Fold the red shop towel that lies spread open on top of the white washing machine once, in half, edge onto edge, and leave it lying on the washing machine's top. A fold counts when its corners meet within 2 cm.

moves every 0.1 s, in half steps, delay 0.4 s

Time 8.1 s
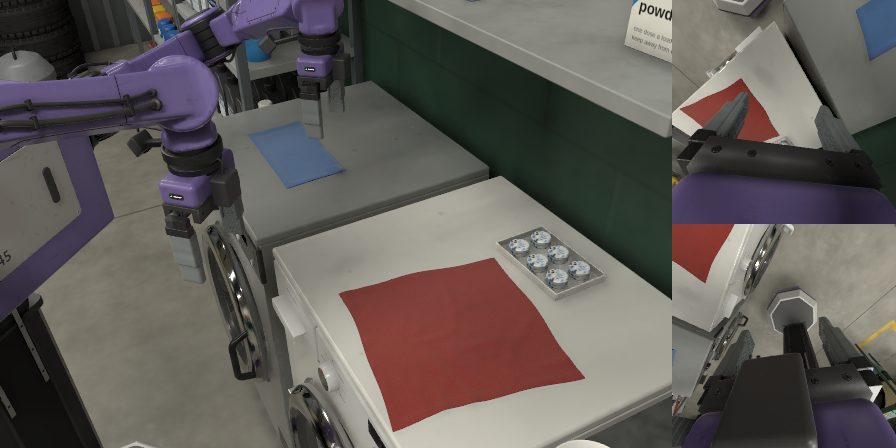C535 R447627411500600500465500406094e385557356 L482627500500600500534500594093e426603554

hold
R500504500 L500504500
R500514500e500514500 L500514500e500514500
R500530500e500530500 L500530500e500530500
R500548500e500546500 L500546500e500546500
R500560500e502554498 L500560500e498554502
R500564500e502556498 L500564500e498556502
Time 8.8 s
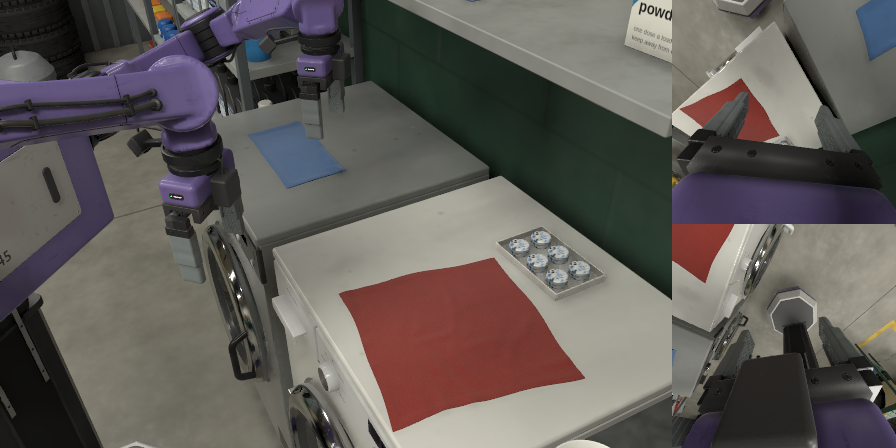C535 R447627411500600500465500406094e385557356 L482627500500600500534500594093e426603554

R500560500e502556498 L500560500e498556502
R498554500e500554500 L500554500e500554500
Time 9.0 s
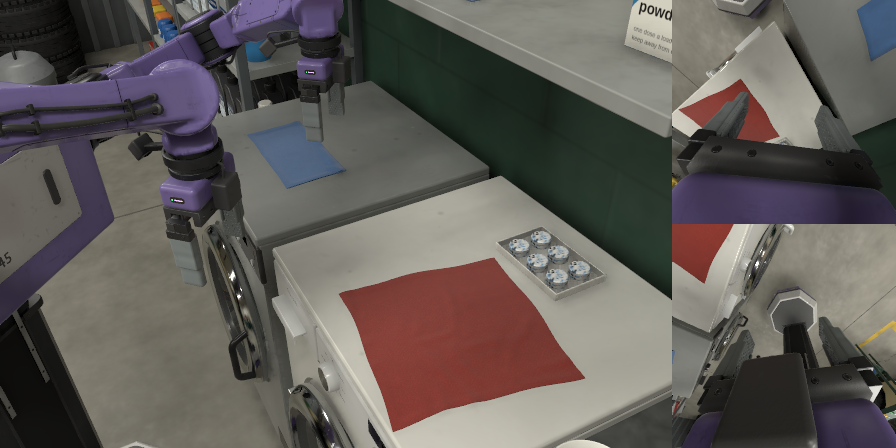C535 R447629411500600500465500406094e385559356 L482629500500600500534501594093e426604554

R498552500e500554500 L498550500e500554500
R498554500e500554500 L498554500e500554500
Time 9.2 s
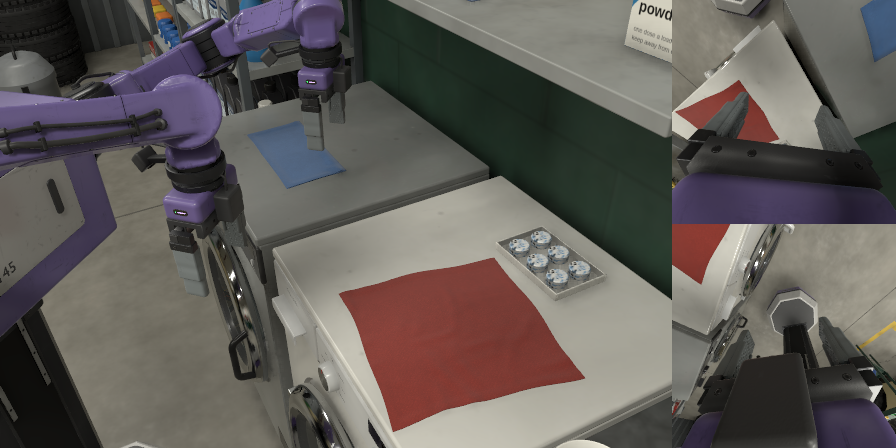C535 R447633411500600500465500406094e385563356 L482633500500600500534501594093e426609554

R500552500e500554500 L498552500e500554500
R500552500e500554500 L500552500e500554500
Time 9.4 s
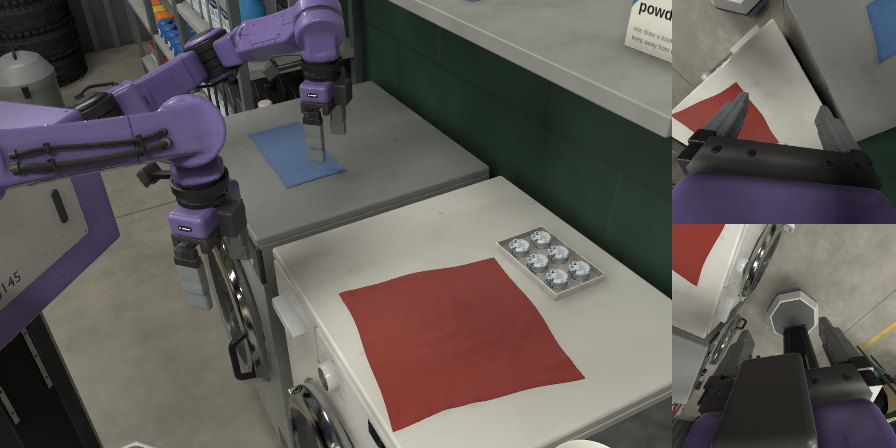C535 R447639411500600500465500406094e385568356 L482639500500600500534500594093e425614555

R500552500e500554500 L500552500e500552498
R500552500e500554500 L500552498e500554500
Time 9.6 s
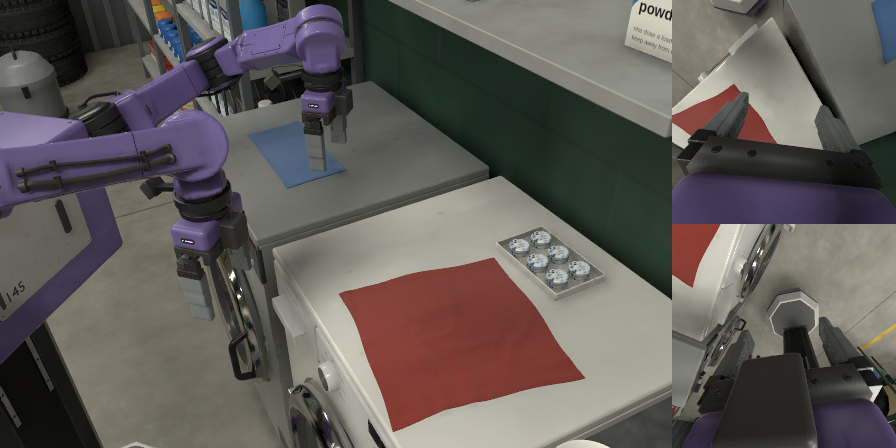C535 R447643411500600500465500406094e385573356 L482643500500600500534501594093e425618555

R500548498e498552502 L500548498e502552498
R500536498e496546501 L500536500e503546496
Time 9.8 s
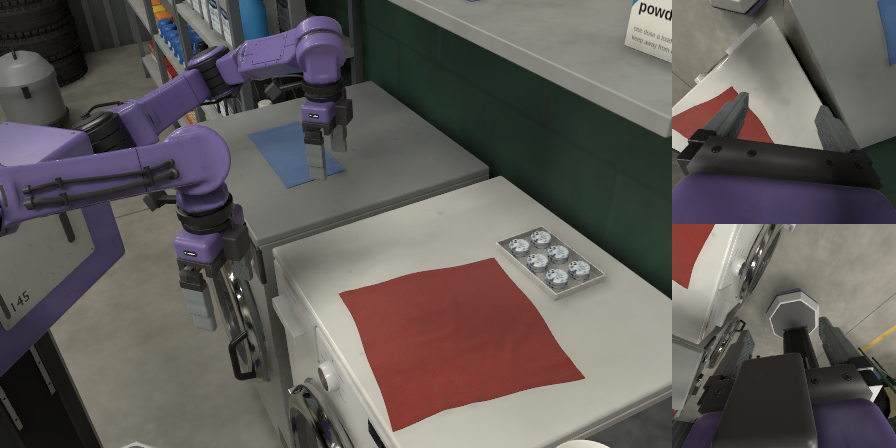C535 R447648411500600500465500406094e385577356 L481648500500600500534500594093e425623555

L500520500
hold
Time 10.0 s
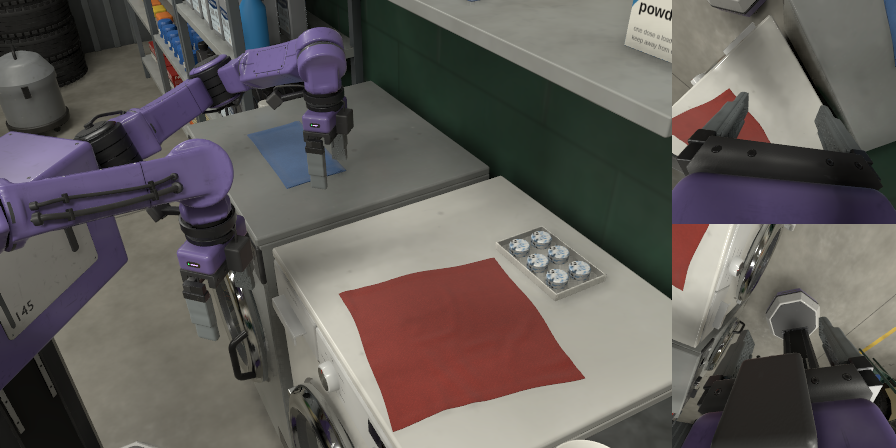C535 R447652411500600500465500406094e385582356 L482652500500600500534501594093e425627555

hold
hold
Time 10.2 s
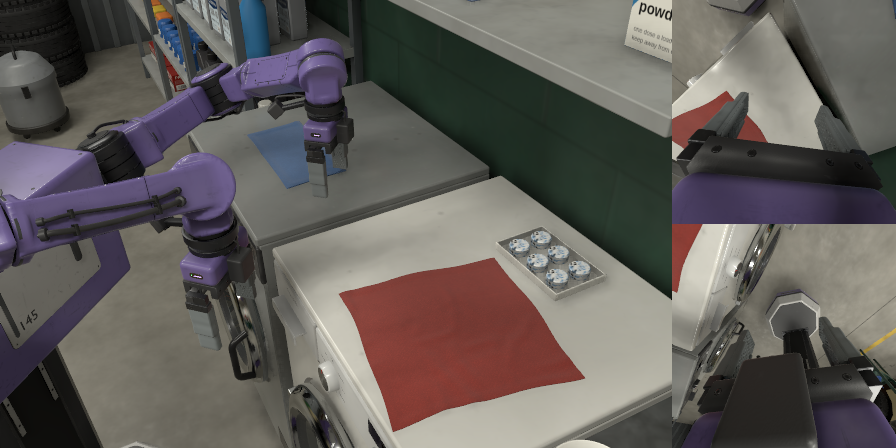C535 R447657411500600500465500406094e385586356 L482657500500600500534501594093e425632555

hold
R500502500
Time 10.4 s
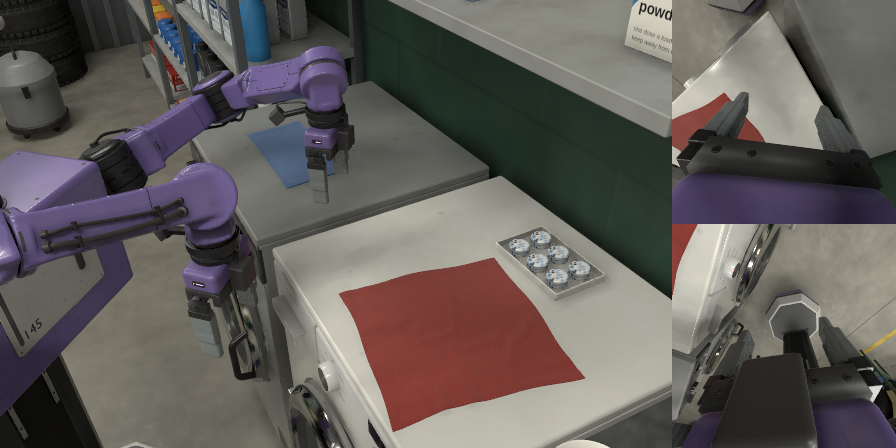C535 R447659411500600500465500406094e385590356 L482659500500600500534501594093e426635554

R502502502500500500484 L502502500500502500484
R509504514501494494500 L515504497504518499500
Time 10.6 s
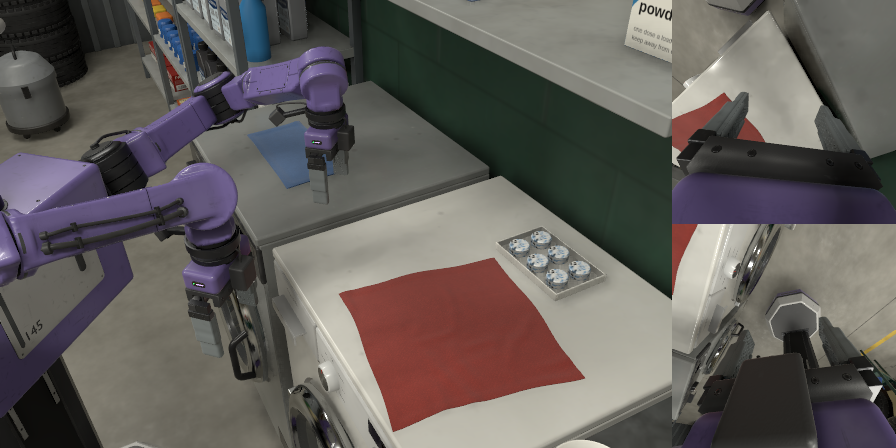C535 R447659411500600500465500406094e385590356 L482659500500600500534501594093e426635554

R523508527500490490484 L534508492510538500482
R540512545500482482500 L558512487516562499500
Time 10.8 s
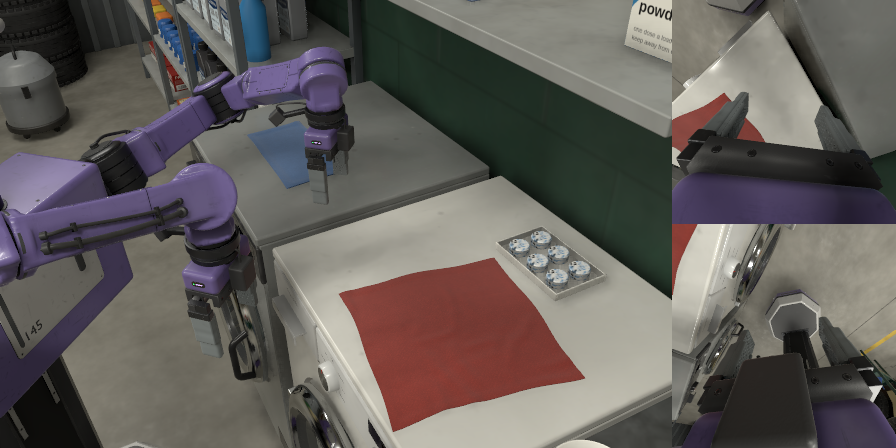C535 R447659411500600500465500406094e385590356 L482659500500600500534501594093e426635554

R554516558500478478484 L577518483521578498484
R560520567501476474500 L588520479521588498500
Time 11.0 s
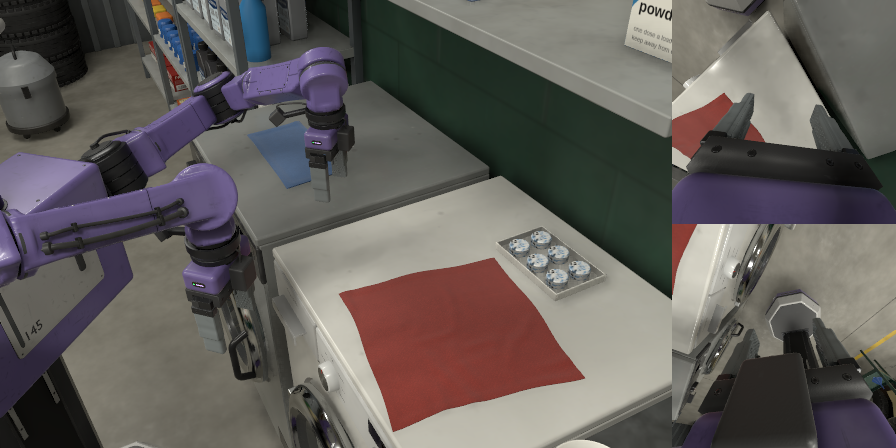C535 R447659411500600500465500406078e385590356 L482659500500600500535501594077e426635554

R561520571501474474484 L592522477523590496484
R561522571501474474500e530516547 L594520476523592496500
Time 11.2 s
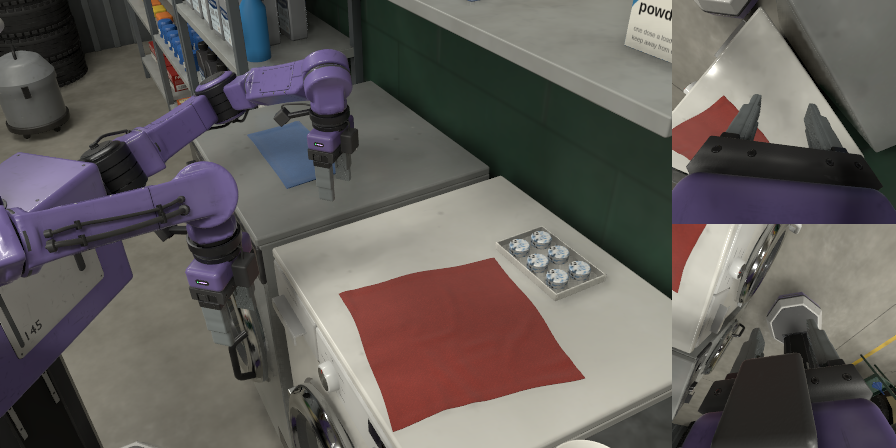C535 R449660413503600500468501405062e386590357 L485660499500600503546498589061e427635553

R561520571501474474500 L595522474523592496500
R560522569502474472500 L595524472523592496500
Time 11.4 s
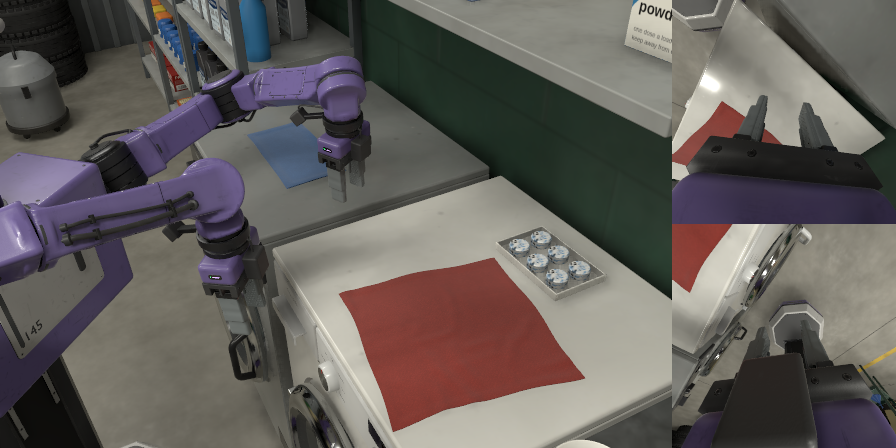C535 R454661418510600501475503403046e388591359 L491662498501600508565493576045e431632549

R560522569502474472500 L595524472523592496500
R560526569500474471500 L594526470523592496500
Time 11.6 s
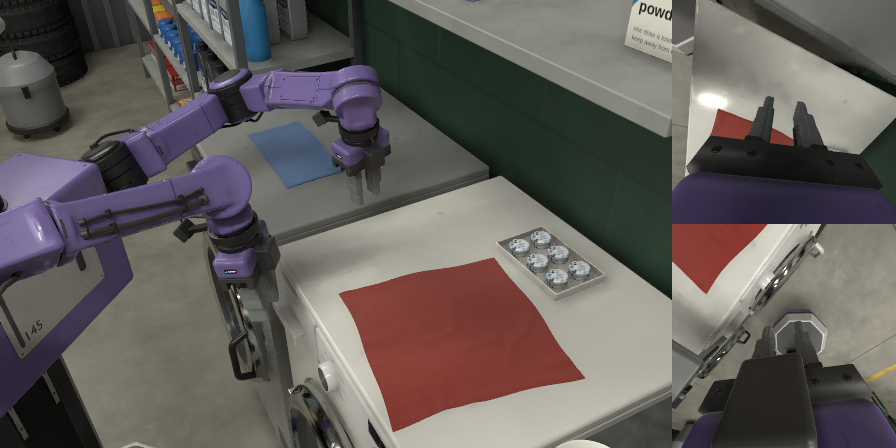C535 R459663424517599502482505402030e391593363 L499663496505599514582488555029e436630545

R560526569502474472500 L594526468523594496500
R560528569502474472500 L592530467523594496500
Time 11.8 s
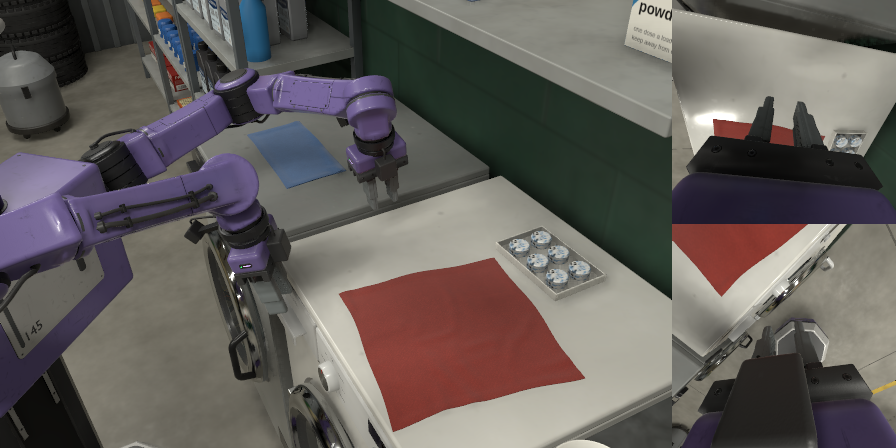C535 R464665430524597503490506401030e394594367 L507665494509598519594485531029e440629540

R558530567502474472500 L592532465521594496500
R556534566502474472500 L589534464521592496500
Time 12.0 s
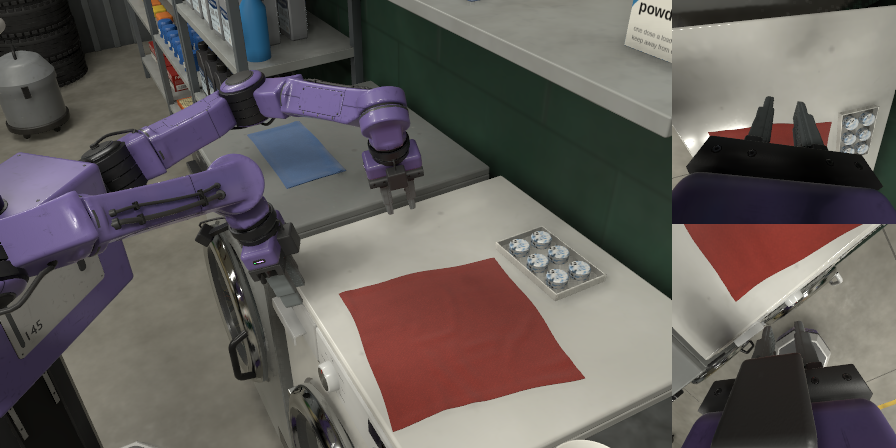C535 R469667436531595506498506400030e396596371 L515667492515596522599484504029e443628535

R555538564502474472500 L587538464521592496500
R553542563502474472500e522538545 L583544463523592496500
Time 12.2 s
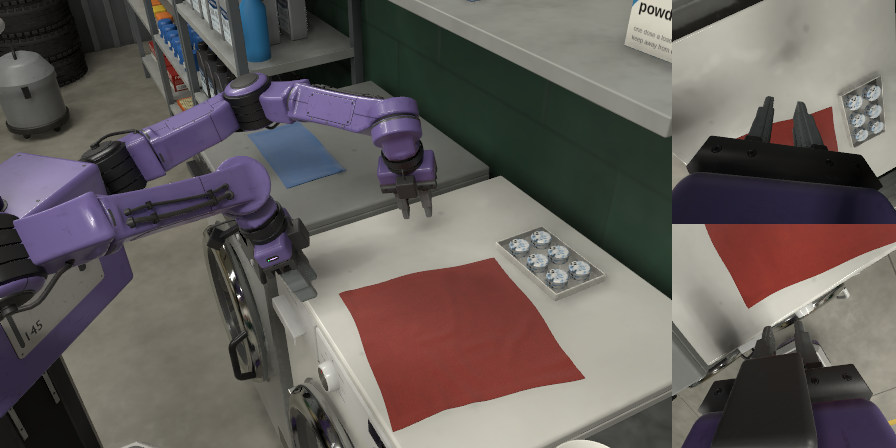C535 R474669442538592508506506400030e399599375 L523669489522595523596484476029e446628530

R550546559501474474500e520540543 L578548465521592496500
R541550551501478476500e520546531 L565552468519582496500
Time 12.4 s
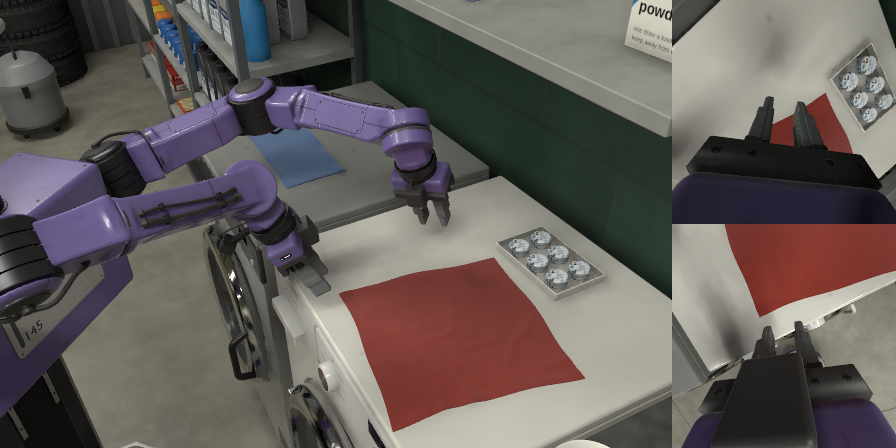C535 R479672448544589511514506401030e401602378 L531672487528593522586486451029e448628526

R533550539500482480500e523552517 L550550475515568497500
R520546524501488486500e520546504 L532546484511546496500
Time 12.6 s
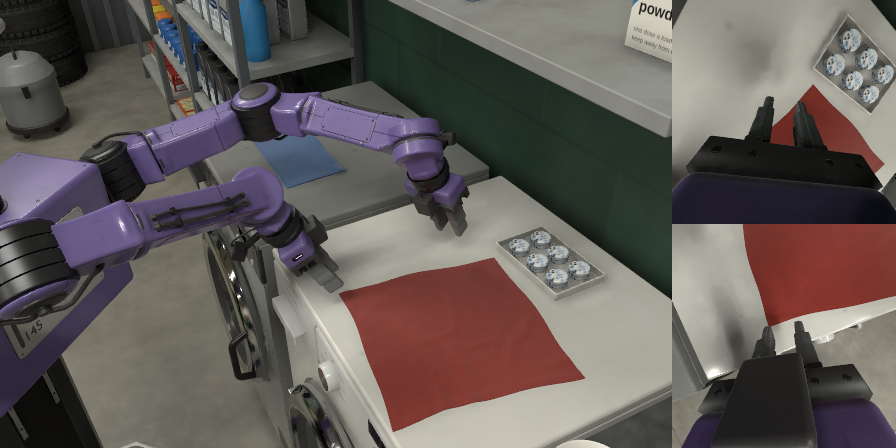C535 R483675453550585515522505402030e403605382 L538675484534592520570489429029e450630522

R512536513500492490500e515536497 L516536489507530497500
R503522505e509520498 L507524495
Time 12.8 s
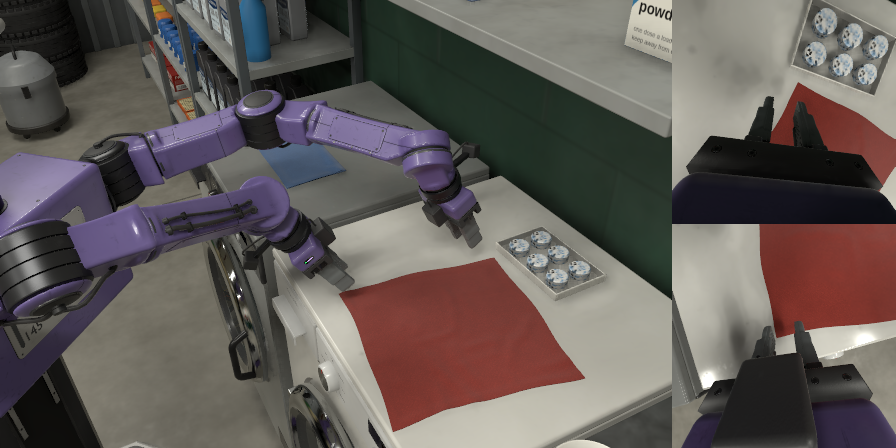C535 R487679458555582519529503404030e405609386 L544680481539591516548495413029e452632518

hold
hold
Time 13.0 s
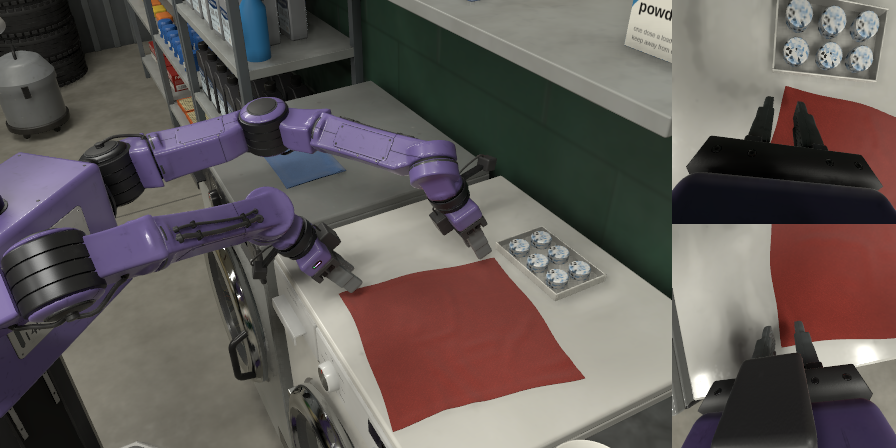C535 R490683461558578522534501406030e407613387 L549684479543590512531498405029e453634516

hold
hold
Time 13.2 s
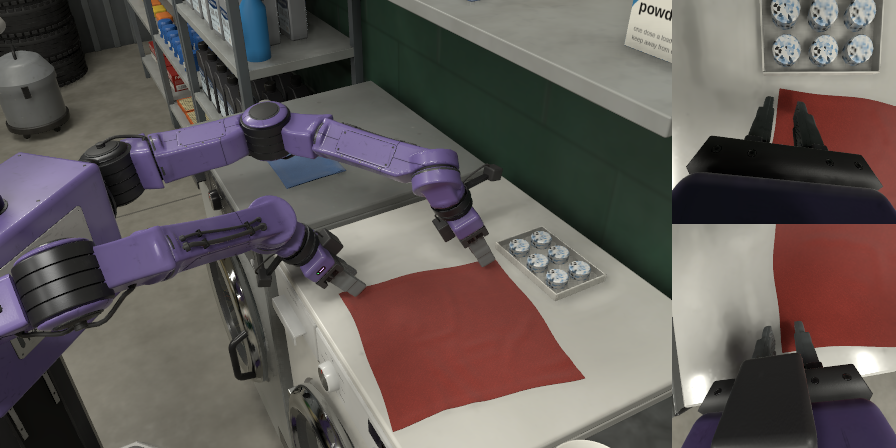C535 R491687462559577523536500407030e408616388 L550687478544589511523500403029e454636515

R500504500 L498502500
R500508500 L498508502
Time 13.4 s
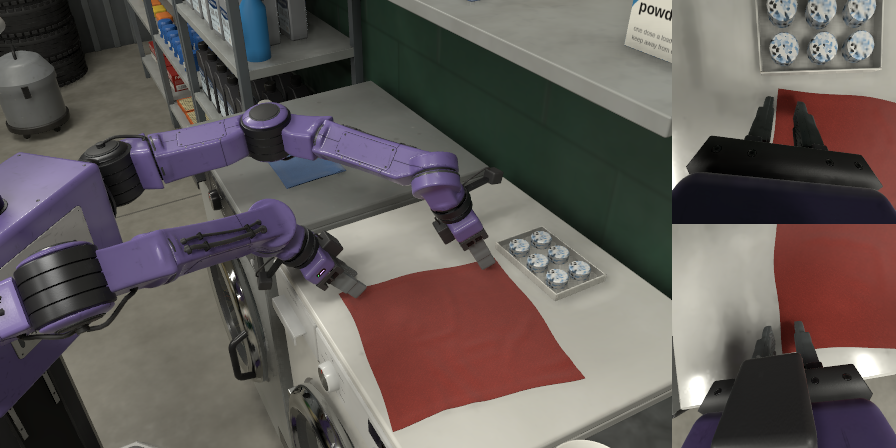C535 R491687463560577523536500407030e409618387 L550688478544589510522500402029e454637515

R500514500 L497514504
R502516500 L500518502
R502514500 L502516500
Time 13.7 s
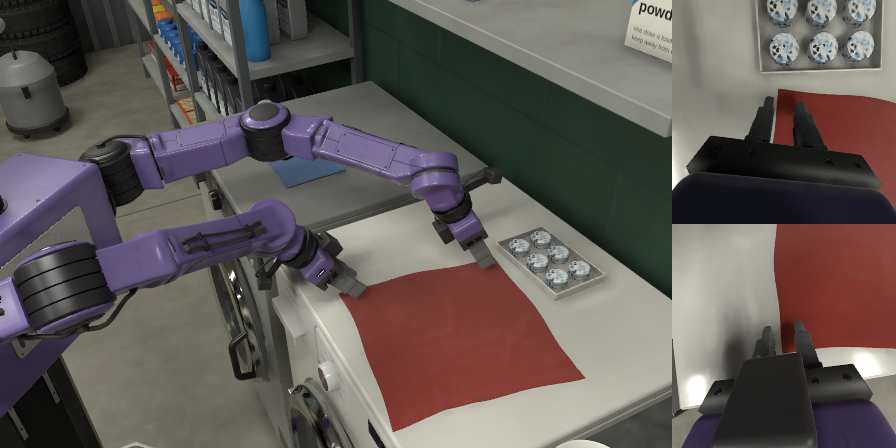C535 R491687463560577523536500407030e409618387 L550688478545589510522500402029e454637516

R504510501 L504514501
hold
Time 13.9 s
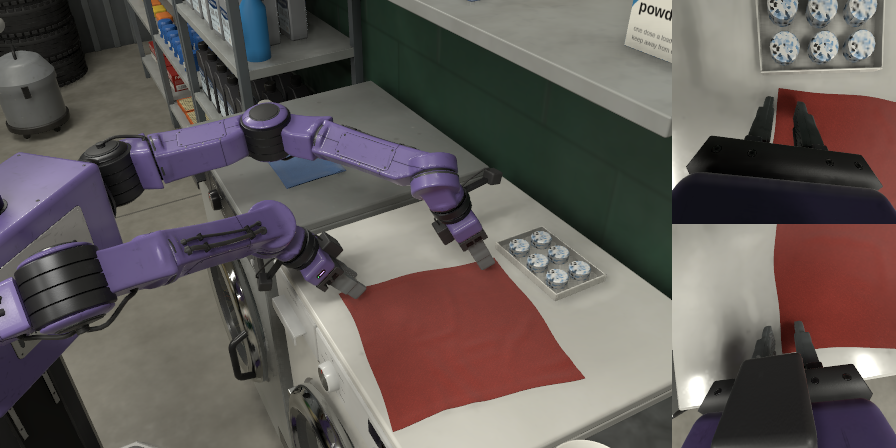C535 R491688463560577523536500407030e409618387 L550689478545589510522500402029e454637516

L504514501500502502500
hold
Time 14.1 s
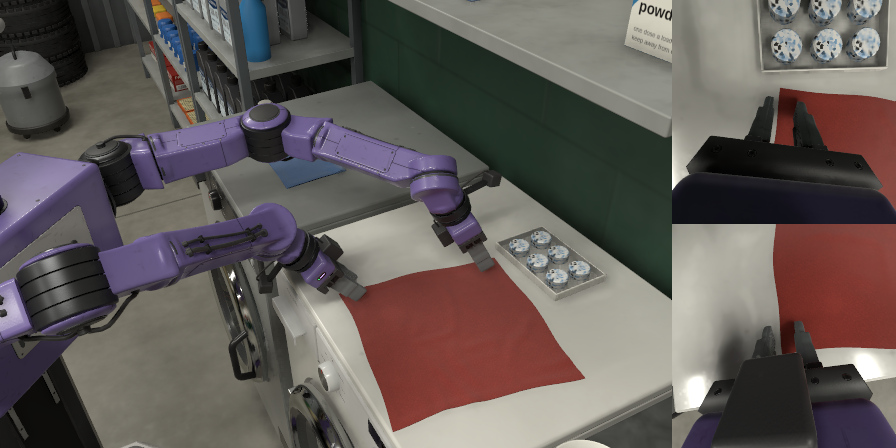C535 R491689463560576523536500407030e409618388 L550690479545589510522500402029e453637516

hold
hold
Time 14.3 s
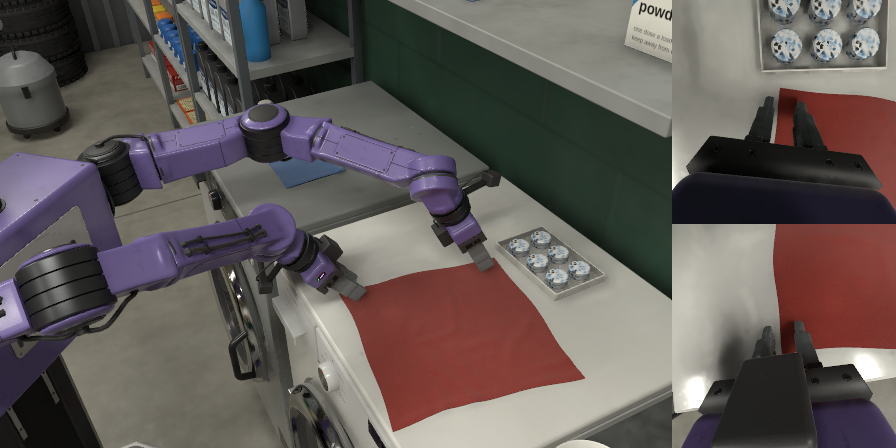C535 R491689463561576523536499407030e409619388 L550690479545589510522500402029e454638516

R504510501502498502490 L504514499502500502490
R504510499
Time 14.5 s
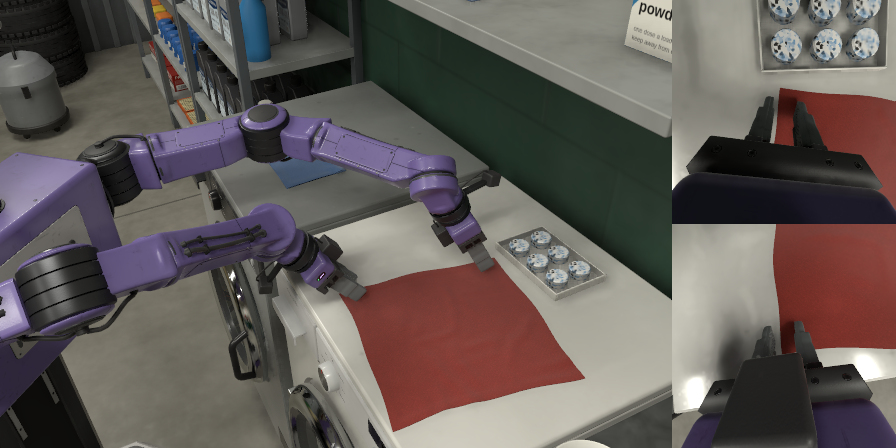C535 R491689463561576523536499407030e409619388 L550690479545589509521499402029e454638516

R504510499502500502484 L504514499502500502490
R502510498 L504514499
R502510498500500502495 L504514499500498502495
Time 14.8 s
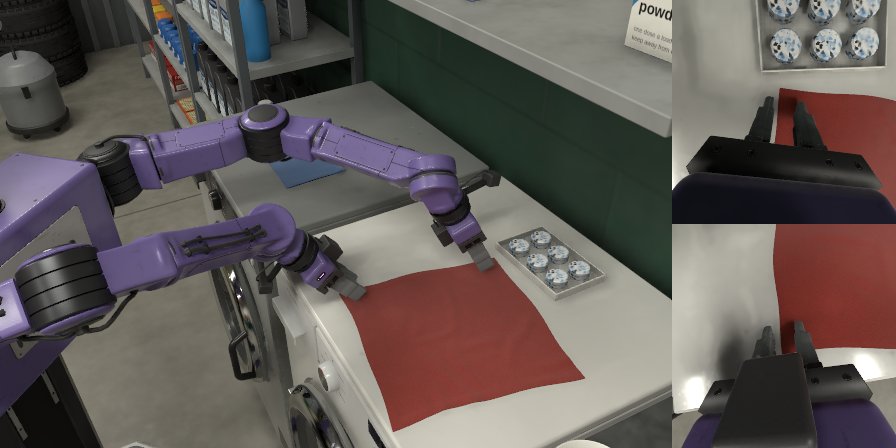C535 R491689463561576523536499407030e409619388 L550690479545589509521499402029e453638516

R503512496500500502495 L507514497500498502495
hold
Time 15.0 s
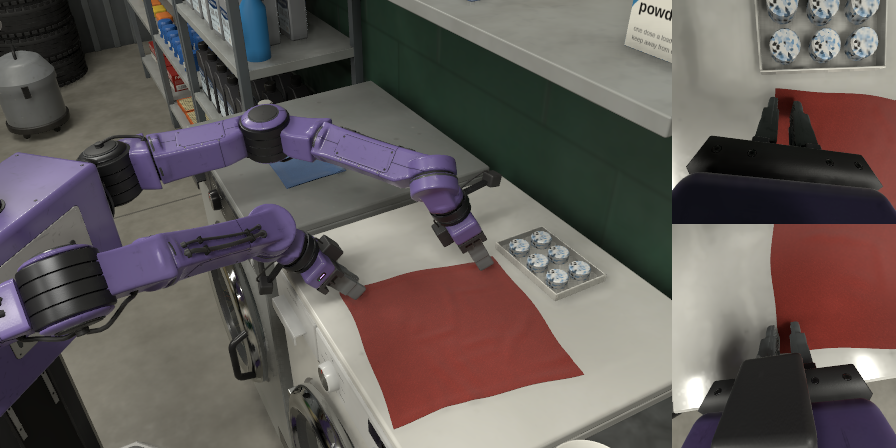C535 R491689462561576524537499407020e409619388 L550690478545589509521499402019e454638516

L504514499502500500500
R504512499 L504514499
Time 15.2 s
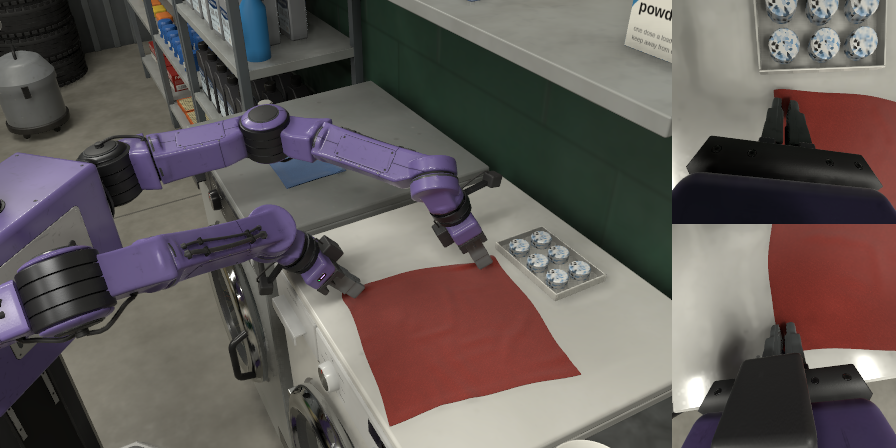C535 R491689462561576524537500407009e409619388 L550690478545589509521499402010e454638516

hold
hold
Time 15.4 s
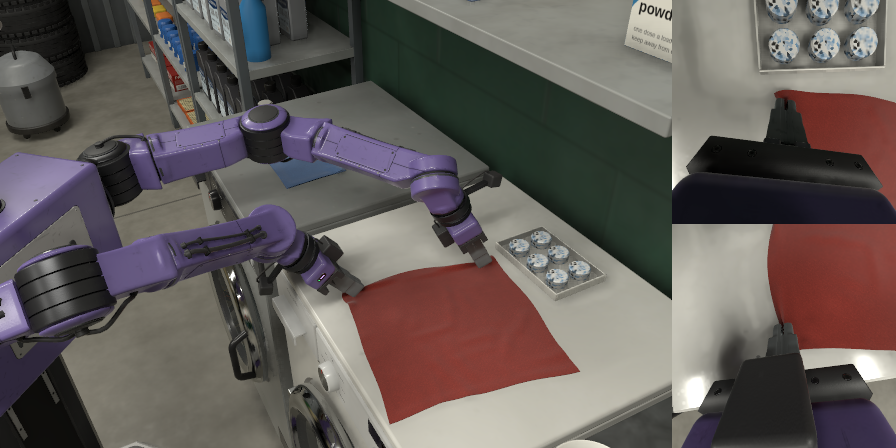C535 R491689462561576524537499407002e409619387 L550690478545589509522499402002e454638515

hold
hold
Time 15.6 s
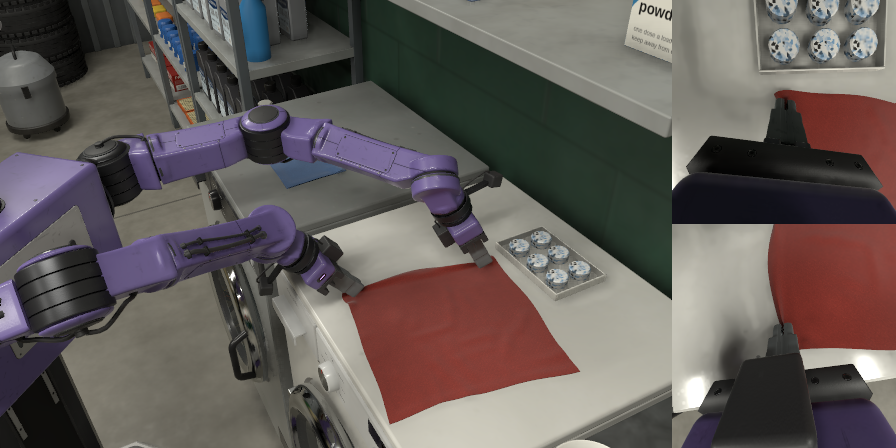C535 R491689462561576524537500407002e409619387 L550690478545589509522499402002e454638515

hold
R501492496499500504500 L500496502500500502500
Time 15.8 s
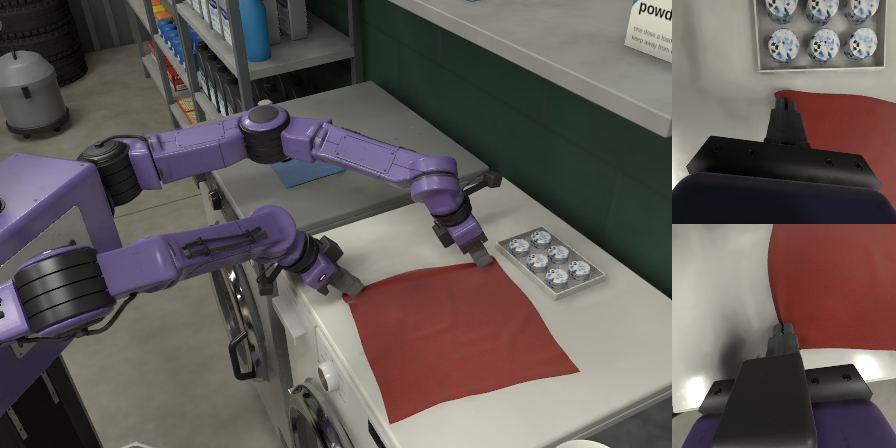C535 R491689462561576524537500407002e409619387 L550690478545589510522500402002e454638515

R499470496499500506500 L497474505499500504500
R493436493 L487438512
R485406491 L476404518
R478388489 L465384524
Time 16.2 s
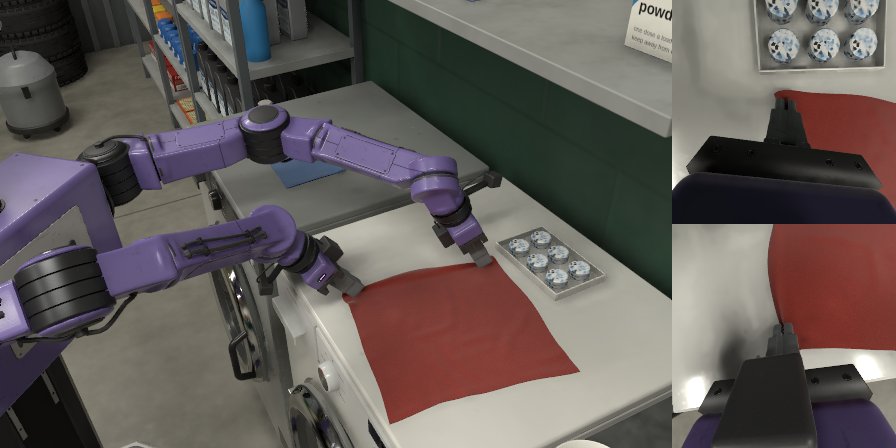C535 R491689462561576524537500407002e409619387 L550690478545589510522500402002e454638515

R478386489 L464384526
R482402490 L471402523
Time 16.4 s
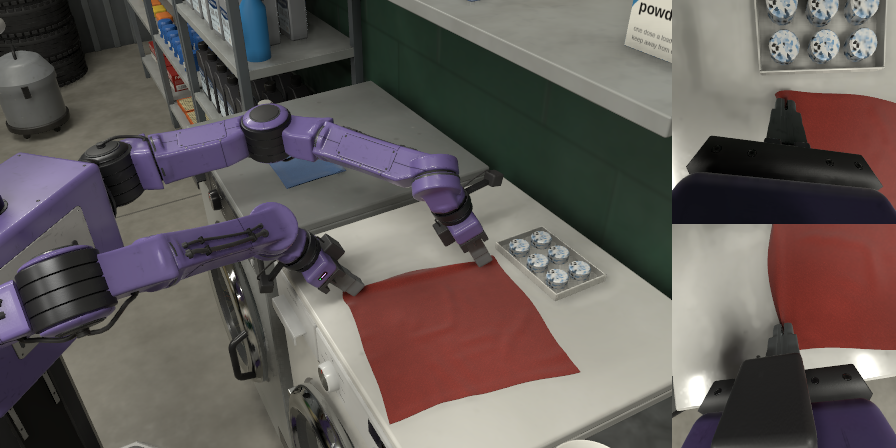C535 R492687462559577523537500407002e409618387 L550688478544589510522500402002e454637515

R487424493 L478424520
R491454496 L484454511
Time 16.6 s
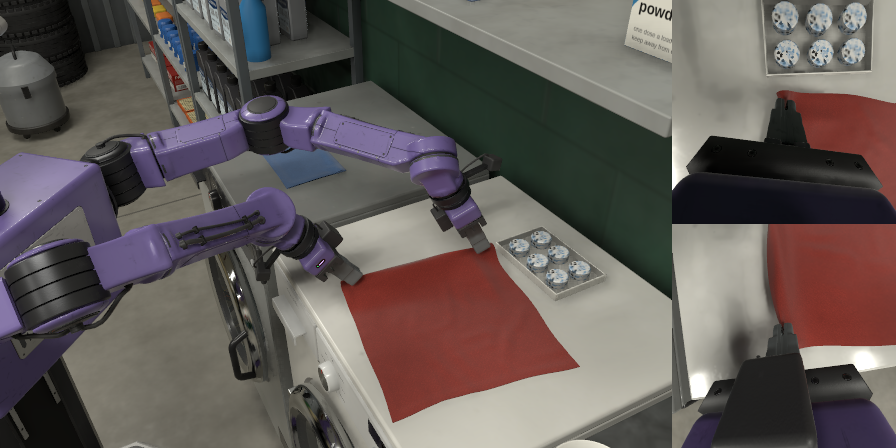C535 R490679461559577523537500407002e408615385 L548680480544589509522500402002e453634517

hold
R498494500
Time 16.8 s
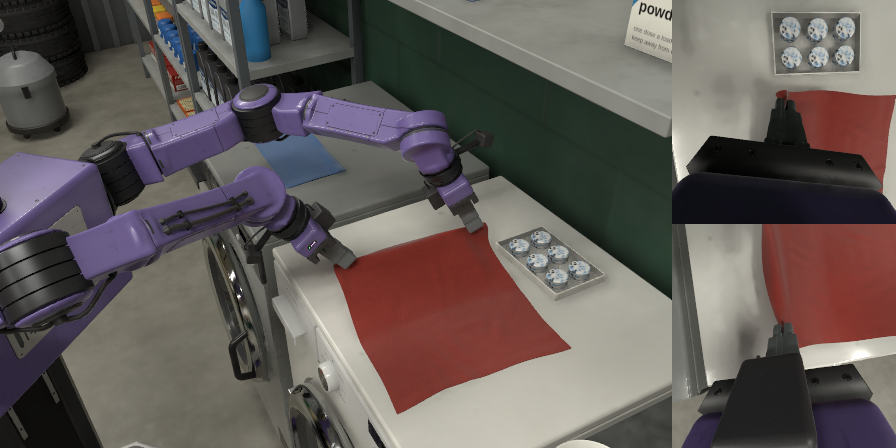C535 R488669460559577524537500407002e406610383 L545670482544589509522500402002e451630521

hold
hold
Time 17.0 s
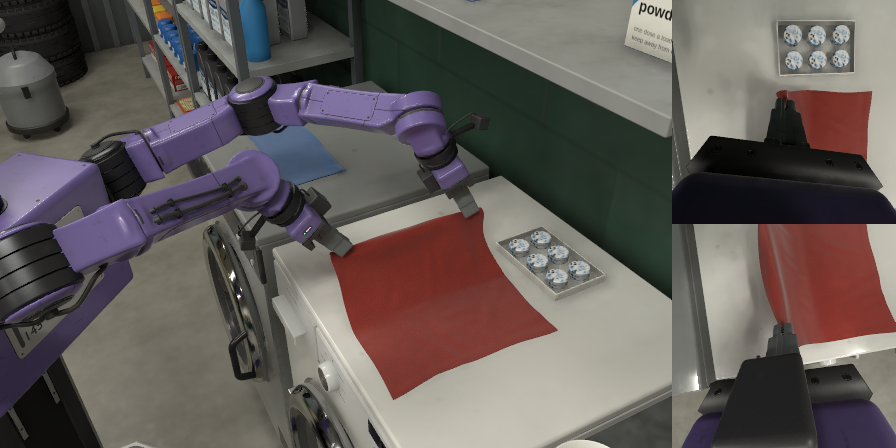C535 R487663459559577523537500407002e404607381 L543664483544589509522500402002e449626523

hold
hold
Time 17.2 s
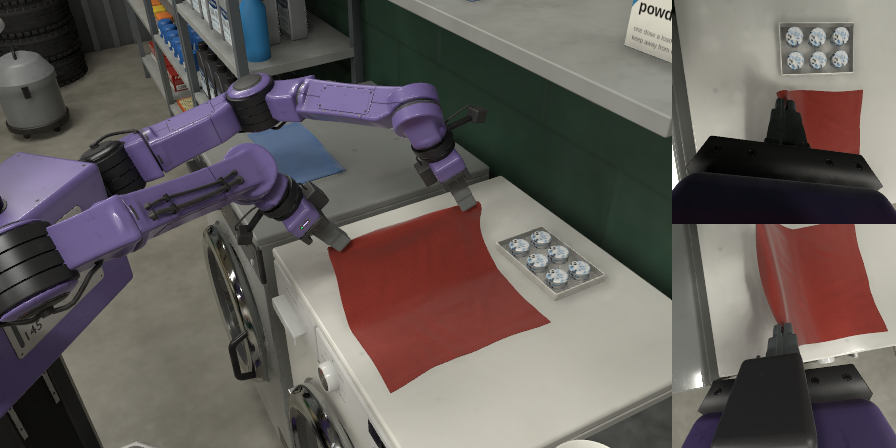C535 R486661459559577523537500407002e403605381 L542662484544590509522500402002e449625524

R509490477 L508486479501504494500
R520478453500502502500 L519474457502506490500
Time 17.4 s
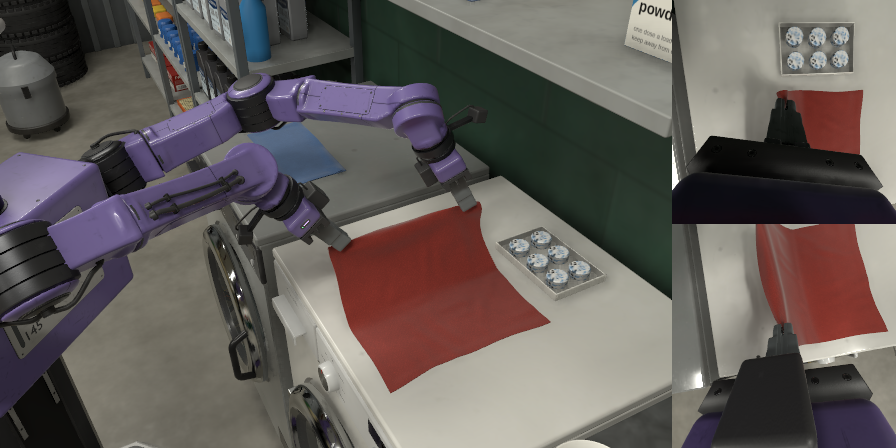C535 R487661459559577523537500407002e403605381 L542662484543590509522500402002e449625524

R533472425 L530468431503508486500
R538476410499502504500 L535472413503508484500
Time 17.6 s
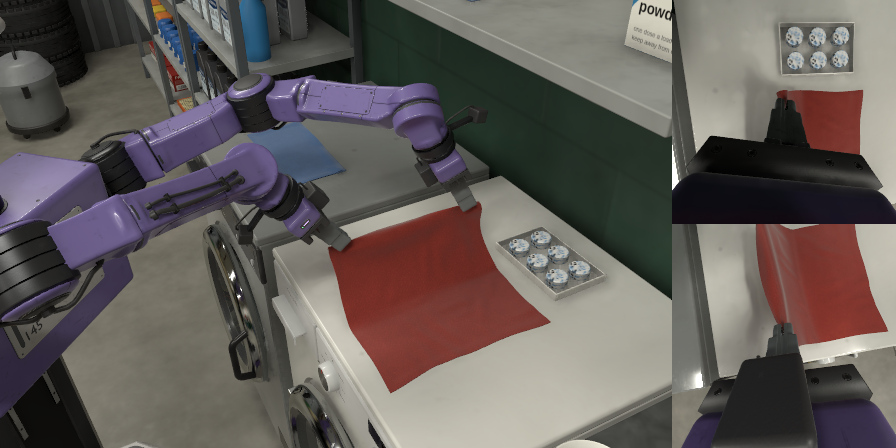C535 R487661459559577523537500407002e403605381 L542662484543590509522500402002e449625524

R541490404499502504500 L537488405503508484500
R541504404 L539504406501508484500
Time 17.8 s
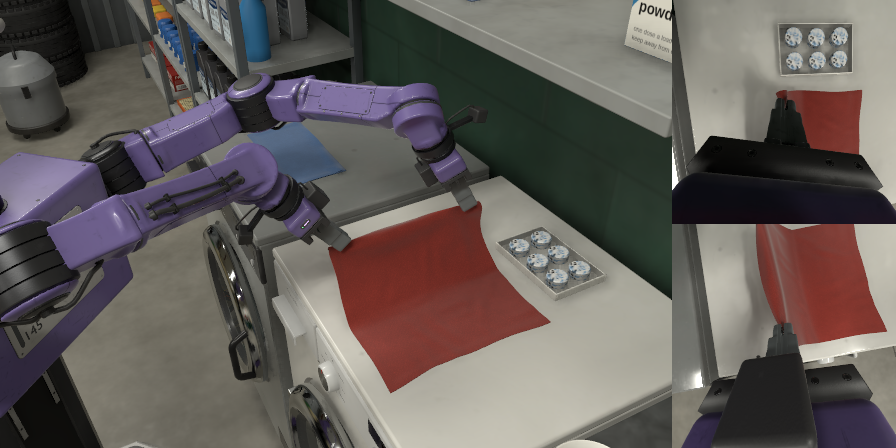C535 R487660458559577523537500407002e403605381 L543661483545589509521500402002e449625523

R540528410500502502500 L537528414501508484500
R537546416500502502500 L534546419501510484500
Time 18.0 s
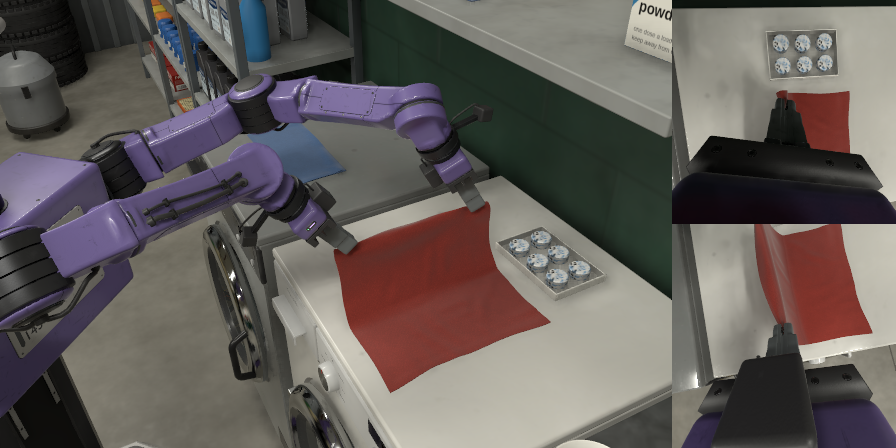C535 R490658452558578523536500407002e403605377 L546658477548587509519500402002e450624520

R534562421 L531562425501510484500
R533570425497504504500 L528570428501510484500
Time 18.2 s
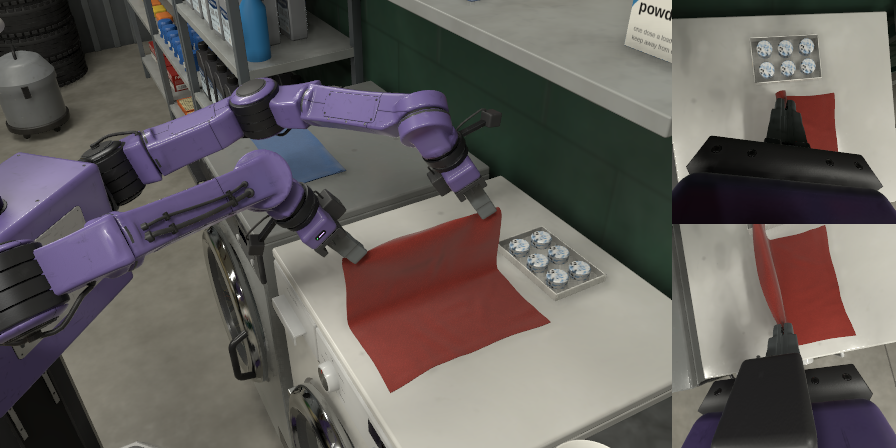C535 R494657443558579522536500407002e403606373 L549657469552585509516500401002e452624513

R530576429 L528574432501508484500
R529576434e512538480 L525576436501508484500
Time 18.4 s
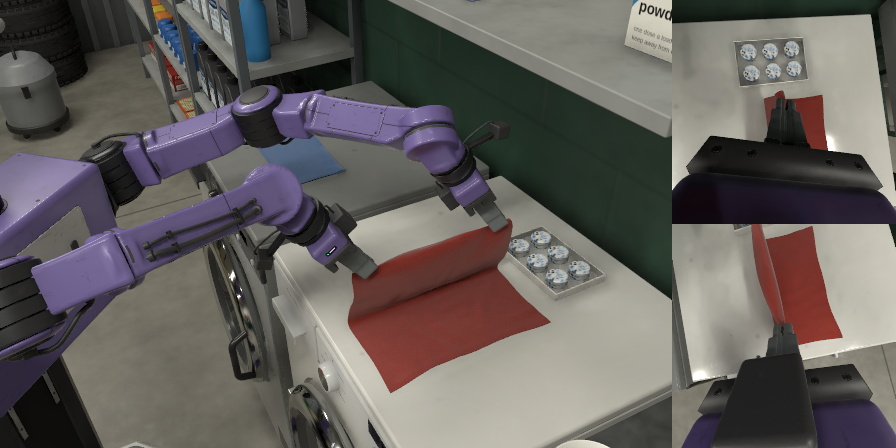C535 R497659436557579522535501406002e404608368 L552659461556582508514500401002e454625507

R526574440500502502500e512538482 L523574443501508484500
R523570447500502502500 L520570449501510486500
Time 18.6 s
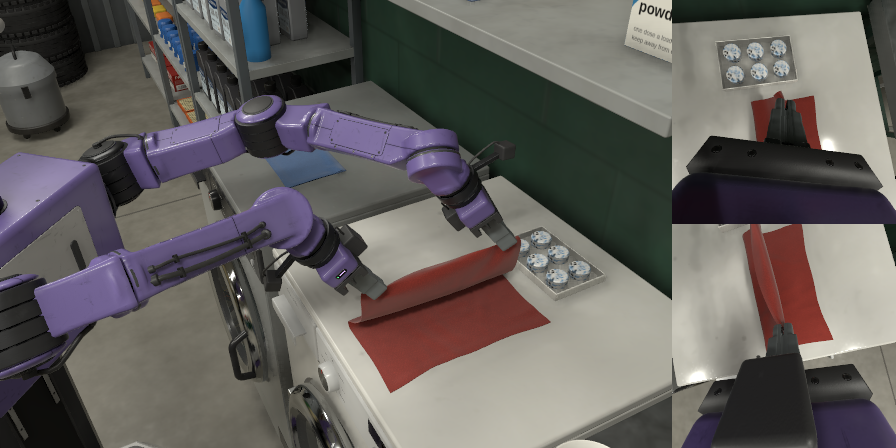C535 R500664429557579522535501406002e404611365 L555664455560580506511500401002e455627503

R519564457 L516562460502508490500
R515556466 L512554468501504494500
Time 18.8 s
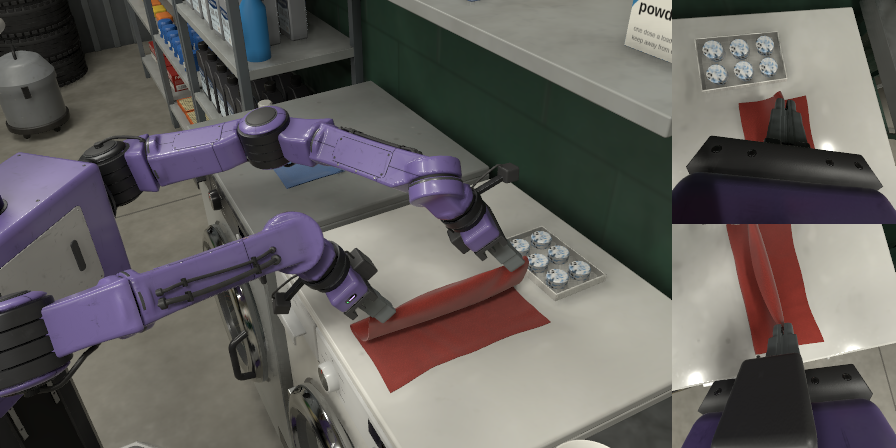C535 R503671423556580520534500406002e405614362 L557671449563577505509500400002e456631499

R511544476 L509542477
R508530481 L505530485
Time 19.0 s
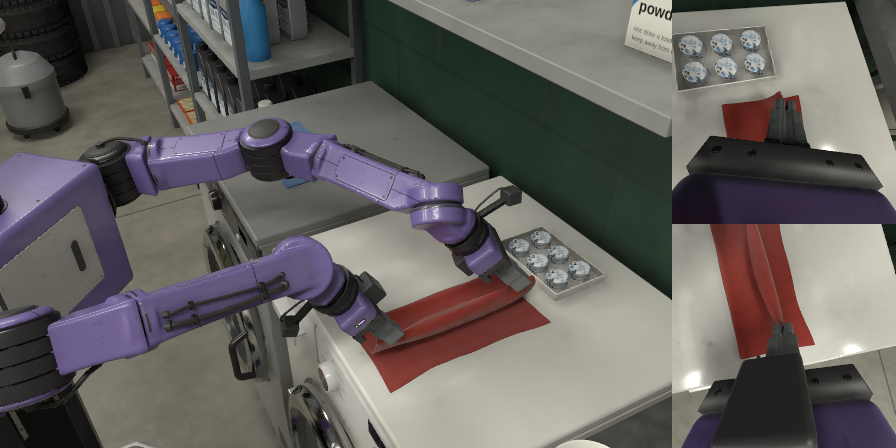C535 R505677418556581520533500406002e406617361 L559677445567574504507500400002e456635495

R504516491 L504516491
R501506496
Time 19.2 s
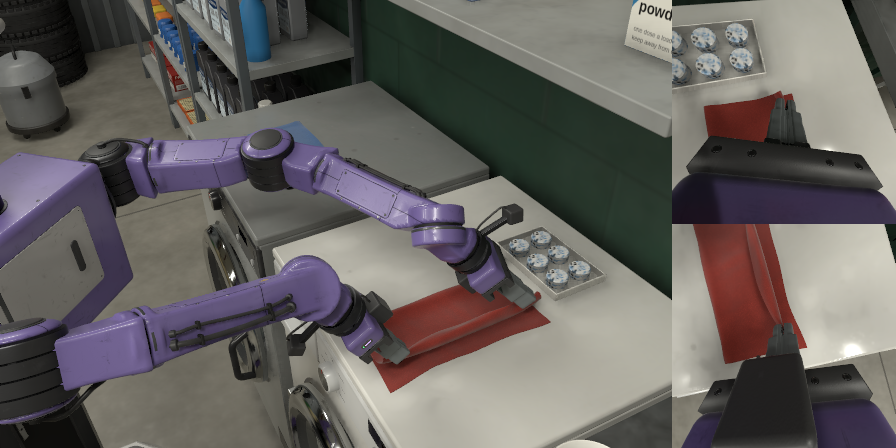C535 R507683415555581520533500406002e407620359 L561682441569573503504500400002e457638492

hold
hold
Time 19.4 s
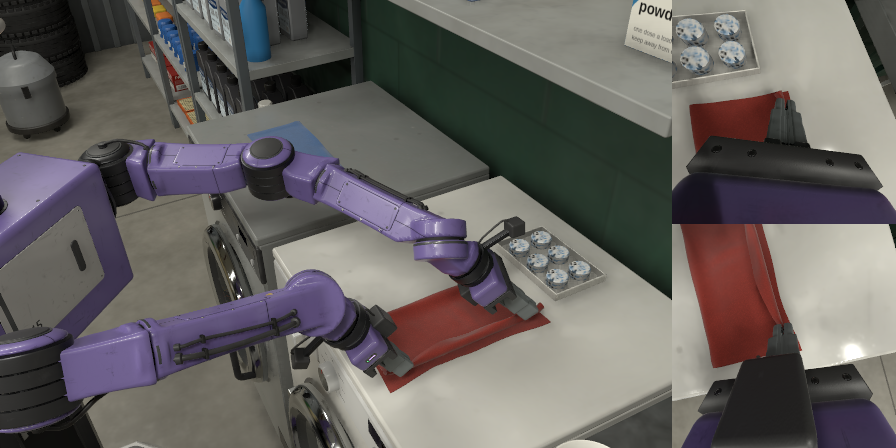C535 R508686413555581520533500406002e408623359 L562686439569572503504500400002e456640488

hold
R500500500
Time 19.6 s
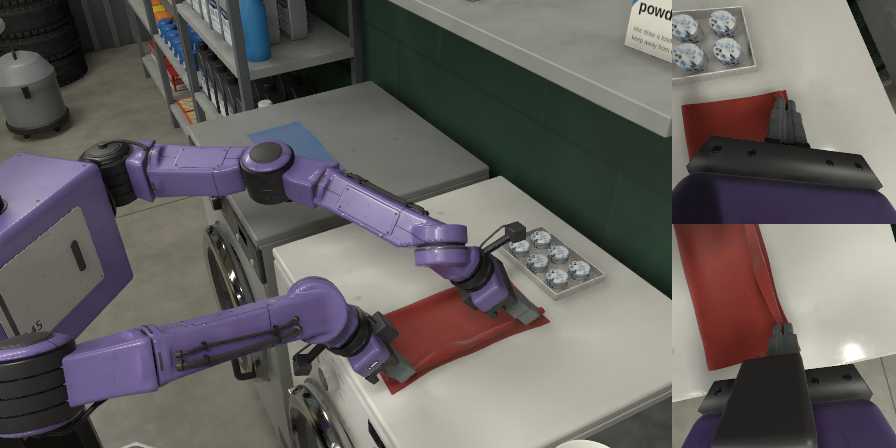C535 R508688412555581520533500406002e408624358 L562687438569572503504500400002e456641487

R500500500500500500512 L500502502500500500512
hold
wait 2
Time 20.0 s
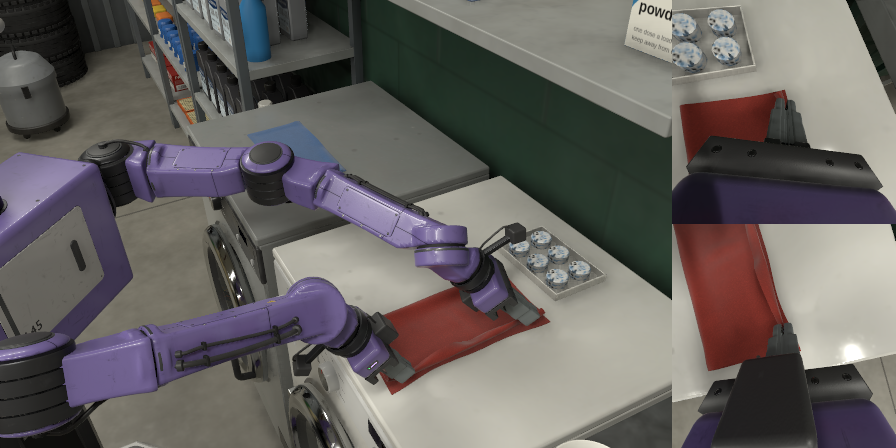C535 R508688412556581520533500406002e408624358 L562687438570572503504500400002e456642486

hold
hold
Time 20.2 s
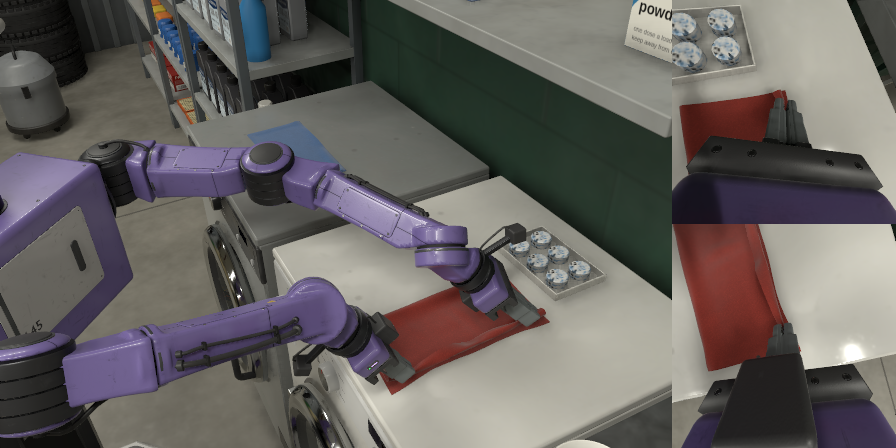C535 R508688412556581520533500406013e408624358 L562688438569572503504500400014e456642486

hold
hold
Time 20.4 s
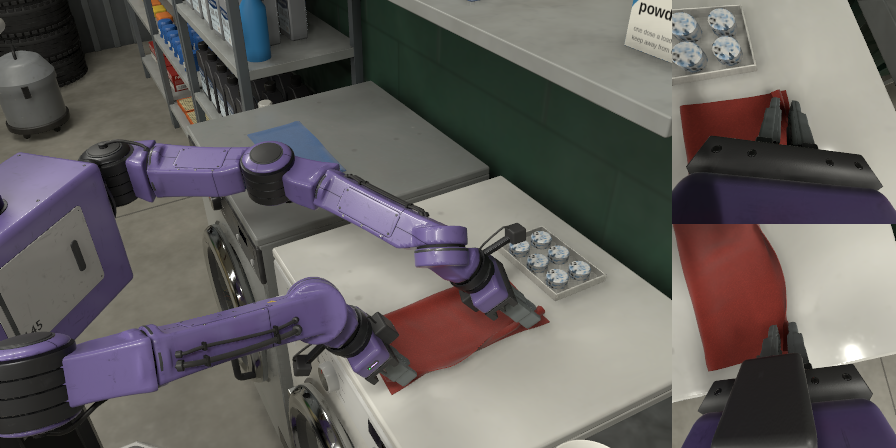C535 R508688412556581520533500406014e408624358 L562688439569572503504500400014e456642487

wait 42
R499500494 L507498495500504498500
R500498480 L523498488500512492500
R503500466 L534500480498518487500
R505504456 L542504474499522485500
R504500460 L532500474498518487500
R500484471 L518486483500512492500
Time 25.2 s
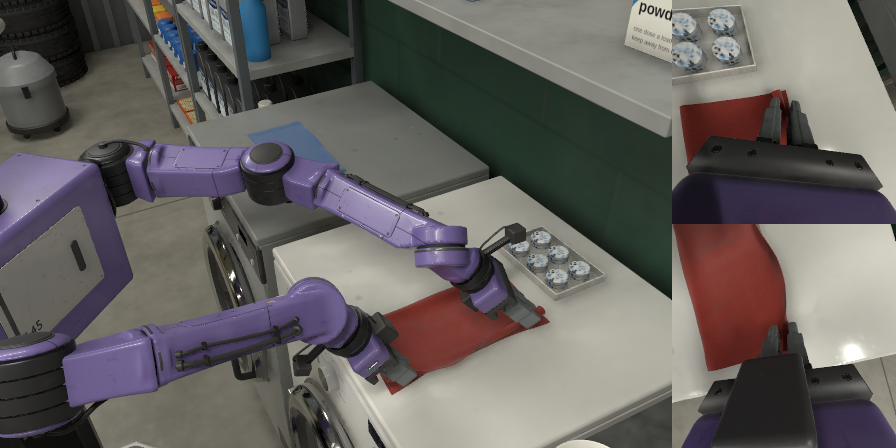C535 R508688412556581520533500406014e408624358 L562688438570572503504500400014e456642486

R491464486500500500540 L499464496499506496540
R479446492 L488446508
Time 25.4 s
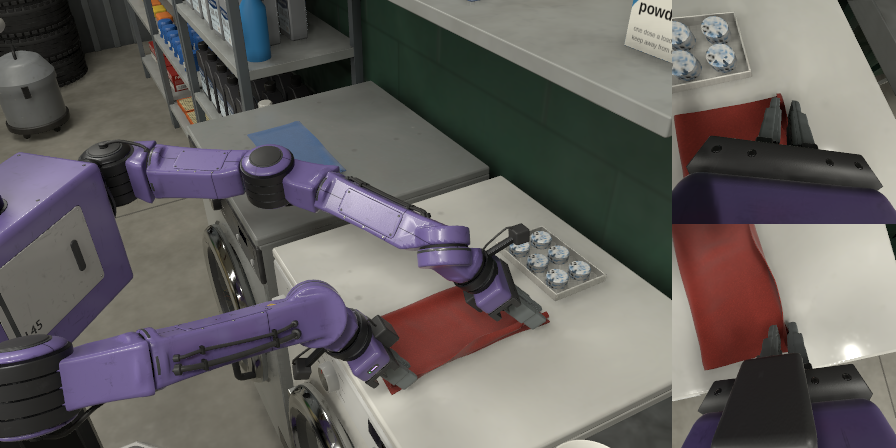C535 R508688409556581520533500406014e407624357 L565687437572570499499500400014e456643484

R462436488500500500540 L475434522500500500540
R441430480500500500540 L459428531500500500540
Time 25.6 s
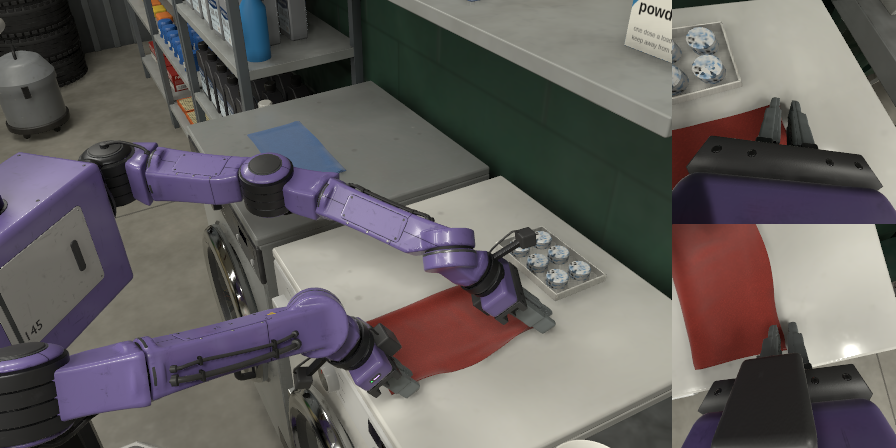C535 R509688405556581520533500406014e407625355 L568688435574567495493500400014e455645481

R428432473 L448430537e502456604
R422442472 L444440538e497466599
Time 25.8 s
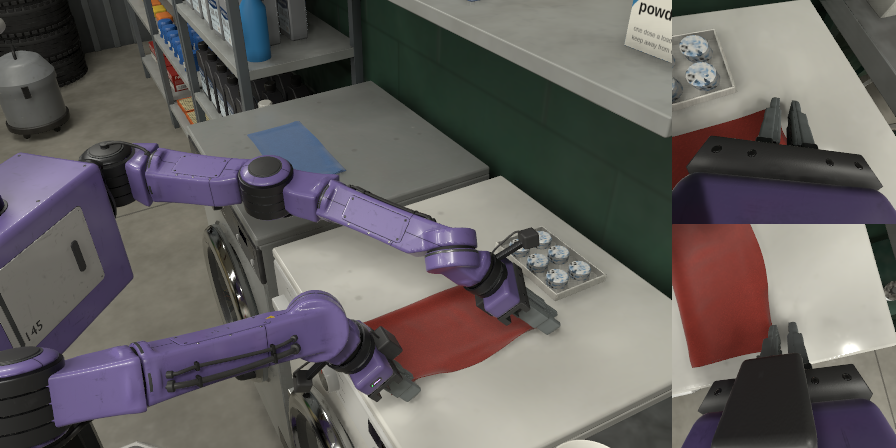C535 R509686404556581520533500406026e406624353 L569686434575566493491500400025e455645481

R435460479500500502500 L453458533
R460478488 L471478521
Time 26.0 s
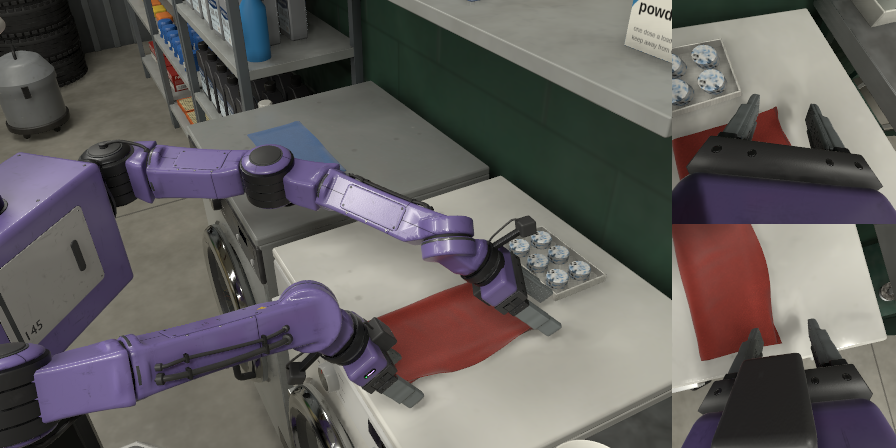C535 R506681403556581520533500406066e404621351 L567681435575565493490500400065e456641486

R485494495
hold
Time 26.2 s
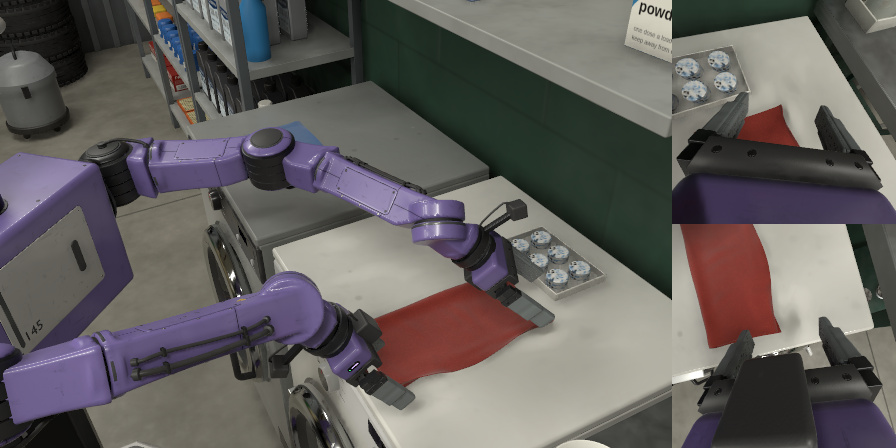C535 R501675401556580520533500406094e399616346 L563675438575565493491500400093e457637495

hold
hold
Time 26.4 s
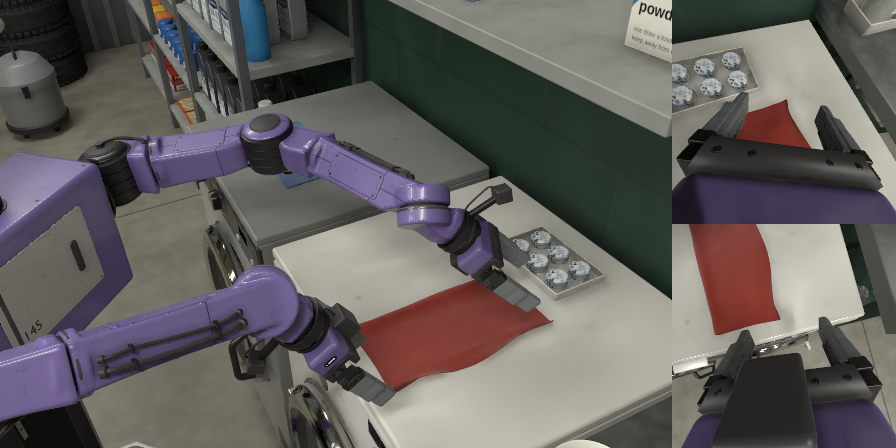C535 R494670399556580520533500406094e395612342 L558670441576565493490500400093e456635503

hold
hold
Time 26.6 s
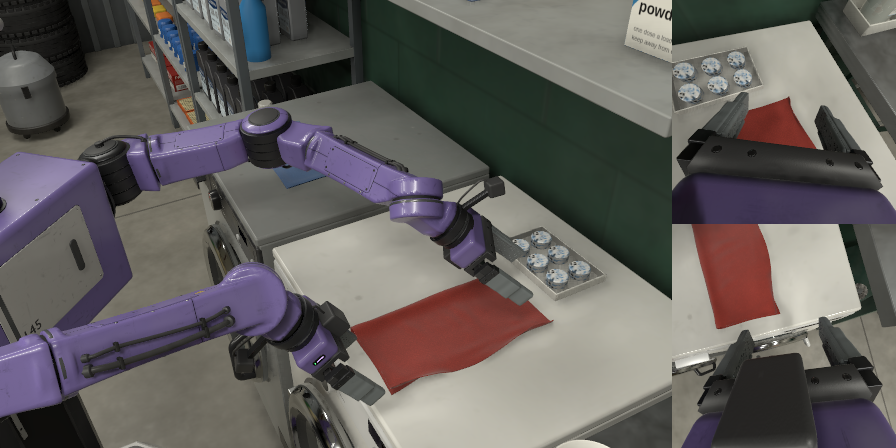C535 R492669398556581520533500406094e393611341 L557669442575565493490500400093e456634505

L498500500
hold
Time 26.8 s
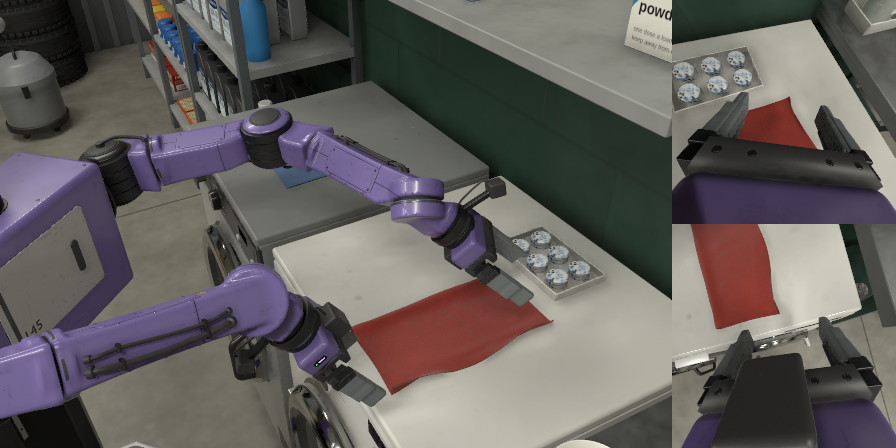C535 R492670398555581520533500406094e393611341 L557669442575566493491500400093e456634505

hold
hold
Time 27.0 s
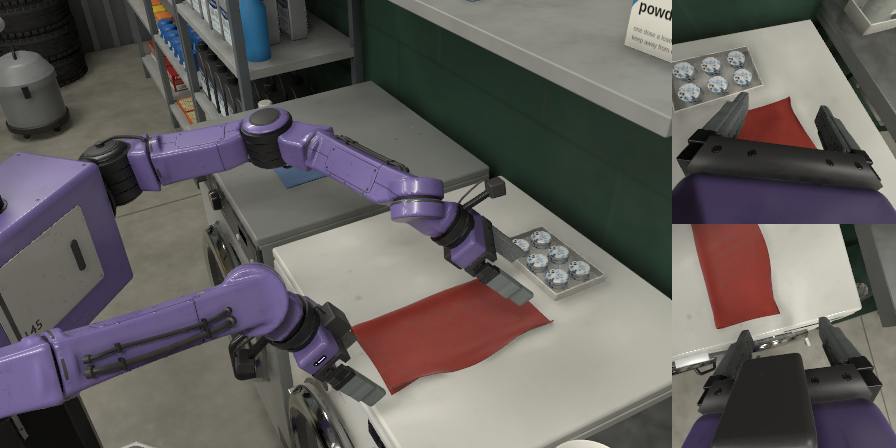C535 R492670398555581520533500406094e393611341 L557669442575566493491500400093e456634505

hold
hold
hold
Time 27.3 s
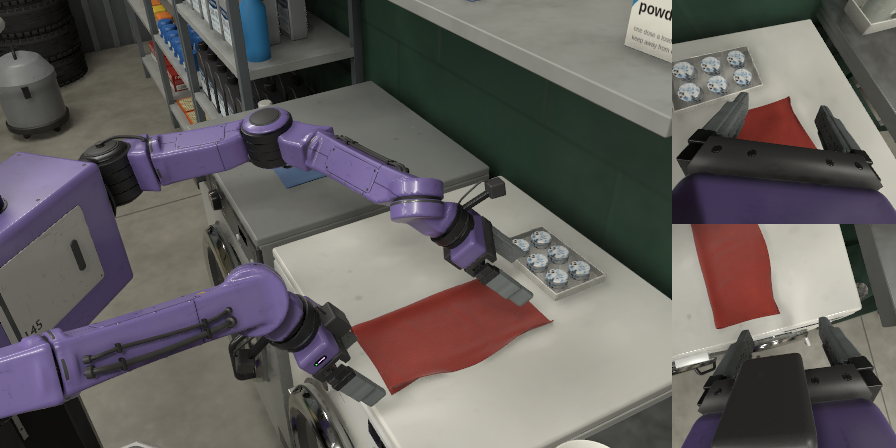C535 R492670398555581520533500406094e393611341 L557669442575566493490500400093e456634505

hold
hold
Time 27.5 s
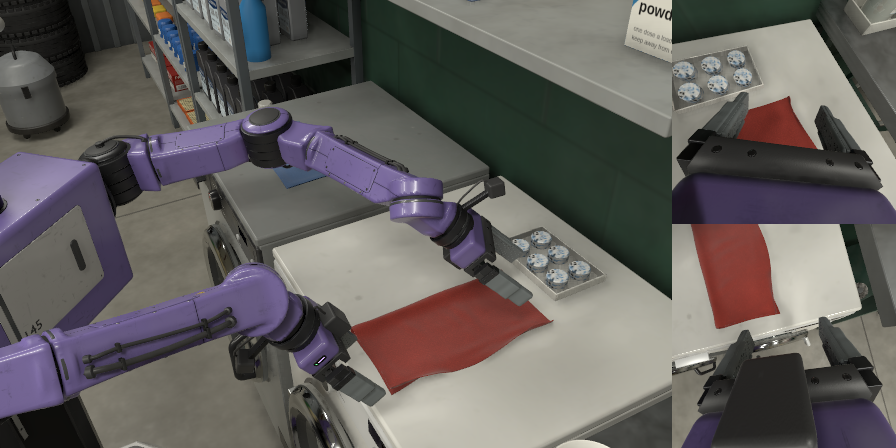C535 R492670398555581520533500406094e393611341 L557669442575566493491500400093e456634505

hold
hold
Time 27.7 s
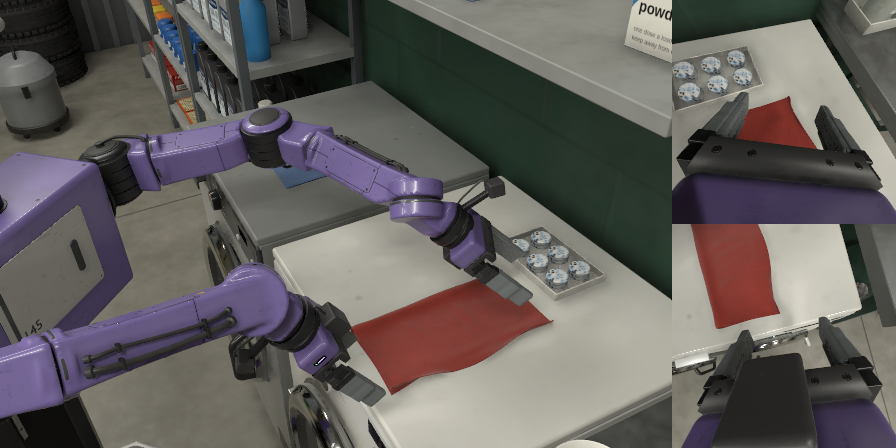C535 R492670398555581520533500406094e393611341 L557669442575566493491500400093e456634505

hold
hold
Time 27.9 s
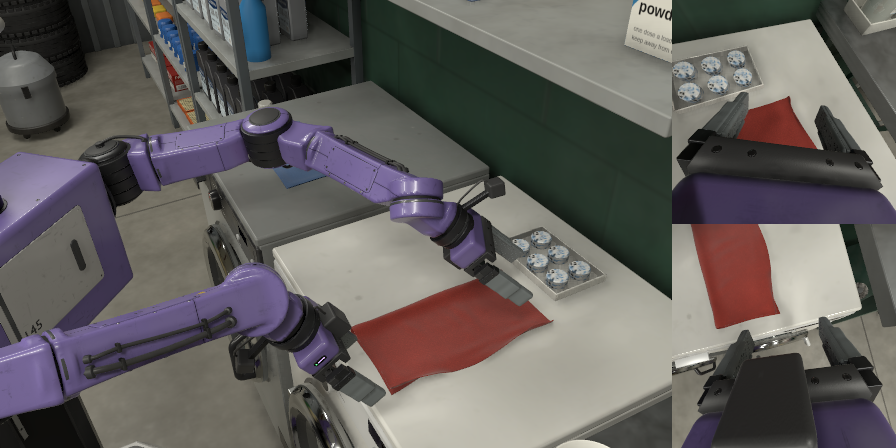C535 R492670398555581520533500406094e393611341 L557669442575566493491500400093e456634505

hold
hold
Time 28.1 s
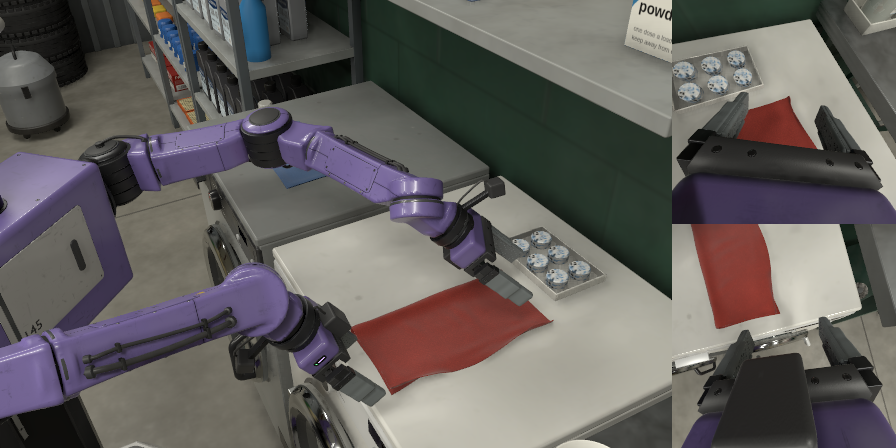C535 R492670398555581520533500406094e393611341 L557669442575566493491500400093e456634505

done
